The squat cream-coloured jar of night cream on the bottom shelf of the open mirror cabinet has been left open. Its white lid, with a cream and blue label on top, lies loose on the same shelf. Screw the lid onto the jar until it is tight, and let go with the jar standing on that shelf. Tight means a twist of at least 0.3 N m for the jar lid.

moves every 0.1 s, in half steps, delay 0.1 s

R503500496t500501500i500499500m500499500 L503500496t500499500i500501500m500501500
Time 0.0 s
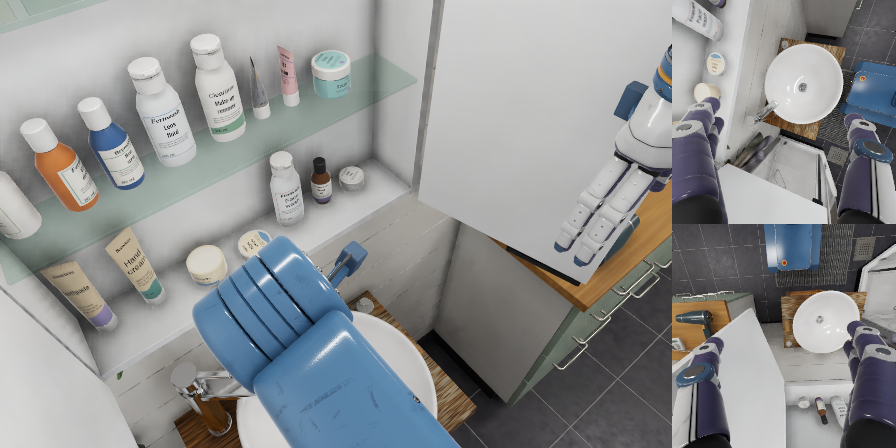C550 R572599330502600497419500441126t500425646i512574647m488574647e625576276 L489617308500590543572529437126t500575645i512426647m488426647e542575215

R501494494500502500500t500512500i500488500m500488500 L500496500500498500500t500488500i500512500m500512500
R499500496500504502500 L499504504502494500500
R492504499499510504500t500511499i500489499m500489499 L493514517506488501500t500489500i500511500m500511500
R484504501499518506500t500507499i500490499m500490499 L488518530509480504500t500493499i500510499m500510499
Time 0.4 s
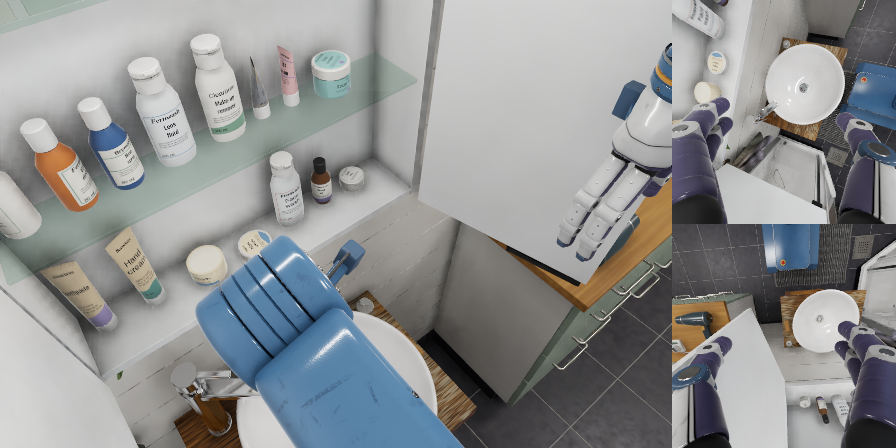C550 R571598330500600497418499443110t500436646i512563647m488563647e625576276 L488618310499590544574530440110t500564646i512437647m488437647e542575216

R475504506498524510500t500506500i500489500m500489500 L482526542513472504500t500494500i500511500m500511500
R468506506498530512500t500506500i500488500m500488500 L479530551516468503500t500494500i500511500m500511500
R466506506498534512500t500506500i500495500m500495500 L476532553518466503500t500494500i500512500m500512500
R464506506496534511500t500507500i500495500m500495500 L477532549520466504500t500493500i500512500m500512500
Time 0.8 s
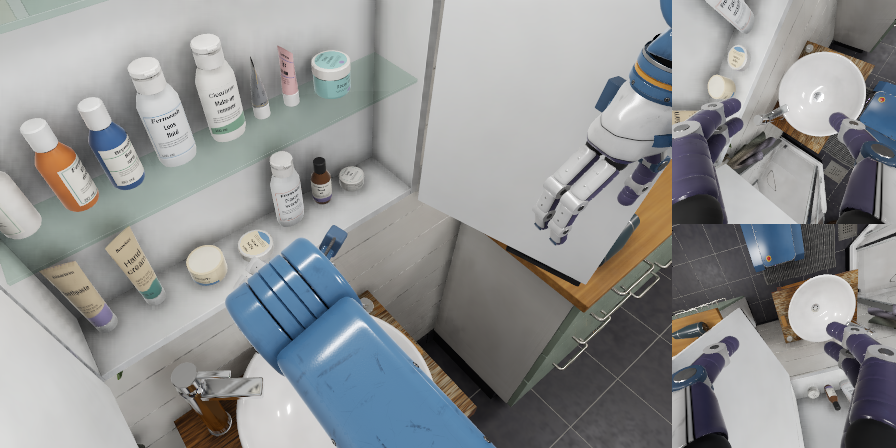C550 R564599332493600497408492461090t500443646i512550647m488550647e623577279 L483623320487585550584537459091t500557646i512449647m488449647e543575220

R465504504494534513500t500508500i500496500m500496500 L477530547522466502500t500492500i500505500m500505500
R465504504494534513500t500499500 L478528545524468502500t500492500i500505500m500505500
R467504502492534513500t500508501i500489500m500489500 L480526543526470503500t500491500
R465504502492534513500t500503500i500499500m500499500 L482528542526470503500t500501500
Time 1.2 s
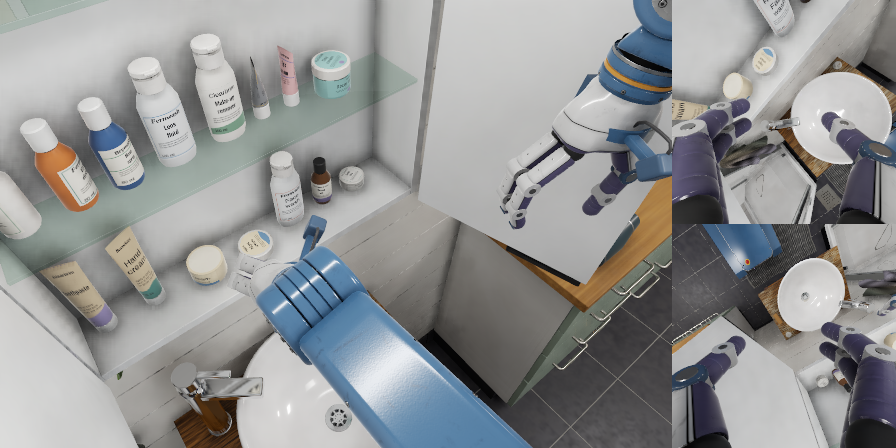C550 R555600334484599495402483486080t500449646i512546647m488546647e620579282 L477630331473577558590542486074t500548646i512457647m488457647e544576226

R467502502490532510500t500502500i500499500m500499500 L485526538526472501500t500492499i500510499m500510499
R469504503490532510500t500500499i500504500m500504500 L485522536528472501500t500497500i500501500m500501500
R471504501490530510500 L488524532530474501500i500499500m500499500
R478504498490526510500 L491522529531476499500t500499500
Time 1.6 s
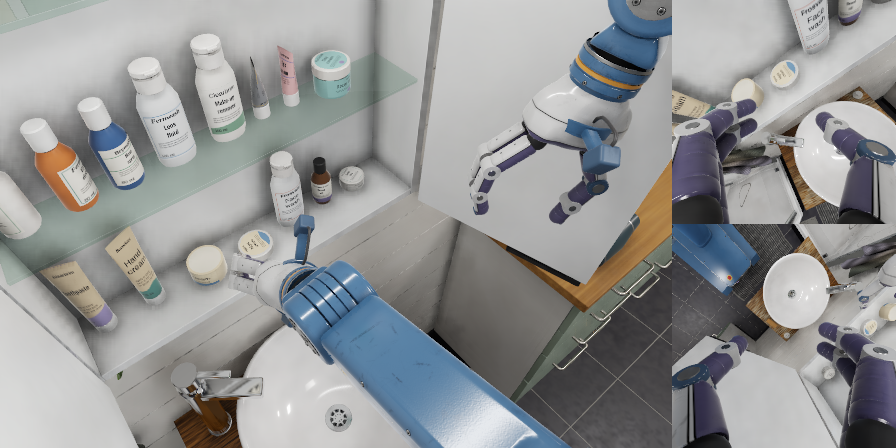C550 R547600336475597493404476512075t500452646i512544647m488544647e617581287 L473636340459564565589542514063t500543645i512463646m488463646e546578233

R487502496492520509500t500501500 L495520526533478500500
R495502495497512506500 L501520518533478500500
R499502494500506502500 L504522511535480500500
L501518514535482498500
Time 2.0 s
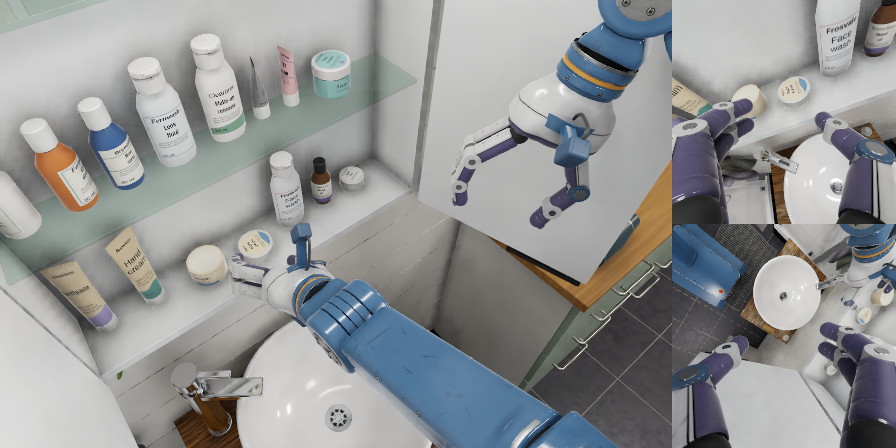C550 R543600337469595492407472525075t500453645i512545647m488545647e617581288 L470640346448549570585536538065t500542645i512460646m488460646e549580239

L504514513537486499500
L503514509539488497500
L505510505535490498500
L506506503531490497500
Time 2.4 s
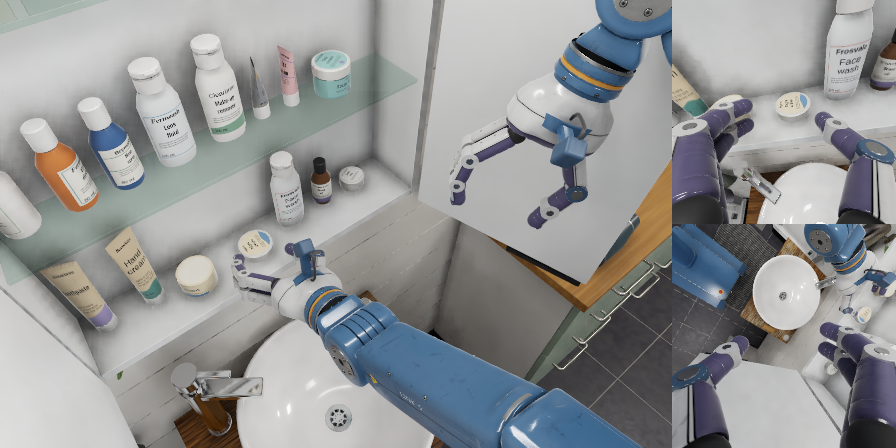C550 R542600337470595492407472526075t500453645i512545647m488545647e616581288 L470643351441531575581522555065t500542645i512459646m488459646e550583245

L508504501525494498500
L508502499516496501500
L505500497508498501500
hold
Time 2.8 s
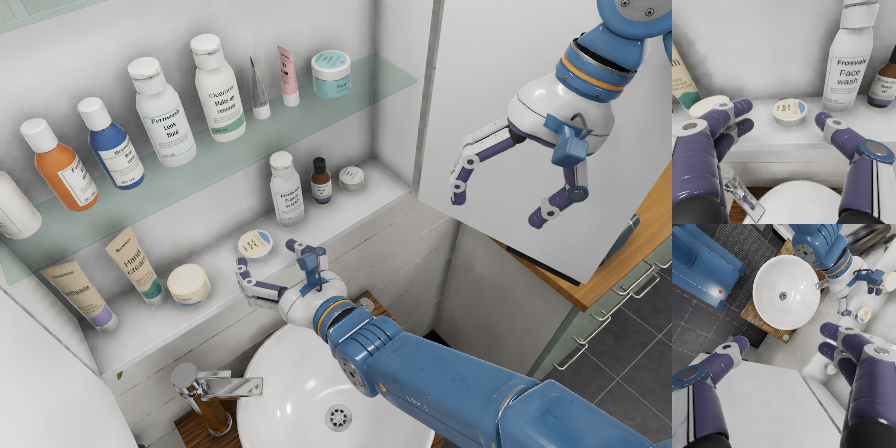C550 R542600337469595492407472526075t500453645i512545647m488545647e616581288 L470644351438520576578513561065t500542645i512459646m488459646e552585250

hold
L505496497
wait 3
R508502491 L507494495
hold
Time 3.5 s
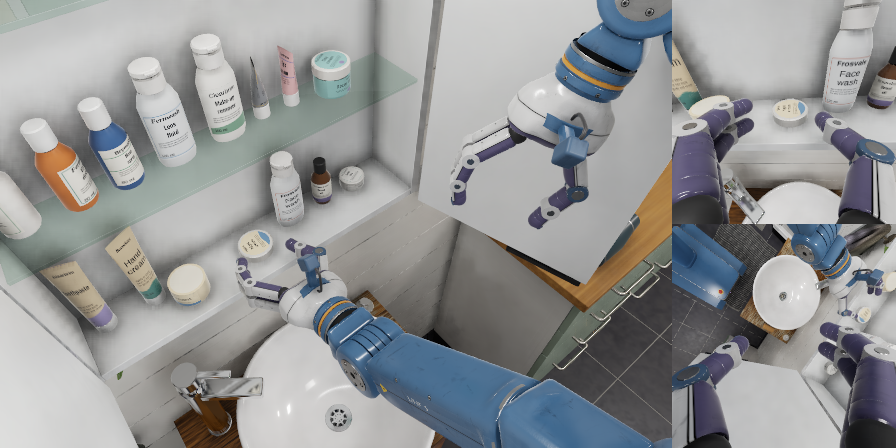C550 R542600337469595492407472526075t500453645i512545647m488545647e616581288 L470644351438519576578512561065t500542645i512459646m488459646e552586250

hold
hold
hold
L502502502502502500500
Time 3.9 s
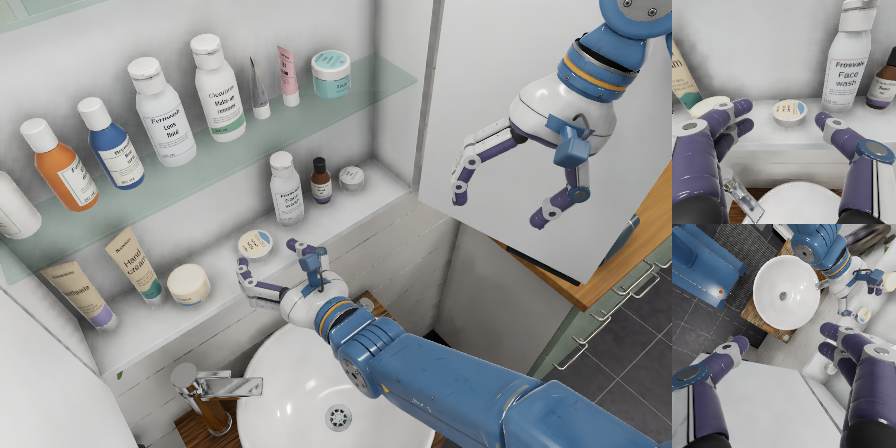C550 R543600337469595492407472526075t500453645i512545647m488545647e616581288 L471643351438519576578512561065t500542645i512459646m488459646e552585250

L496508509
L488516522500506500500
L484522532500508498500
L480522533
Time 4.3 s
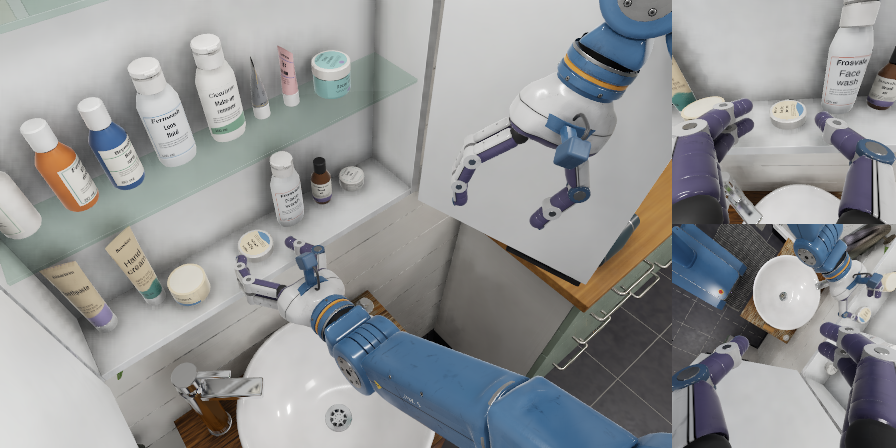C550 R543600337469595492407472526075t500453645i512545647m488545647e616581288 L469645354440519577580512559065t500542645i512459646m488459646e549587252

L482520531500504500500
L485514526
L491506519
L496500509
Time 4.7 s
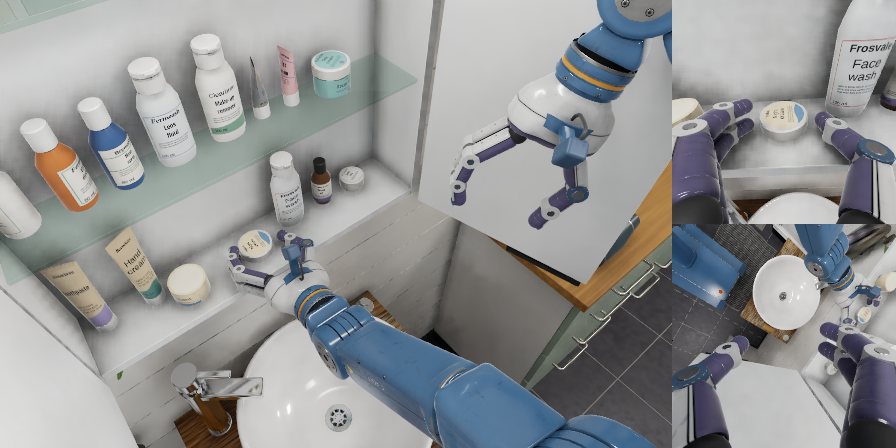C550 R542600337469595492407472526075t500453645i512545647m488545647e616581288 L465650362442519579581512557065t500542645i512459646m488459646e541592256

L499500504
hold
hold
hold
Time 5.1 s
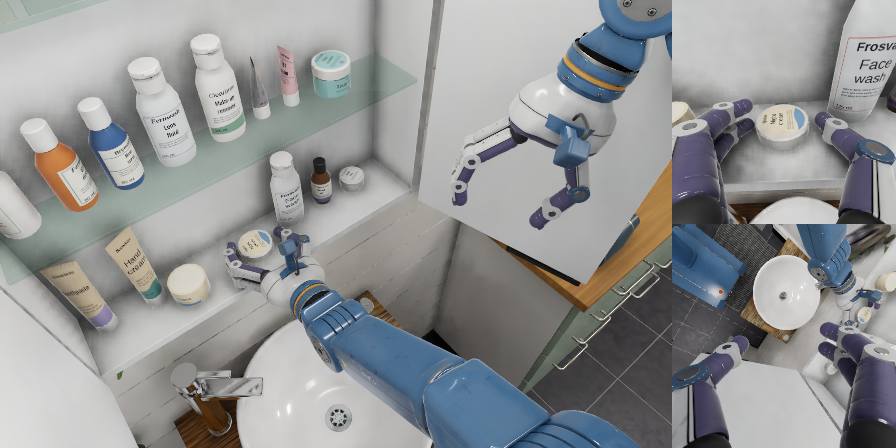C550 R543600337469595492407472526075t500453645i512545647m488545647e616581288 L463651364442519579582512557065t500542645i512459646m488459646e540594257

hold
L503496494t500494500i500506500m500506500
Lt500497500i500502500m500502500
Lt500489498i500509499m500509499
L503496496t500495500i500505500m500505500
L503492496t500495500i500505500m500505500
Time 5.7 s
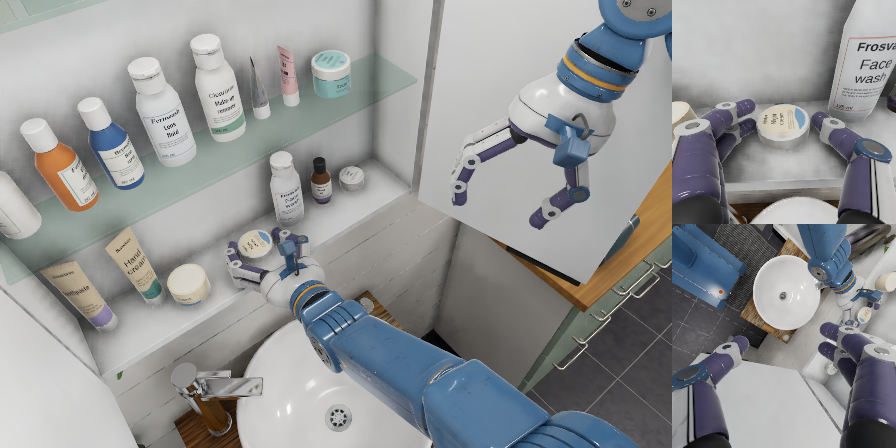C550 R543600337469595492407472526075t500453645i512545647m488545647e616581288 L463650364442519579582512557057t500537645i512463646m488463646e540594257

L503484496t500500501i500501500m500501500
L503470494t500489498i500507499m500508499
L501456492t500479495i500514497m500516497
L491454484502496500500t500473491i500518495m500522495
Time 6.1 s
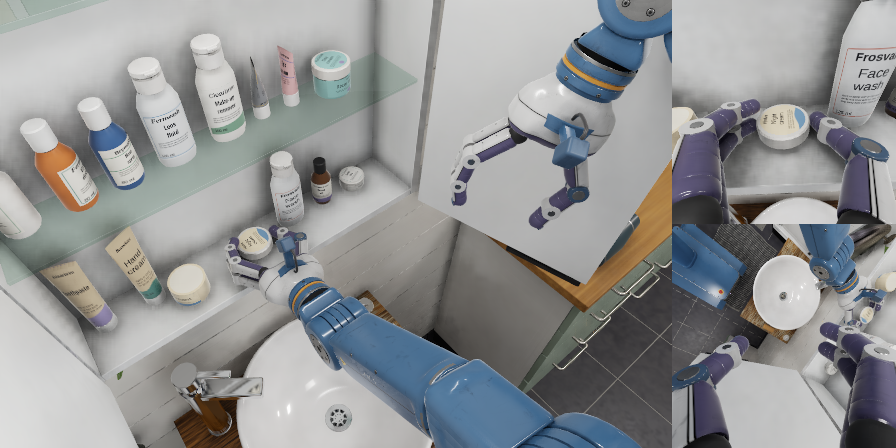C550 R543600337469595492407472526075t500453645i512545647m488545647e616581288 L463648364442519579582512557051t500535645i512468646m488464647e540593256

L476460473502492500500t500478493i500512497m500522495
L464474463500488500500t500482495i500507499m500523496
L455484457500486500500t500488498i500499502m500522497
L452492453500486500500t500492499i500496502m500519497
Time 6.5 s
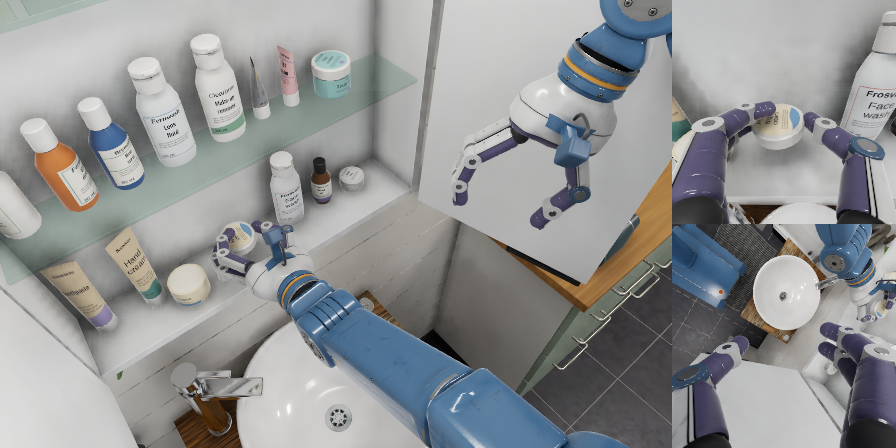C550 R543600337469595492407472526075t500453645i512545647m488545647e616581288 L458640359438519576579511561039t500528644i512484642m488460647e539590252

L452496453500484500500t500494499i500494502m500517498
L454498453500484500500t500496499i500493501m500514498
L455500455500484502500t500497499i500493501m500513498
L464502463500488502500t500497499i500494501m500511498
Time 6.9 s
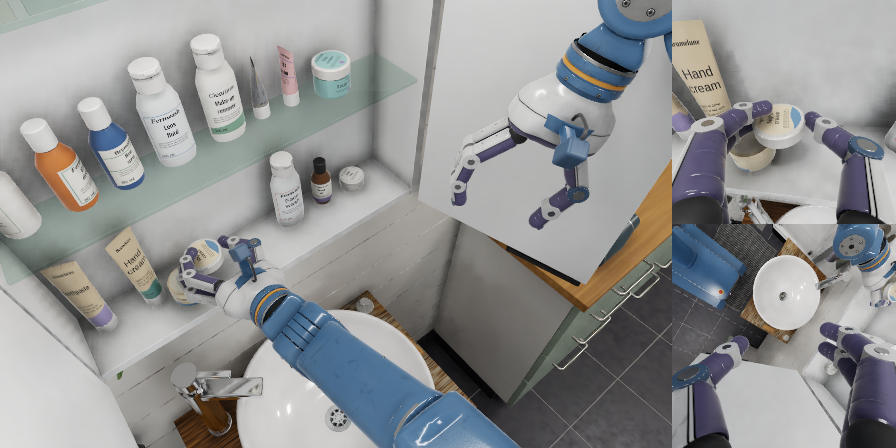C550 R543600337469595492407472526075t500453645i512545647m488545647e616581288 L447639350431519570572511569043t500530645i512479645m488461647e533589247

L476502473500492500500t500495499i500497501m500514498
L491500484t500491499i500501500m500515498
L499498492t500488497i500505499m500517497
L503496494500498500500t500487497
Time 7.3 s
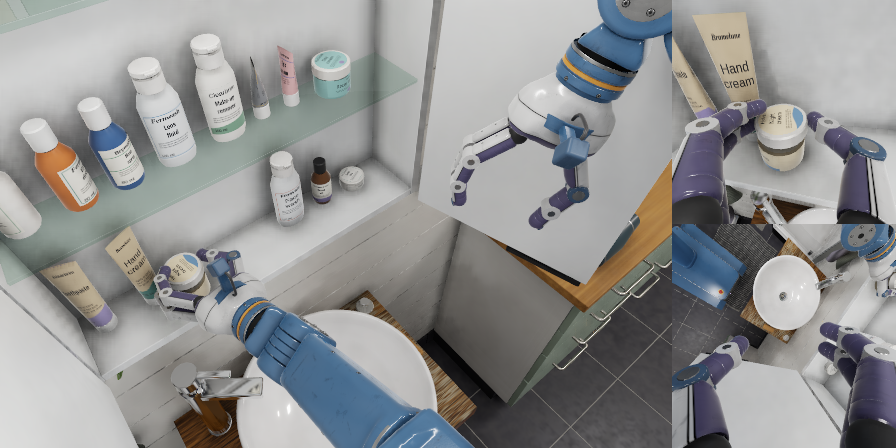C550 R542600337469595492407472526075t500453645i512545647m488545647e617581288 L441640345427519565568511573046t500532645i512474646m488463647e530589245

Lt500488497
Lt500490498i500500501m500514498
Lt500491498i500498500m500513498
Lt500492499i500498501m500512499
L501500494t500493499i500498501
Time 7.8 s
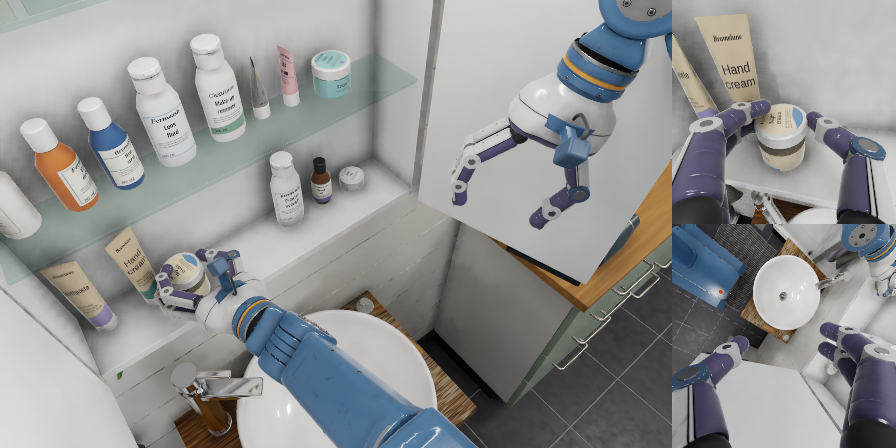C550 R543600337469595492407472526075t500453645i512545647m488545647e616581288 L441639345426519565567511573044t500532645i512478645m488463647e530589245

Lm500511499
Li500499500
Lt500493499i500499500
Lt500494499
Li500499500
L503500494500500502500
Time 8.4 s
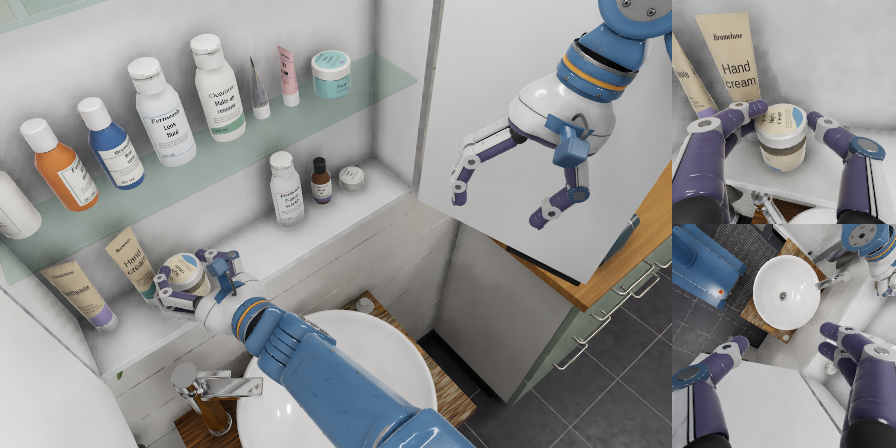C550 R543600337469595492407472526075t500453645i512545647m488545647e616581288 L441640345426519565567511573046t500532646i512475646m488463647e530589245

L503506492497500504500
L503510492497500504500m500512498
L503508494
L503504496
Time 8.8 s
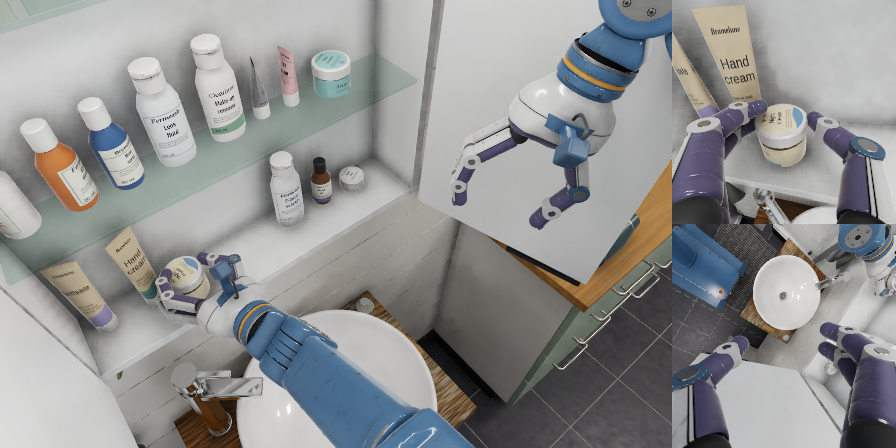C550 R543600337469595492407472526075t500453645i512545647m488545647e616581288 L441641345426518565567514573046t500532646i512475646m488463647e529589245

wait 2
Lt500496499m500506499
Lt500499500m500501500
Lt500502500i500498500m500498500
Lt500504500i500495500m500496500
Lt500511500i500484501m500490500
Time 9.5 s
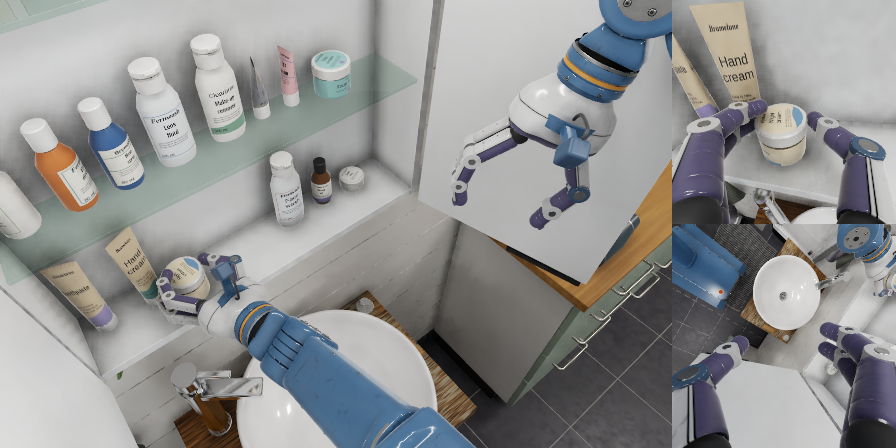C550 R543600337469595492407472526075t500453645i512545647m488545647e616581288 L441642345426518565567513573048t500533646i512475646m488462647e529590246

Lt500511500m500490500
Lt500508500i500488501m500496500
L503498494t500503500i500494500m500503500
hold
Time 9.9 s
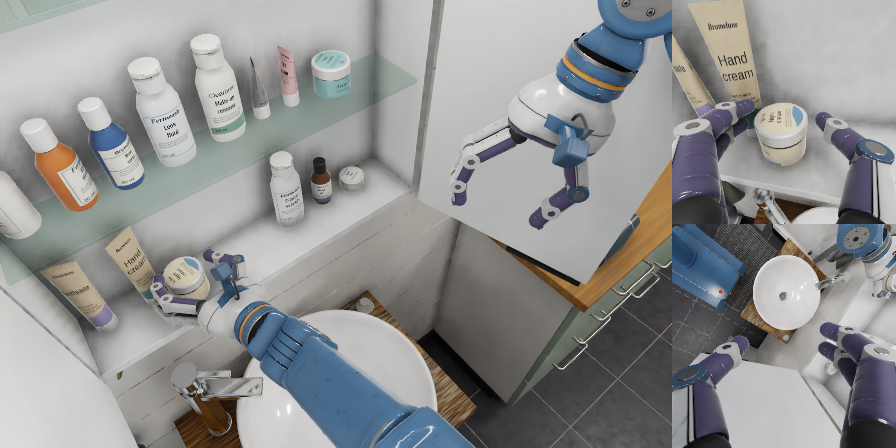C550 R543600337469595492407472526075t500453645i512545647m488545647e616581288 L441642345426518565567513573070t500544646i512460647m488453647e529590246

L501500494
L499506494502500498500
L499516494507498493500
L499526496512496490500
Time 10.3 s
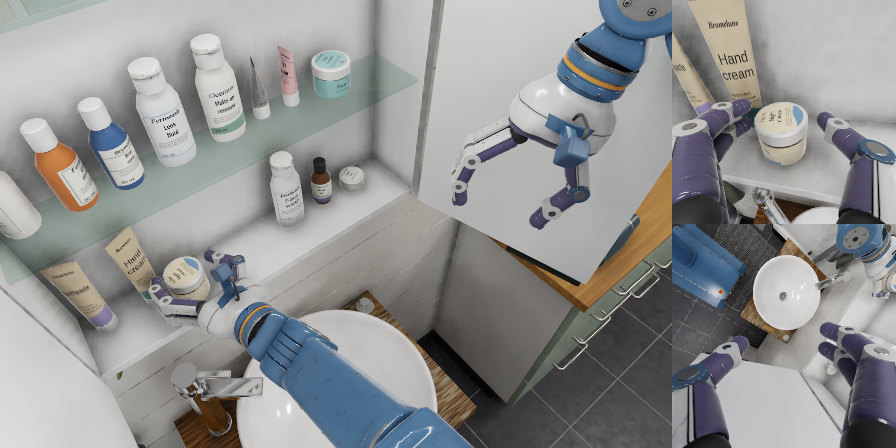C550 R543600337469595492407472526075t500453645i512545647m488545647e616581288 L441642345426518565567513573069t500544646i512458647m488457647e529590246

L501532496514496488500
L503526496510498490500
L503516494505500495500
L501508494
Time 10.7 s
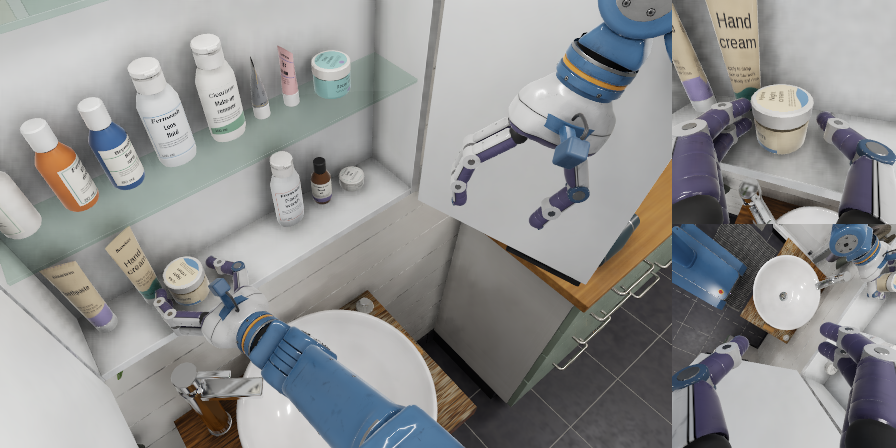C550 R543600337469595492407472526075t500453645i512545647m488545647e616581288 L441649345426519565566501575069t500544646i512458647m488457647e527592248

hold
Lm500500499
hold
hold
Lt500488500i500512500m500511500
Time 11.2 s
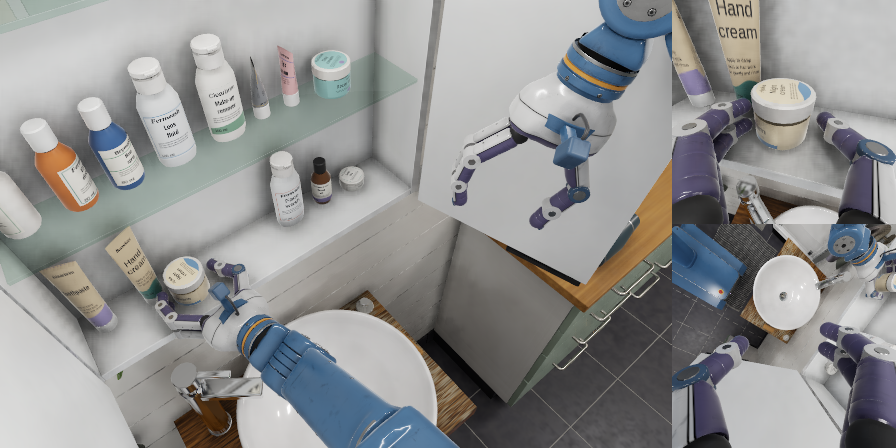C550 R543600337469595492407472526075t500453645i512545647m488545647e616581288 L440650345426519565566500575069t500544646i512458647m488458647e527592248

L503498494m500512500
Lt500488500i500512500m500512500
Lt500496499i500504499m500504499
Lt500487497i500509498m500509498
Lt500477493i500517496m500516496
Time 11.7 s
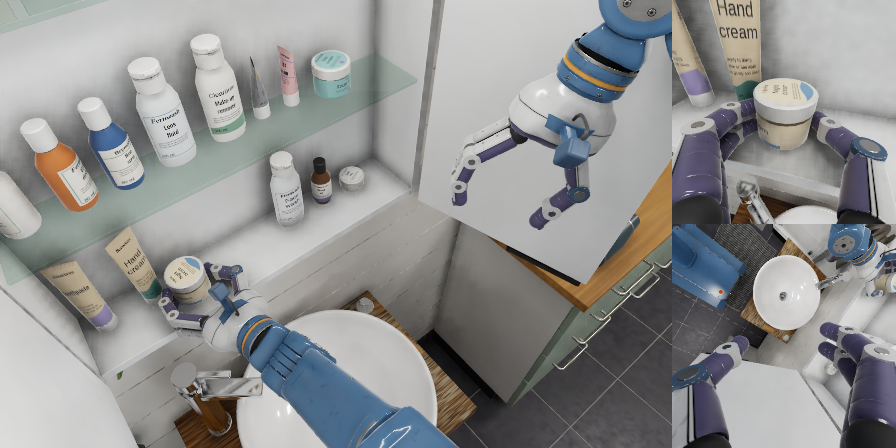C550 R543600337469595492407472526075t500453645i512545647m488545647e616581288 L440650345426519565566500575052t500535646i512467647m488466646e527592248

Lt500473492i500520495m500520496
Lt500473491i500522494m500521495
Lm500522495
Lt500474492m500521495
hold
L503496494
L510492490
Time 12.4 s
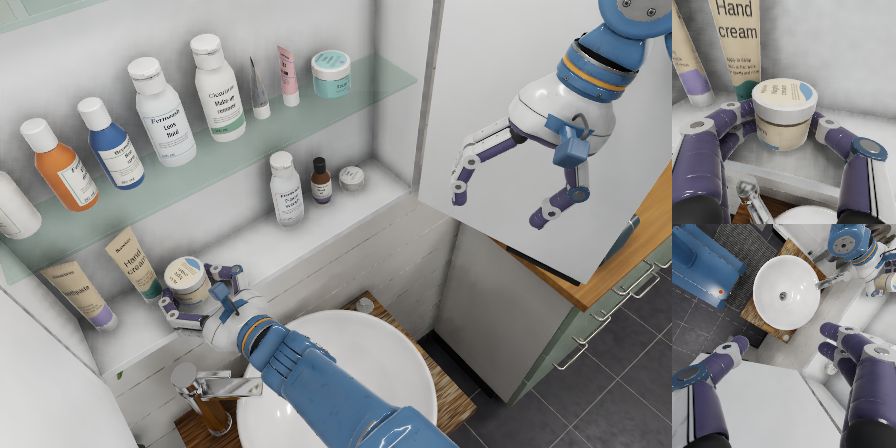C550 R543600337469595492407472526075t500453645i512545647m488545647e616581288 L441650345426519565566500575049t500533645i512467646m488466646e527592248

L518486479500502500500
L528480467500508500500
L541478451500516500500
L550478448500524500500
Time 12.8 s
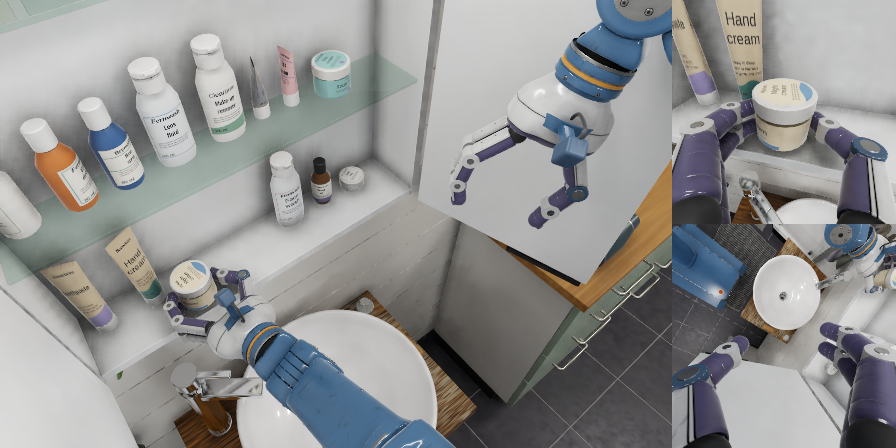C550 R542600337470595492407472526075t500453645i512545647m488545647e616581288 L445648340429519568569500572049t500533645i512467646m488467646e528589244

L555480455500530502500
L560484470499536504500
L563488489497538506500
L567486502497540508500
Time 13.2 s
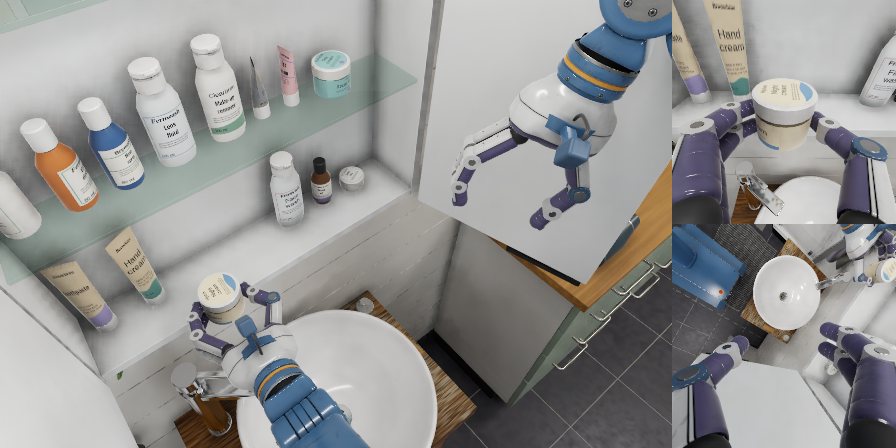C550 R543600336469595492407472526075t500453645i512545647m488545647e616581288 L457644333446518582584502554049t500533645i512467646m488467646e527583229

L568484506497540508500
L568484506495540507500
L566482506495540507500
L566482508495540507500
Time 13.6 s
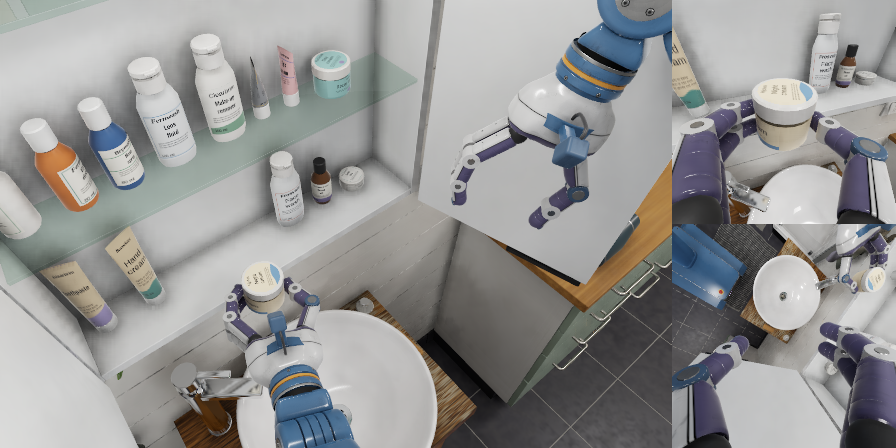C550 R543600337469595492407472526075t500453645i512545647m488545647e616581288 L472642336470519593595509529049t500533645i512467646m488467646e526581222

L566480508495540507500
L564478507493540507500
L562476507493540507500
L564476505493540507500
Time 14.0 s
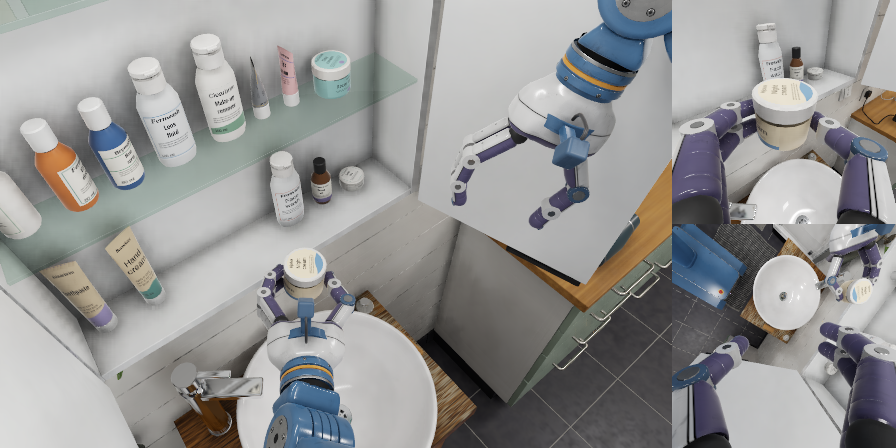C550 R543600337470595492407472526075t500453645i512545647m488545647e616581288 L486638338496523597599515500049t500533645i512467646m488467646e527580219

L564474504491538506500
L563472501491538506500
L563470501491538506500
L565470500489540506500
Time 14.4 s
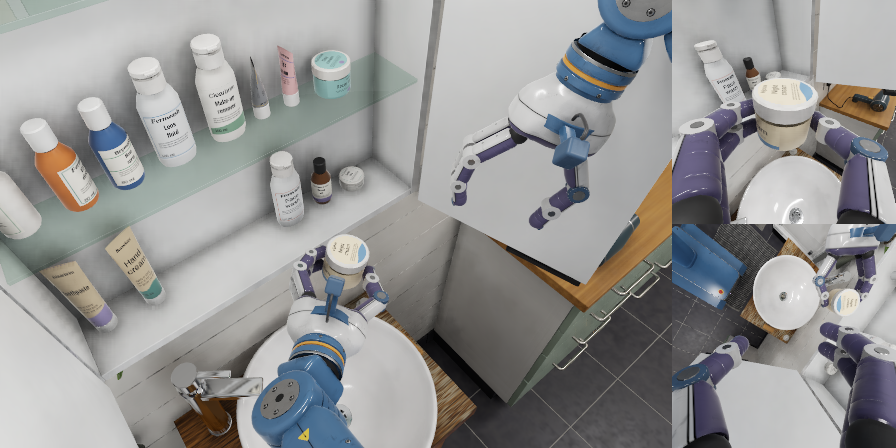C550 R543600337469595492407472526075t500453645i512545647m488545647e616581288 L499633340521529593594518473049t500533645i512467646m488467646e531579220

L567468498489540504500
L566466496489538504500
L567464492489538504500
L569462488487538504500
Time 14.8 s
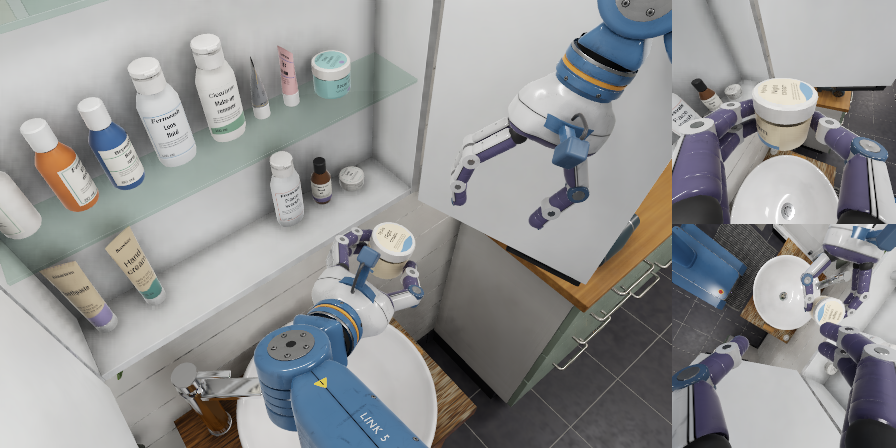C550 R543600337470595492407472526075t500453645i512545647m488545647e616581288 L513627339544538581582518446049t500533645i512467646m488467646e536578224

L572462485487538506500
L570462484487536504500
L568462484487534502500
L558468484489528502500
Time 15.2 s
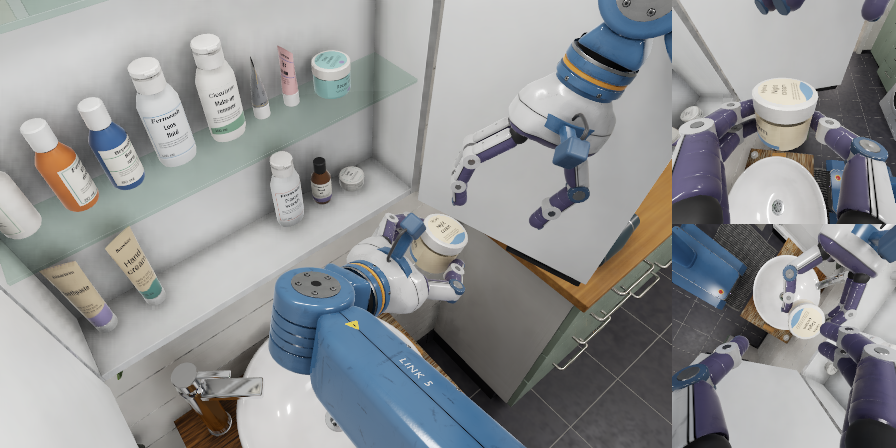C550 R543600337470595492407472526075t500453645i512545647m488545647e616581288 L528620336562548562565514425049t500533645i512467646m488467646e542578230

L541478487494520501500
L524486490498512500500
L509492494
Lt500475493i500521495
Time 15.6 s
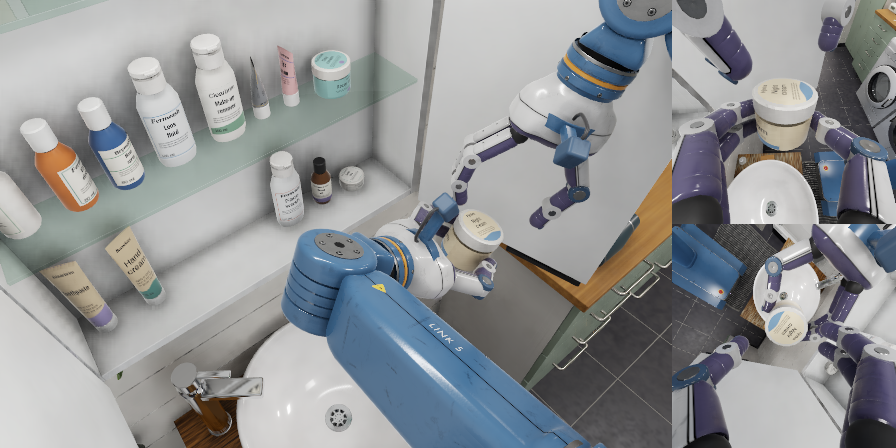C550 R543600337469595492407472526075t500453645i512545647m488545647e616581288 L535617334569551552555511417049t500533645i512467646m488467646e545578233

hold
hold
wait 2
L505496497
hold
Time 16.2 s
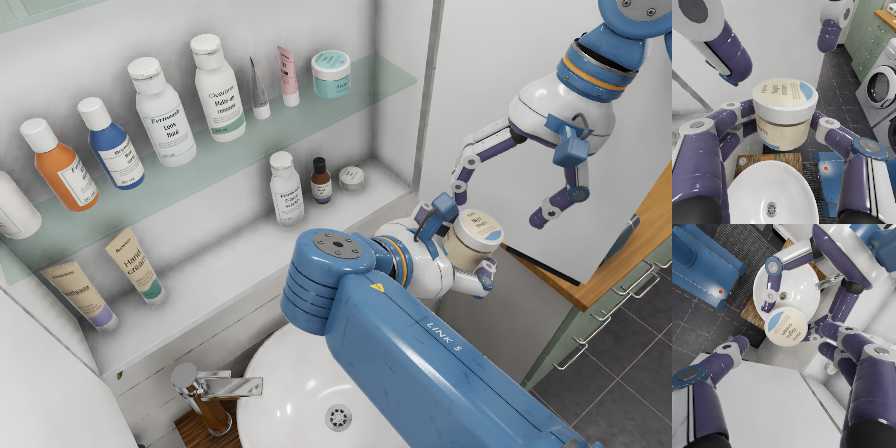C550 R543600337469595492407472526075t500453645i512545647m488545647e616581288 L535616334569550552555511417049t500533645i512467646m488467646e545578233

L505498497
hold
L505498495
hold
R504508491500498502500
R501516492497498504500
R499526492497500504500
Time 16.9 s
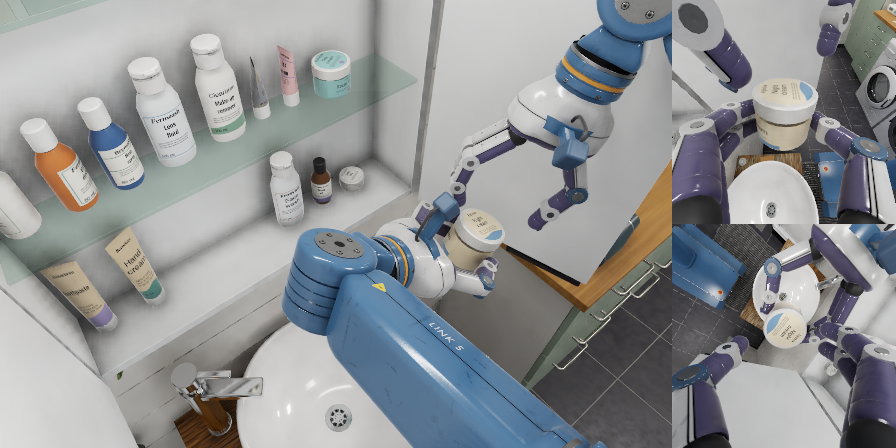C550 R542601336469595492408472525075t500453645i512545647m488545647e617581287 L536616335569550552555511417049t500533645i512467646m488467646e546578233

R496530491497500504500
R496528491
R497522491500500502500
R499516492
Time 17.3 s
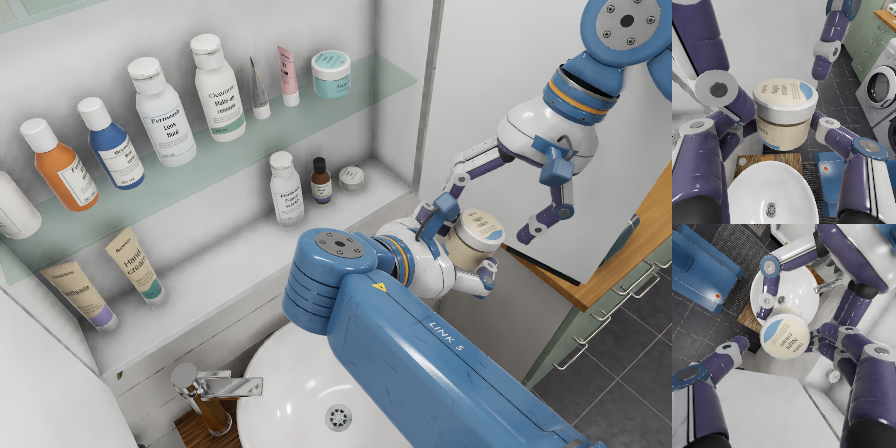C550 R540607336467594490408470526075t500453645i512545647m488545647e617580285 L536616334569550552555511417049t500533645i512467646m488467646e546578233

R501510492
hold
Rm500501500
hold
Rm500502500
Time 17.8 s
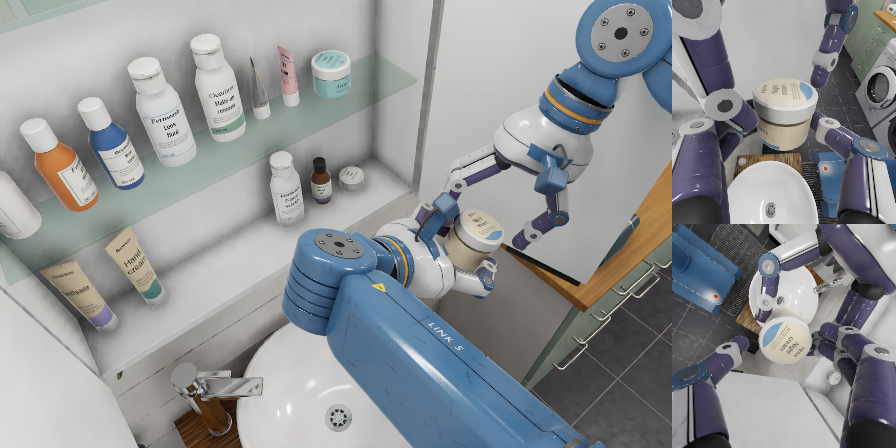C550 R540608336466594490408470526075t500453645i512545647m488545646e618580283 L536617335569550552555511417049t500533645i512467646m488467646e546578233

Rt500506500i500494500m500494500
R503502492t500512500i500488500m500488500
Rt500512500i500488500m500488500
R503502494t500512500i500488500m500488500
R503502494500502500500t500506499i500495499m500495499
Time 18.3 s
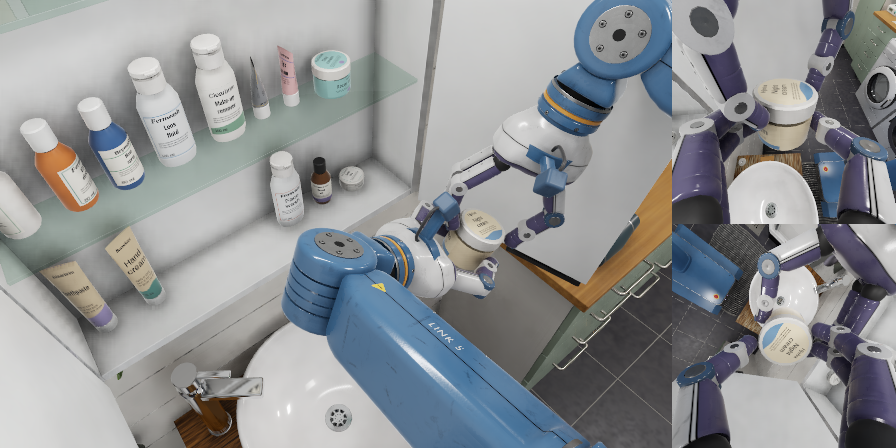C550 R540609336466594490408470526054t500464646i512535647m488535646e617580283 L536616334569550552555511417049t500533645i512467646m488467646e546578233

R503500494492520499500t500514497i500489498m500490498
R505500493485544495500t500523493i500483496m500483496
R505500493477568492500t500525492i500481495m500482496
R505500493469586490500t500526492i500479495m500480496
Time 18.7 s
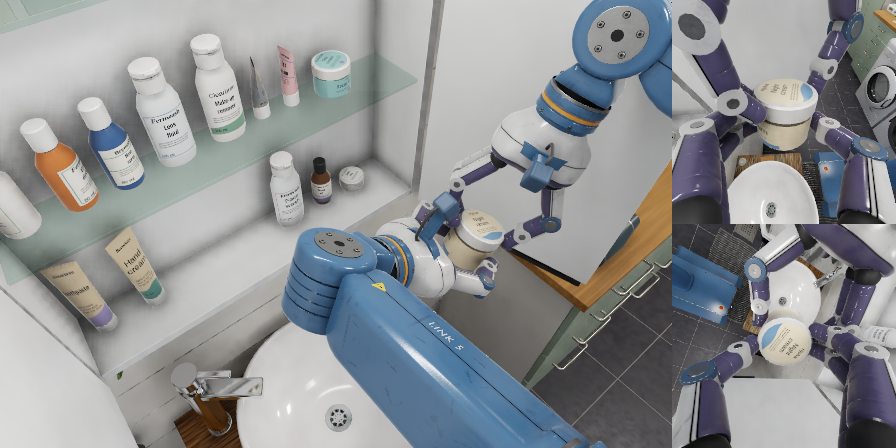C550 R540609336466594490416475548049t500467645i512533646m488533646e617580283 L536616335569550552554511417049t500533645i512467646m488467646e546578233

R505500495467592490500t500524493
R505500495467594490500t500523493i500480495m500481496
R505500495465598490500t500522494i500481496m500482496 L503496496
R505498493465594492500i500482496m500483496
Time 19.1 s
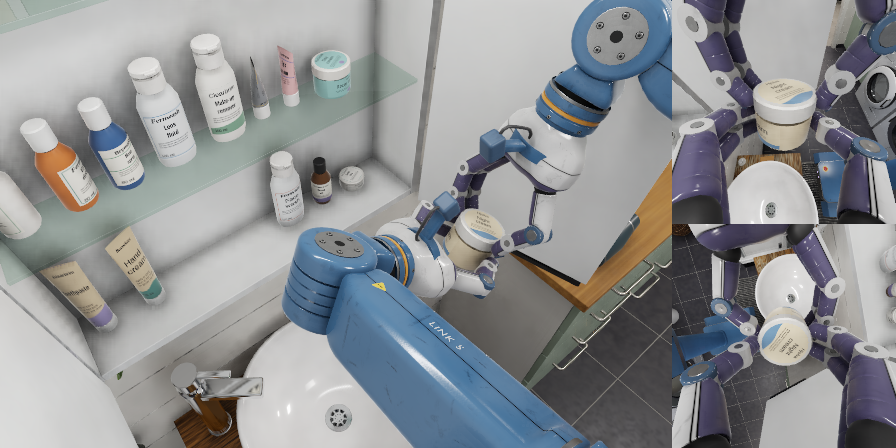C550 R539609336467594490466497594048t500467645i512533646m488532646e617580283 L536616335569550552555511417049t500533645i512467647m488467646e546578233

R505500493465596490500t500521494
R505500493465594490500i500483496
R505500493465594490500m500484497
R505500495465596490500t500520495
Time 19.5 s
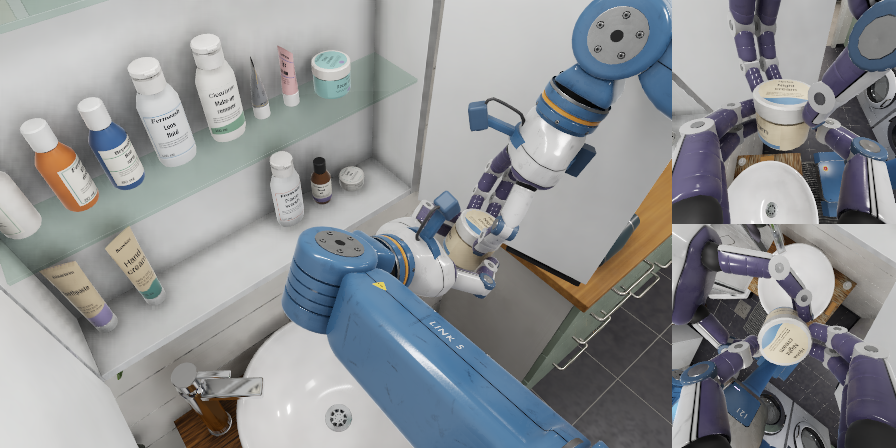C550 R539609336466594490535522591048t500467645i512533646m488532646e617580283 L536616334569551552554511417049t500534645i512467647m488467646e546578233

R505500495465596490500
R505500493465596490500 L505496497
R505498493467596490500 Li500519495m500519495
R505498493467594490500
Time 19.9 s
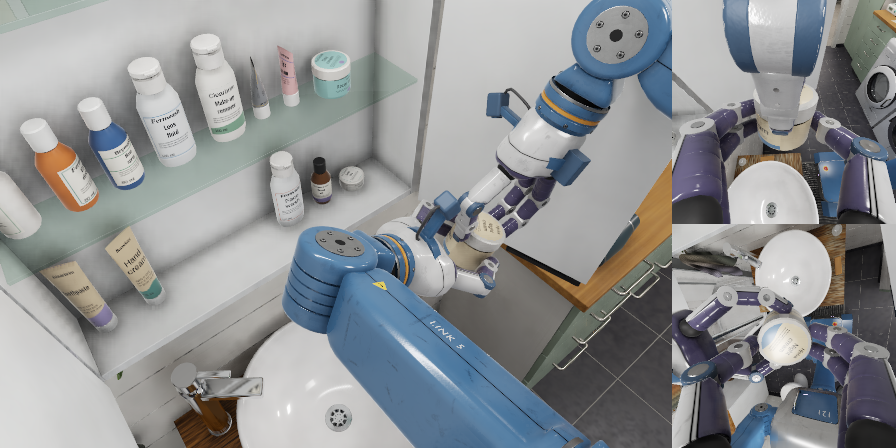C550 R539609336466594490585535538049t500467645i512533646m488532646e617580284 L536616335569551552554511417049t500534645i512468647m488467646e546578233

R505500493471580491500
R505500493475566491500
R505500493481552494500
R505500493487540496500
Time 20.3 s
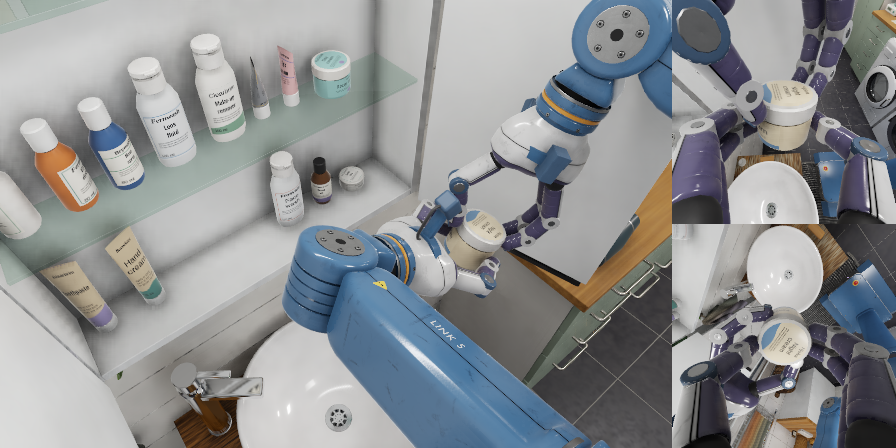C550 R539609336467594490593531480048t500467645i512533646m488532646e617580284 L536616335569551551554511417049t500534645i512467647m488467646e546578234

R505500493492522497500i500484497m500485497
hold
hold
hold
Rt500510498i500492499m500493499
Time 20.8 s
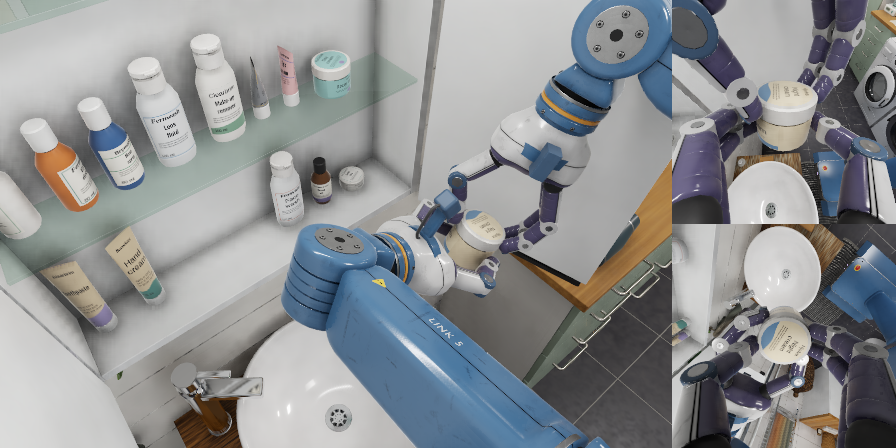C550 R539609336467594490590528467048t500467645i512532646m488531646e617580283 L536616335570551551553511416049t500533645i512467647m488467646e545578234

Rt500501500i500499500m500500501
Rt500498500i500502500m500502500
Rt500496500i500504500m500504500
Rt500490500i500511500m500511500
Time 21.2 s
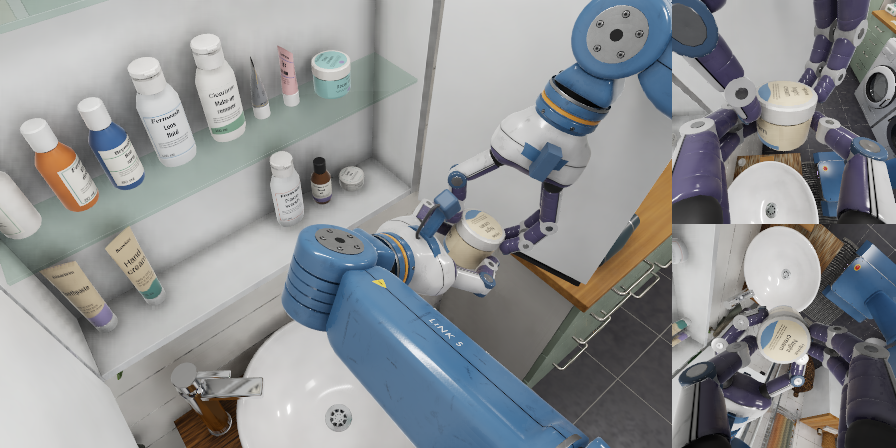C550 R539609336467594490590528467052t500464645i512534647m488533647e617580283 L536616335569551551554511417049t500534645i512467647m488467646e546578234

R505500495500502500500t500486500i500512500m500513500
Rt500489500
Rt500495500
hold
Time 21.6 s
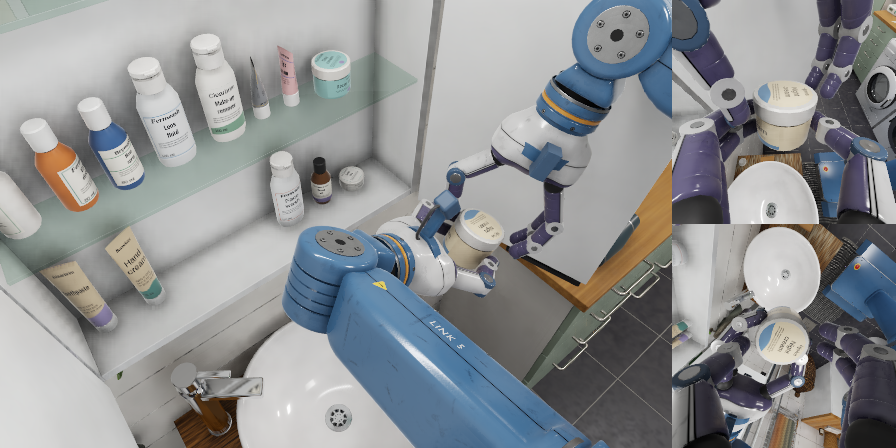C550 R540609336467594490590528466073t500454646i512545647m488545647e617580283 L536616335569550552555511417049t500533645i512467646m488467646e546578233

Rt500497500
R505496495t500496500
R507492495
R513478496 L499500496500498500500
R519462497t500496500 L489506496502492498500
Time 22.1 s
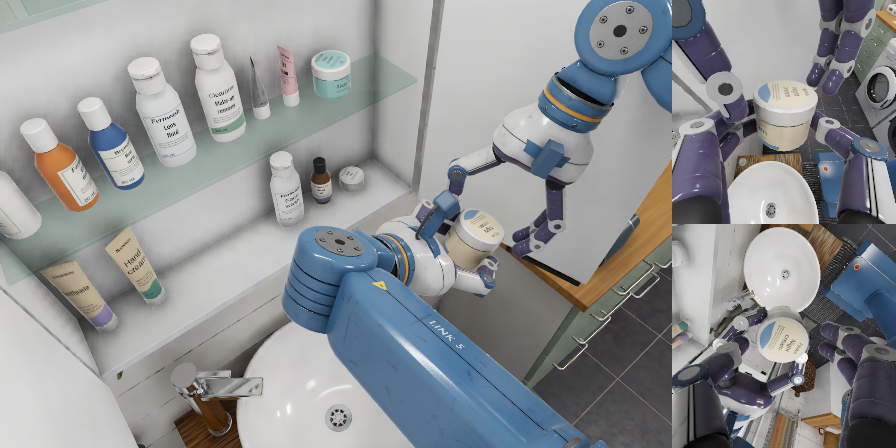C550 R540607336467594490590528466076t500453646i512546647m488546647e617580284 L536616335569550552555511417049t500533645i512467646m488467646e546578233

R521458498t500499500 L468514498507484497500
R519468497t500502500 L447524499511476496500
R513482494 L431530500513468496500
L421532500513464494500
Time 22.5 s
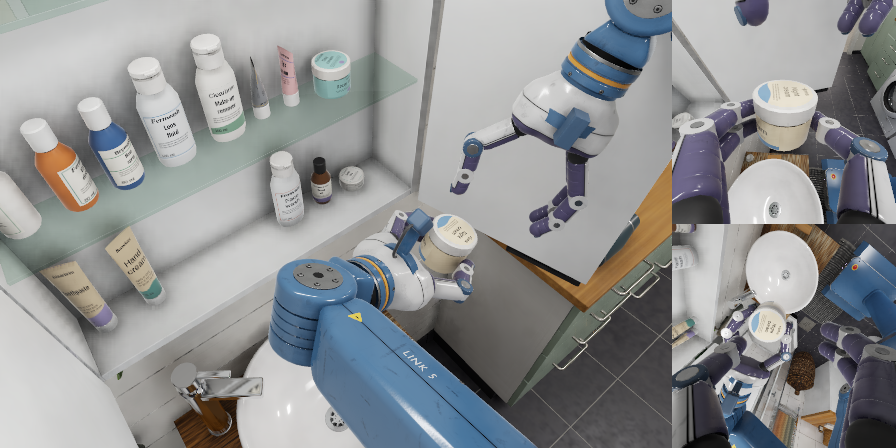C550 R543599337467594490590528466077t500451646i512546647m488546647e618581288 L527620336562545564566514426049t500533645i512467646m488467646e542578230

L419530500513462494500
L419530498511462494500
L419530498511462494500
L419528498511462494500
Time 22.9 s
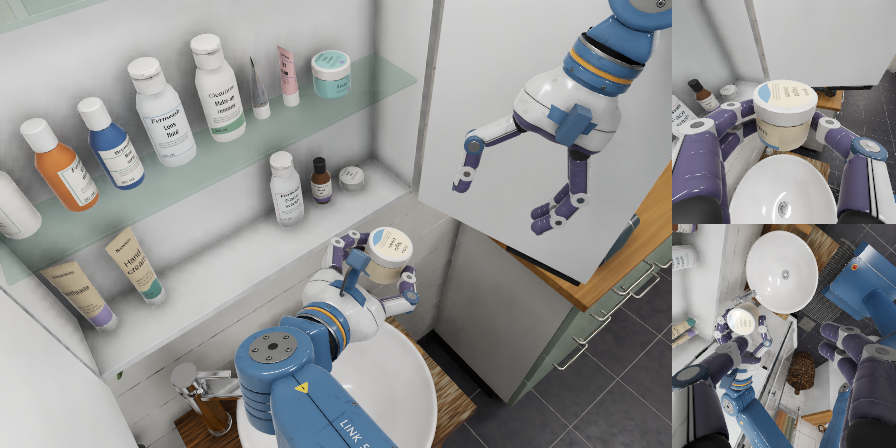C550 R543599337467594490590528466076t500453646i512546647m488546647e618581288 L509627337545536582583516447049t500533645i512467646m488467646e532579223

L415528497511460494500
L414526495509460494500
L416526493507460493500
L416524493508460491500
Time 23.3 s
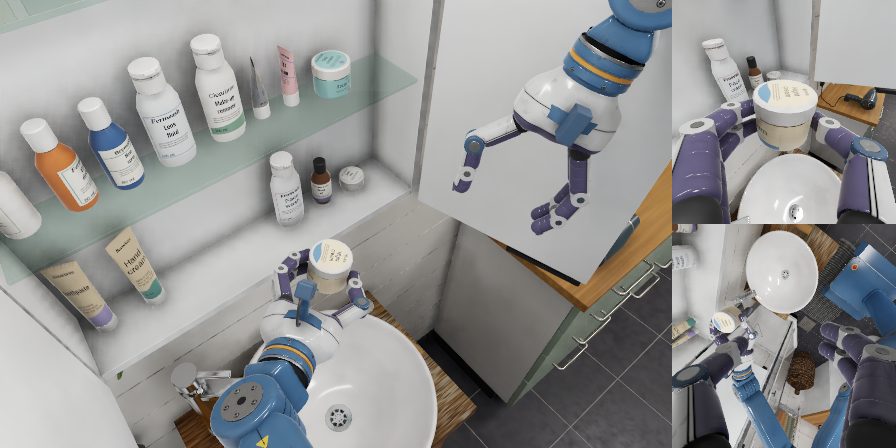C550 R543599337467594490590528466076t500453646i512546647m488546647e618581288 L490634337522528593595514473049t500533645i512467646m488467646e523582218

L418524491508460491500
L419522489508460491500
L421520486505460493500
L422522484505460493500
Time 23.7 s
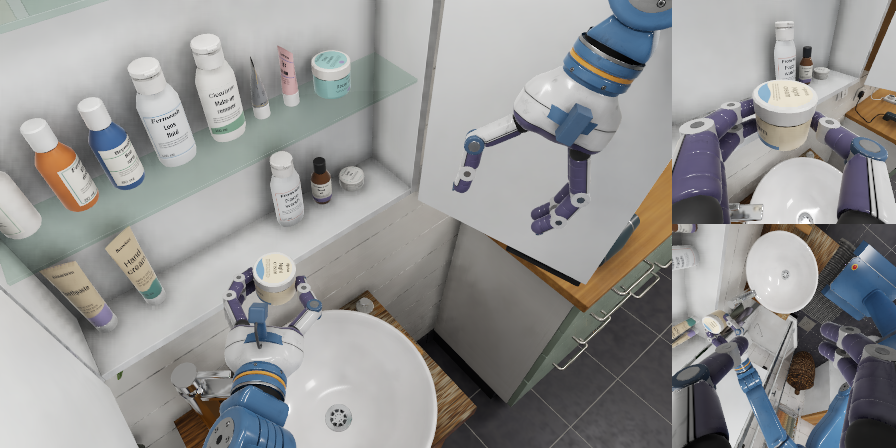C550 R543599337467594490590528466076t500453646i512546647m488546647e618581288 L472639336497522598600508501049t500534645i512467646m488467646e516585215

L425522488505460493500
L429520497503460492500
L438518515503460494500
L450514538502462498500
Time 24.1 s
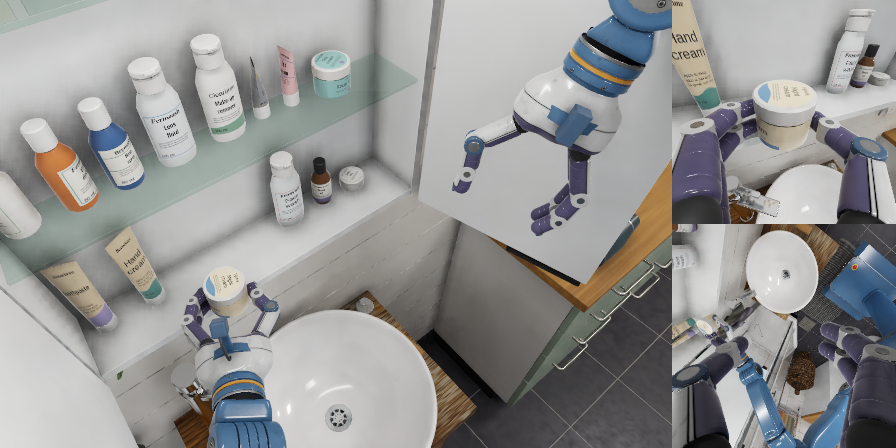C550 R543599337467594490590528466076t500453646i512546647m488546647e618581288 L455645336472521594596501529049t500533645i512467646m488467646e513588218

L462512552500470500500
L472510556500480500500
L480508545502488500500
L486506530502492500500
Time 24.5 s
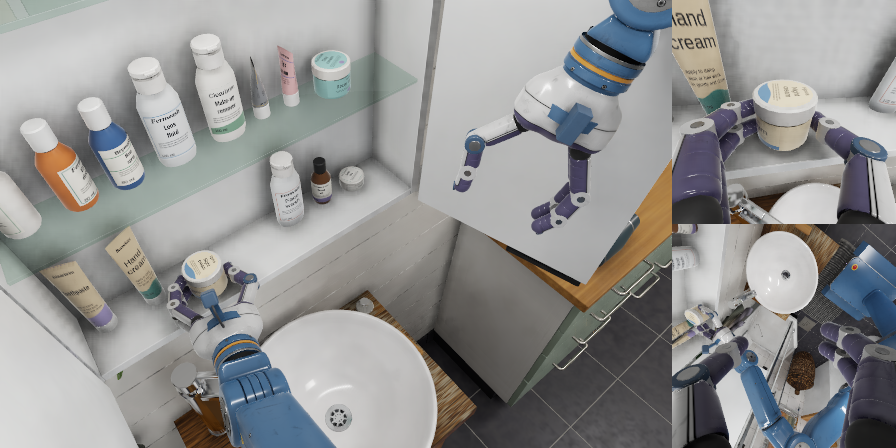C550 R543599337467594490590528466076t500453646i512546647m488546647e618581288 L446648347455521587589500546049t500534645i512467646m488467646e516591234

L494504513
L499502504502498502500
L502498498
hold
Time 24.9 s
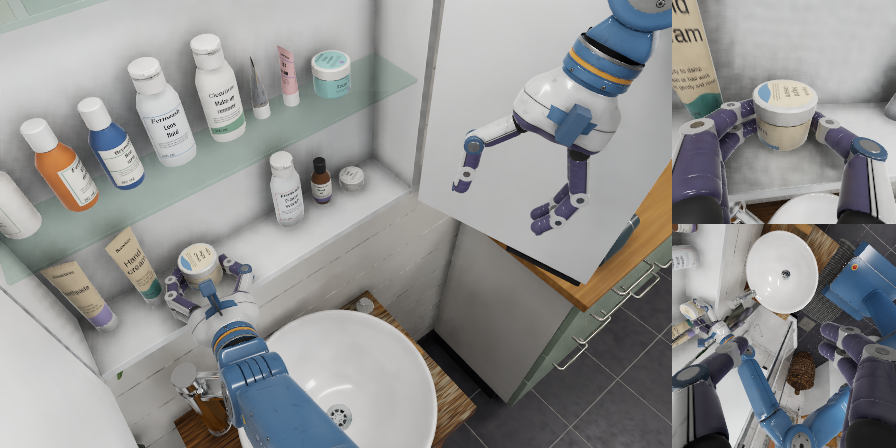C550 R543599337467594490590528466076t500453646i512546647m488546647e618581288 L444650351453520586588501548049t500534645i512467646m488467646e517594241

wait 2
Lt500481495i500515497m500515497
Lt500494499i500505499m500505499
L505498495t500501500i500499500m500499500
Lt500503500i500497500m500497500
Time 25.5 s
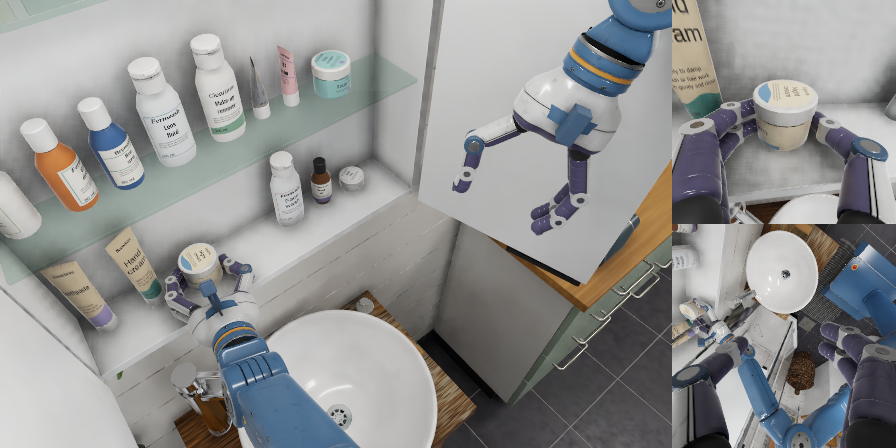C550 R543599337467594490590528466076t500453646i512546647m488546647e618581288 L444650351453520586588501548051t500535645i512467646m488466646e517594241

Lt500504500i500495500m500495500
Lt500509500i500490500m500490500
Li500492500
Lt500505500i500495500m500495500
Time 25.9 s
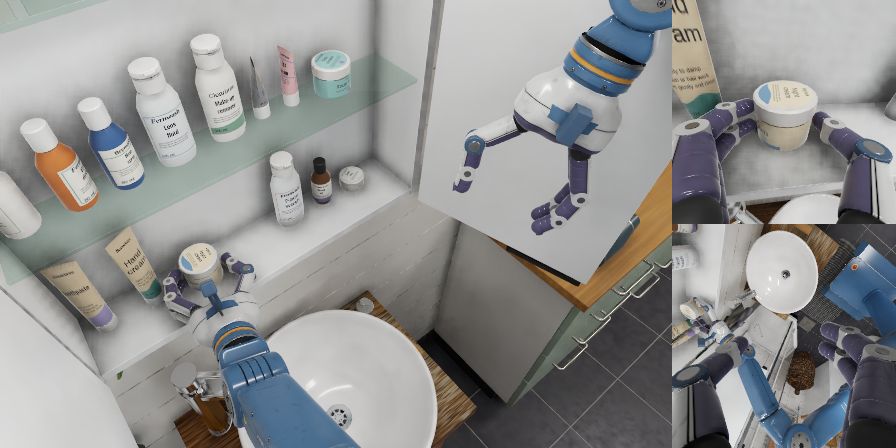C550 R543599337467594490590528466076t500453646i512546647m488546647e618581288 L444650351453520586588501548064t500541646i512460647m488460646e517594241

Li500499500m500499500
Lm500501500
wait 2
L505498493
L509496485
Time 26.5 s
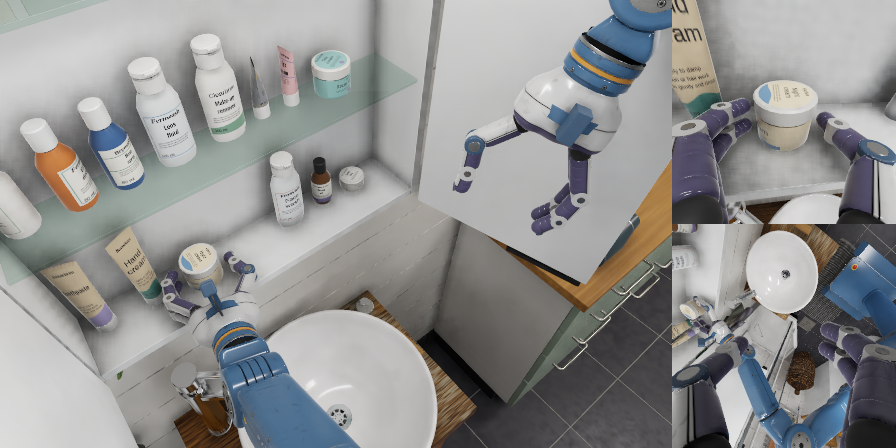C550 R543599337467594490590528466076t500453646i512546647m488546647e618581288 L444650351453520586588501548070t500544645i512457647m488457646e517594241

L514492476
L521488461
L530484446
L538480434
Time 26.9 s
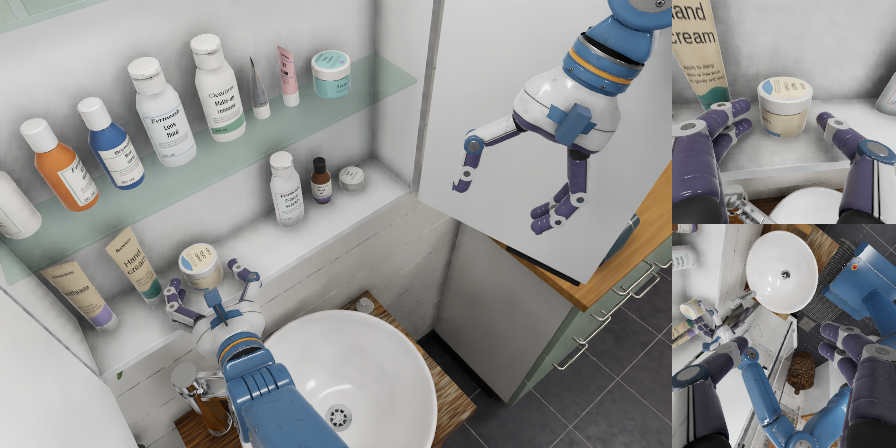C550 R543599337467594490590528466076t500453646i512546647m488546647e618581288 L447649345453520586588501548069t500544645i512457647m488457646e518591237

L541476428
L544476425
L541476428
L530480445
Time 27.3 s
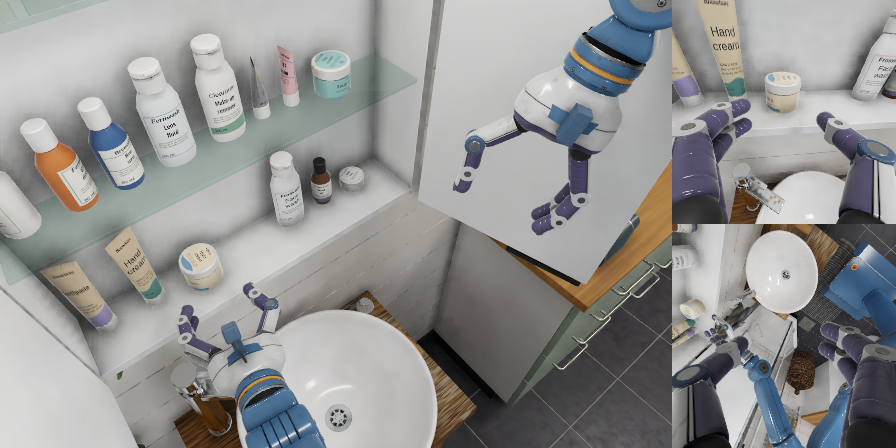C550 R543599337467594490590528466076t500453646i512546647m488546647e618581288 L456644331453520586588501548069t500544645i512457647m488457646e520584222

L517486462
L507494481
hold
hold
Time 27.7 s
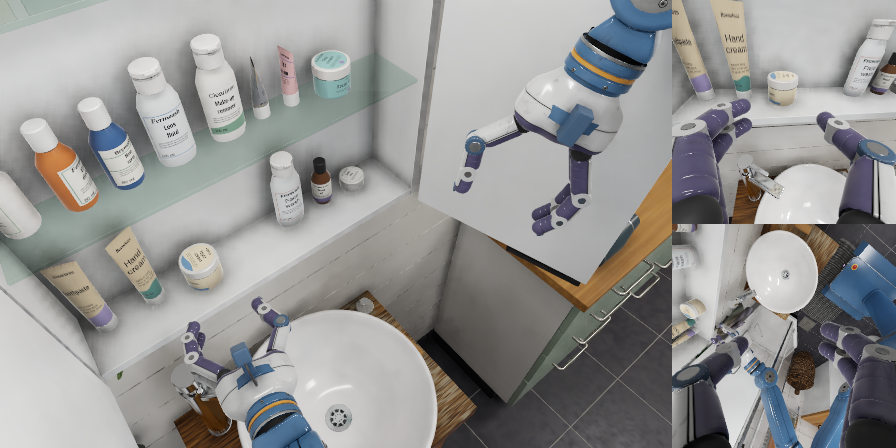C550 R543599337467594490590528466076t500453646i512546647m488546647e618581288 L459642325453520586588501548069t500544645i512457647m488457646e520582212

hold
hold
hold
L502496490
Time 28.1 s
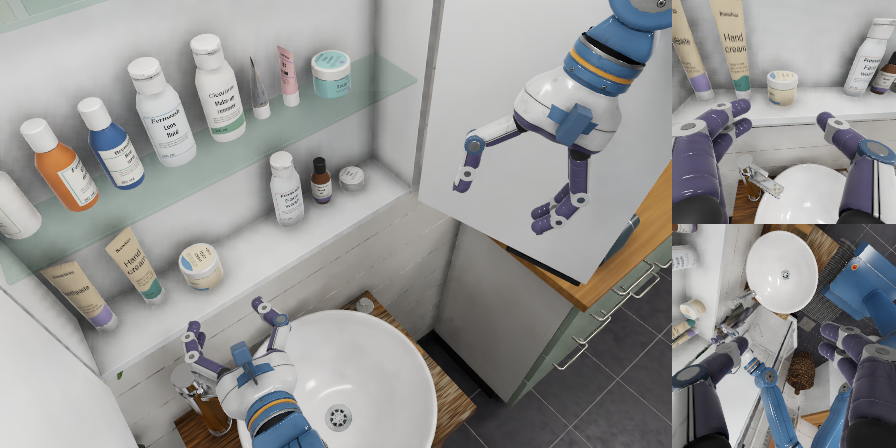C550 R543599337467594490590528466076t500453646i512546647m488546647e618581288 L459642325453520586588501548069t500544645i512457647m488457646e520582212

L500496490
hold
hold
hold
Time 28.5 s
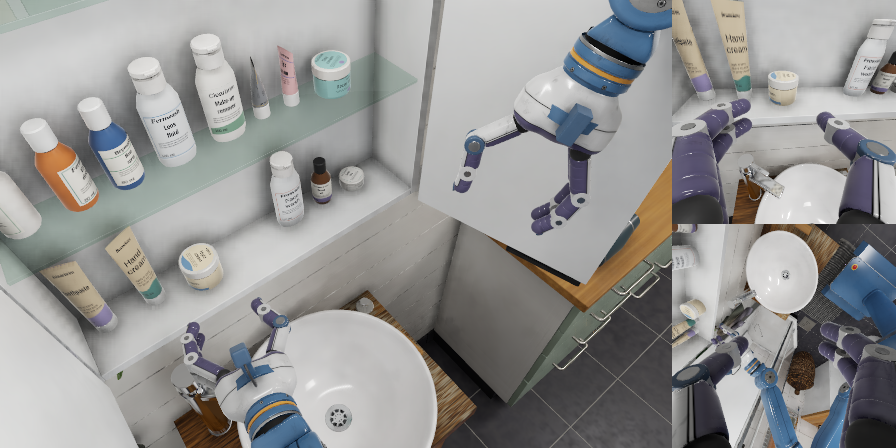C550 R543599337467594490590528466076t500453646i512546647m488546647e618581288 L459642325453520586588501548069t500544645i512457647m488457646e520583211

L501498494
hold
hold
hold
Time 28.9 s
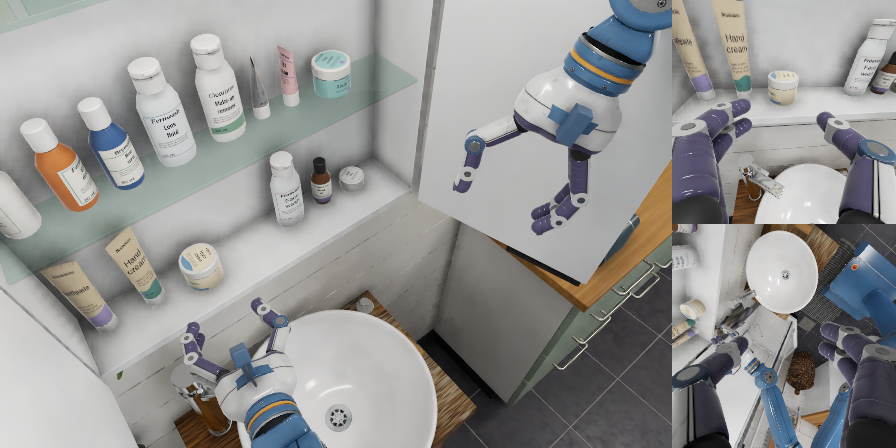C550 R543599337467594490590528466076t500453646i512546647m488546647e618581288 L459642325453520586588501548069t500544645i512457647m488457646e520583211

hold
hold
hold
hold
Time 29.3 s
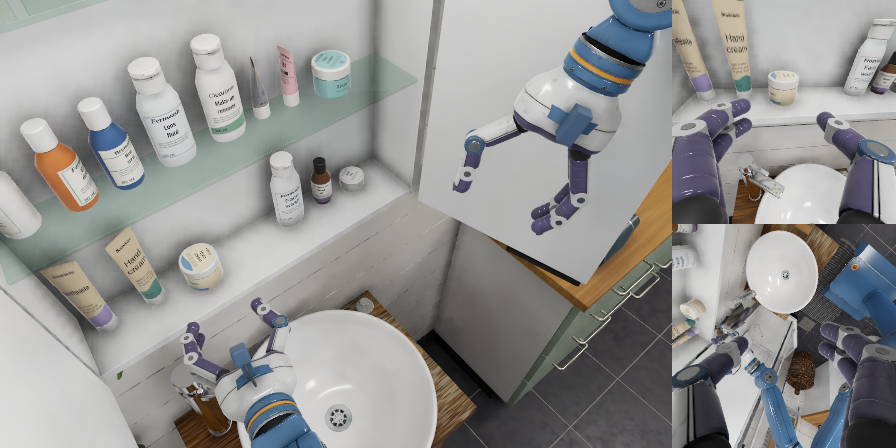C550 R543599337467594490590528466076t500453646i512546647m488546647e618581288 L459642325453520586588501548069t500544645i512457647m488457646e520583211

done
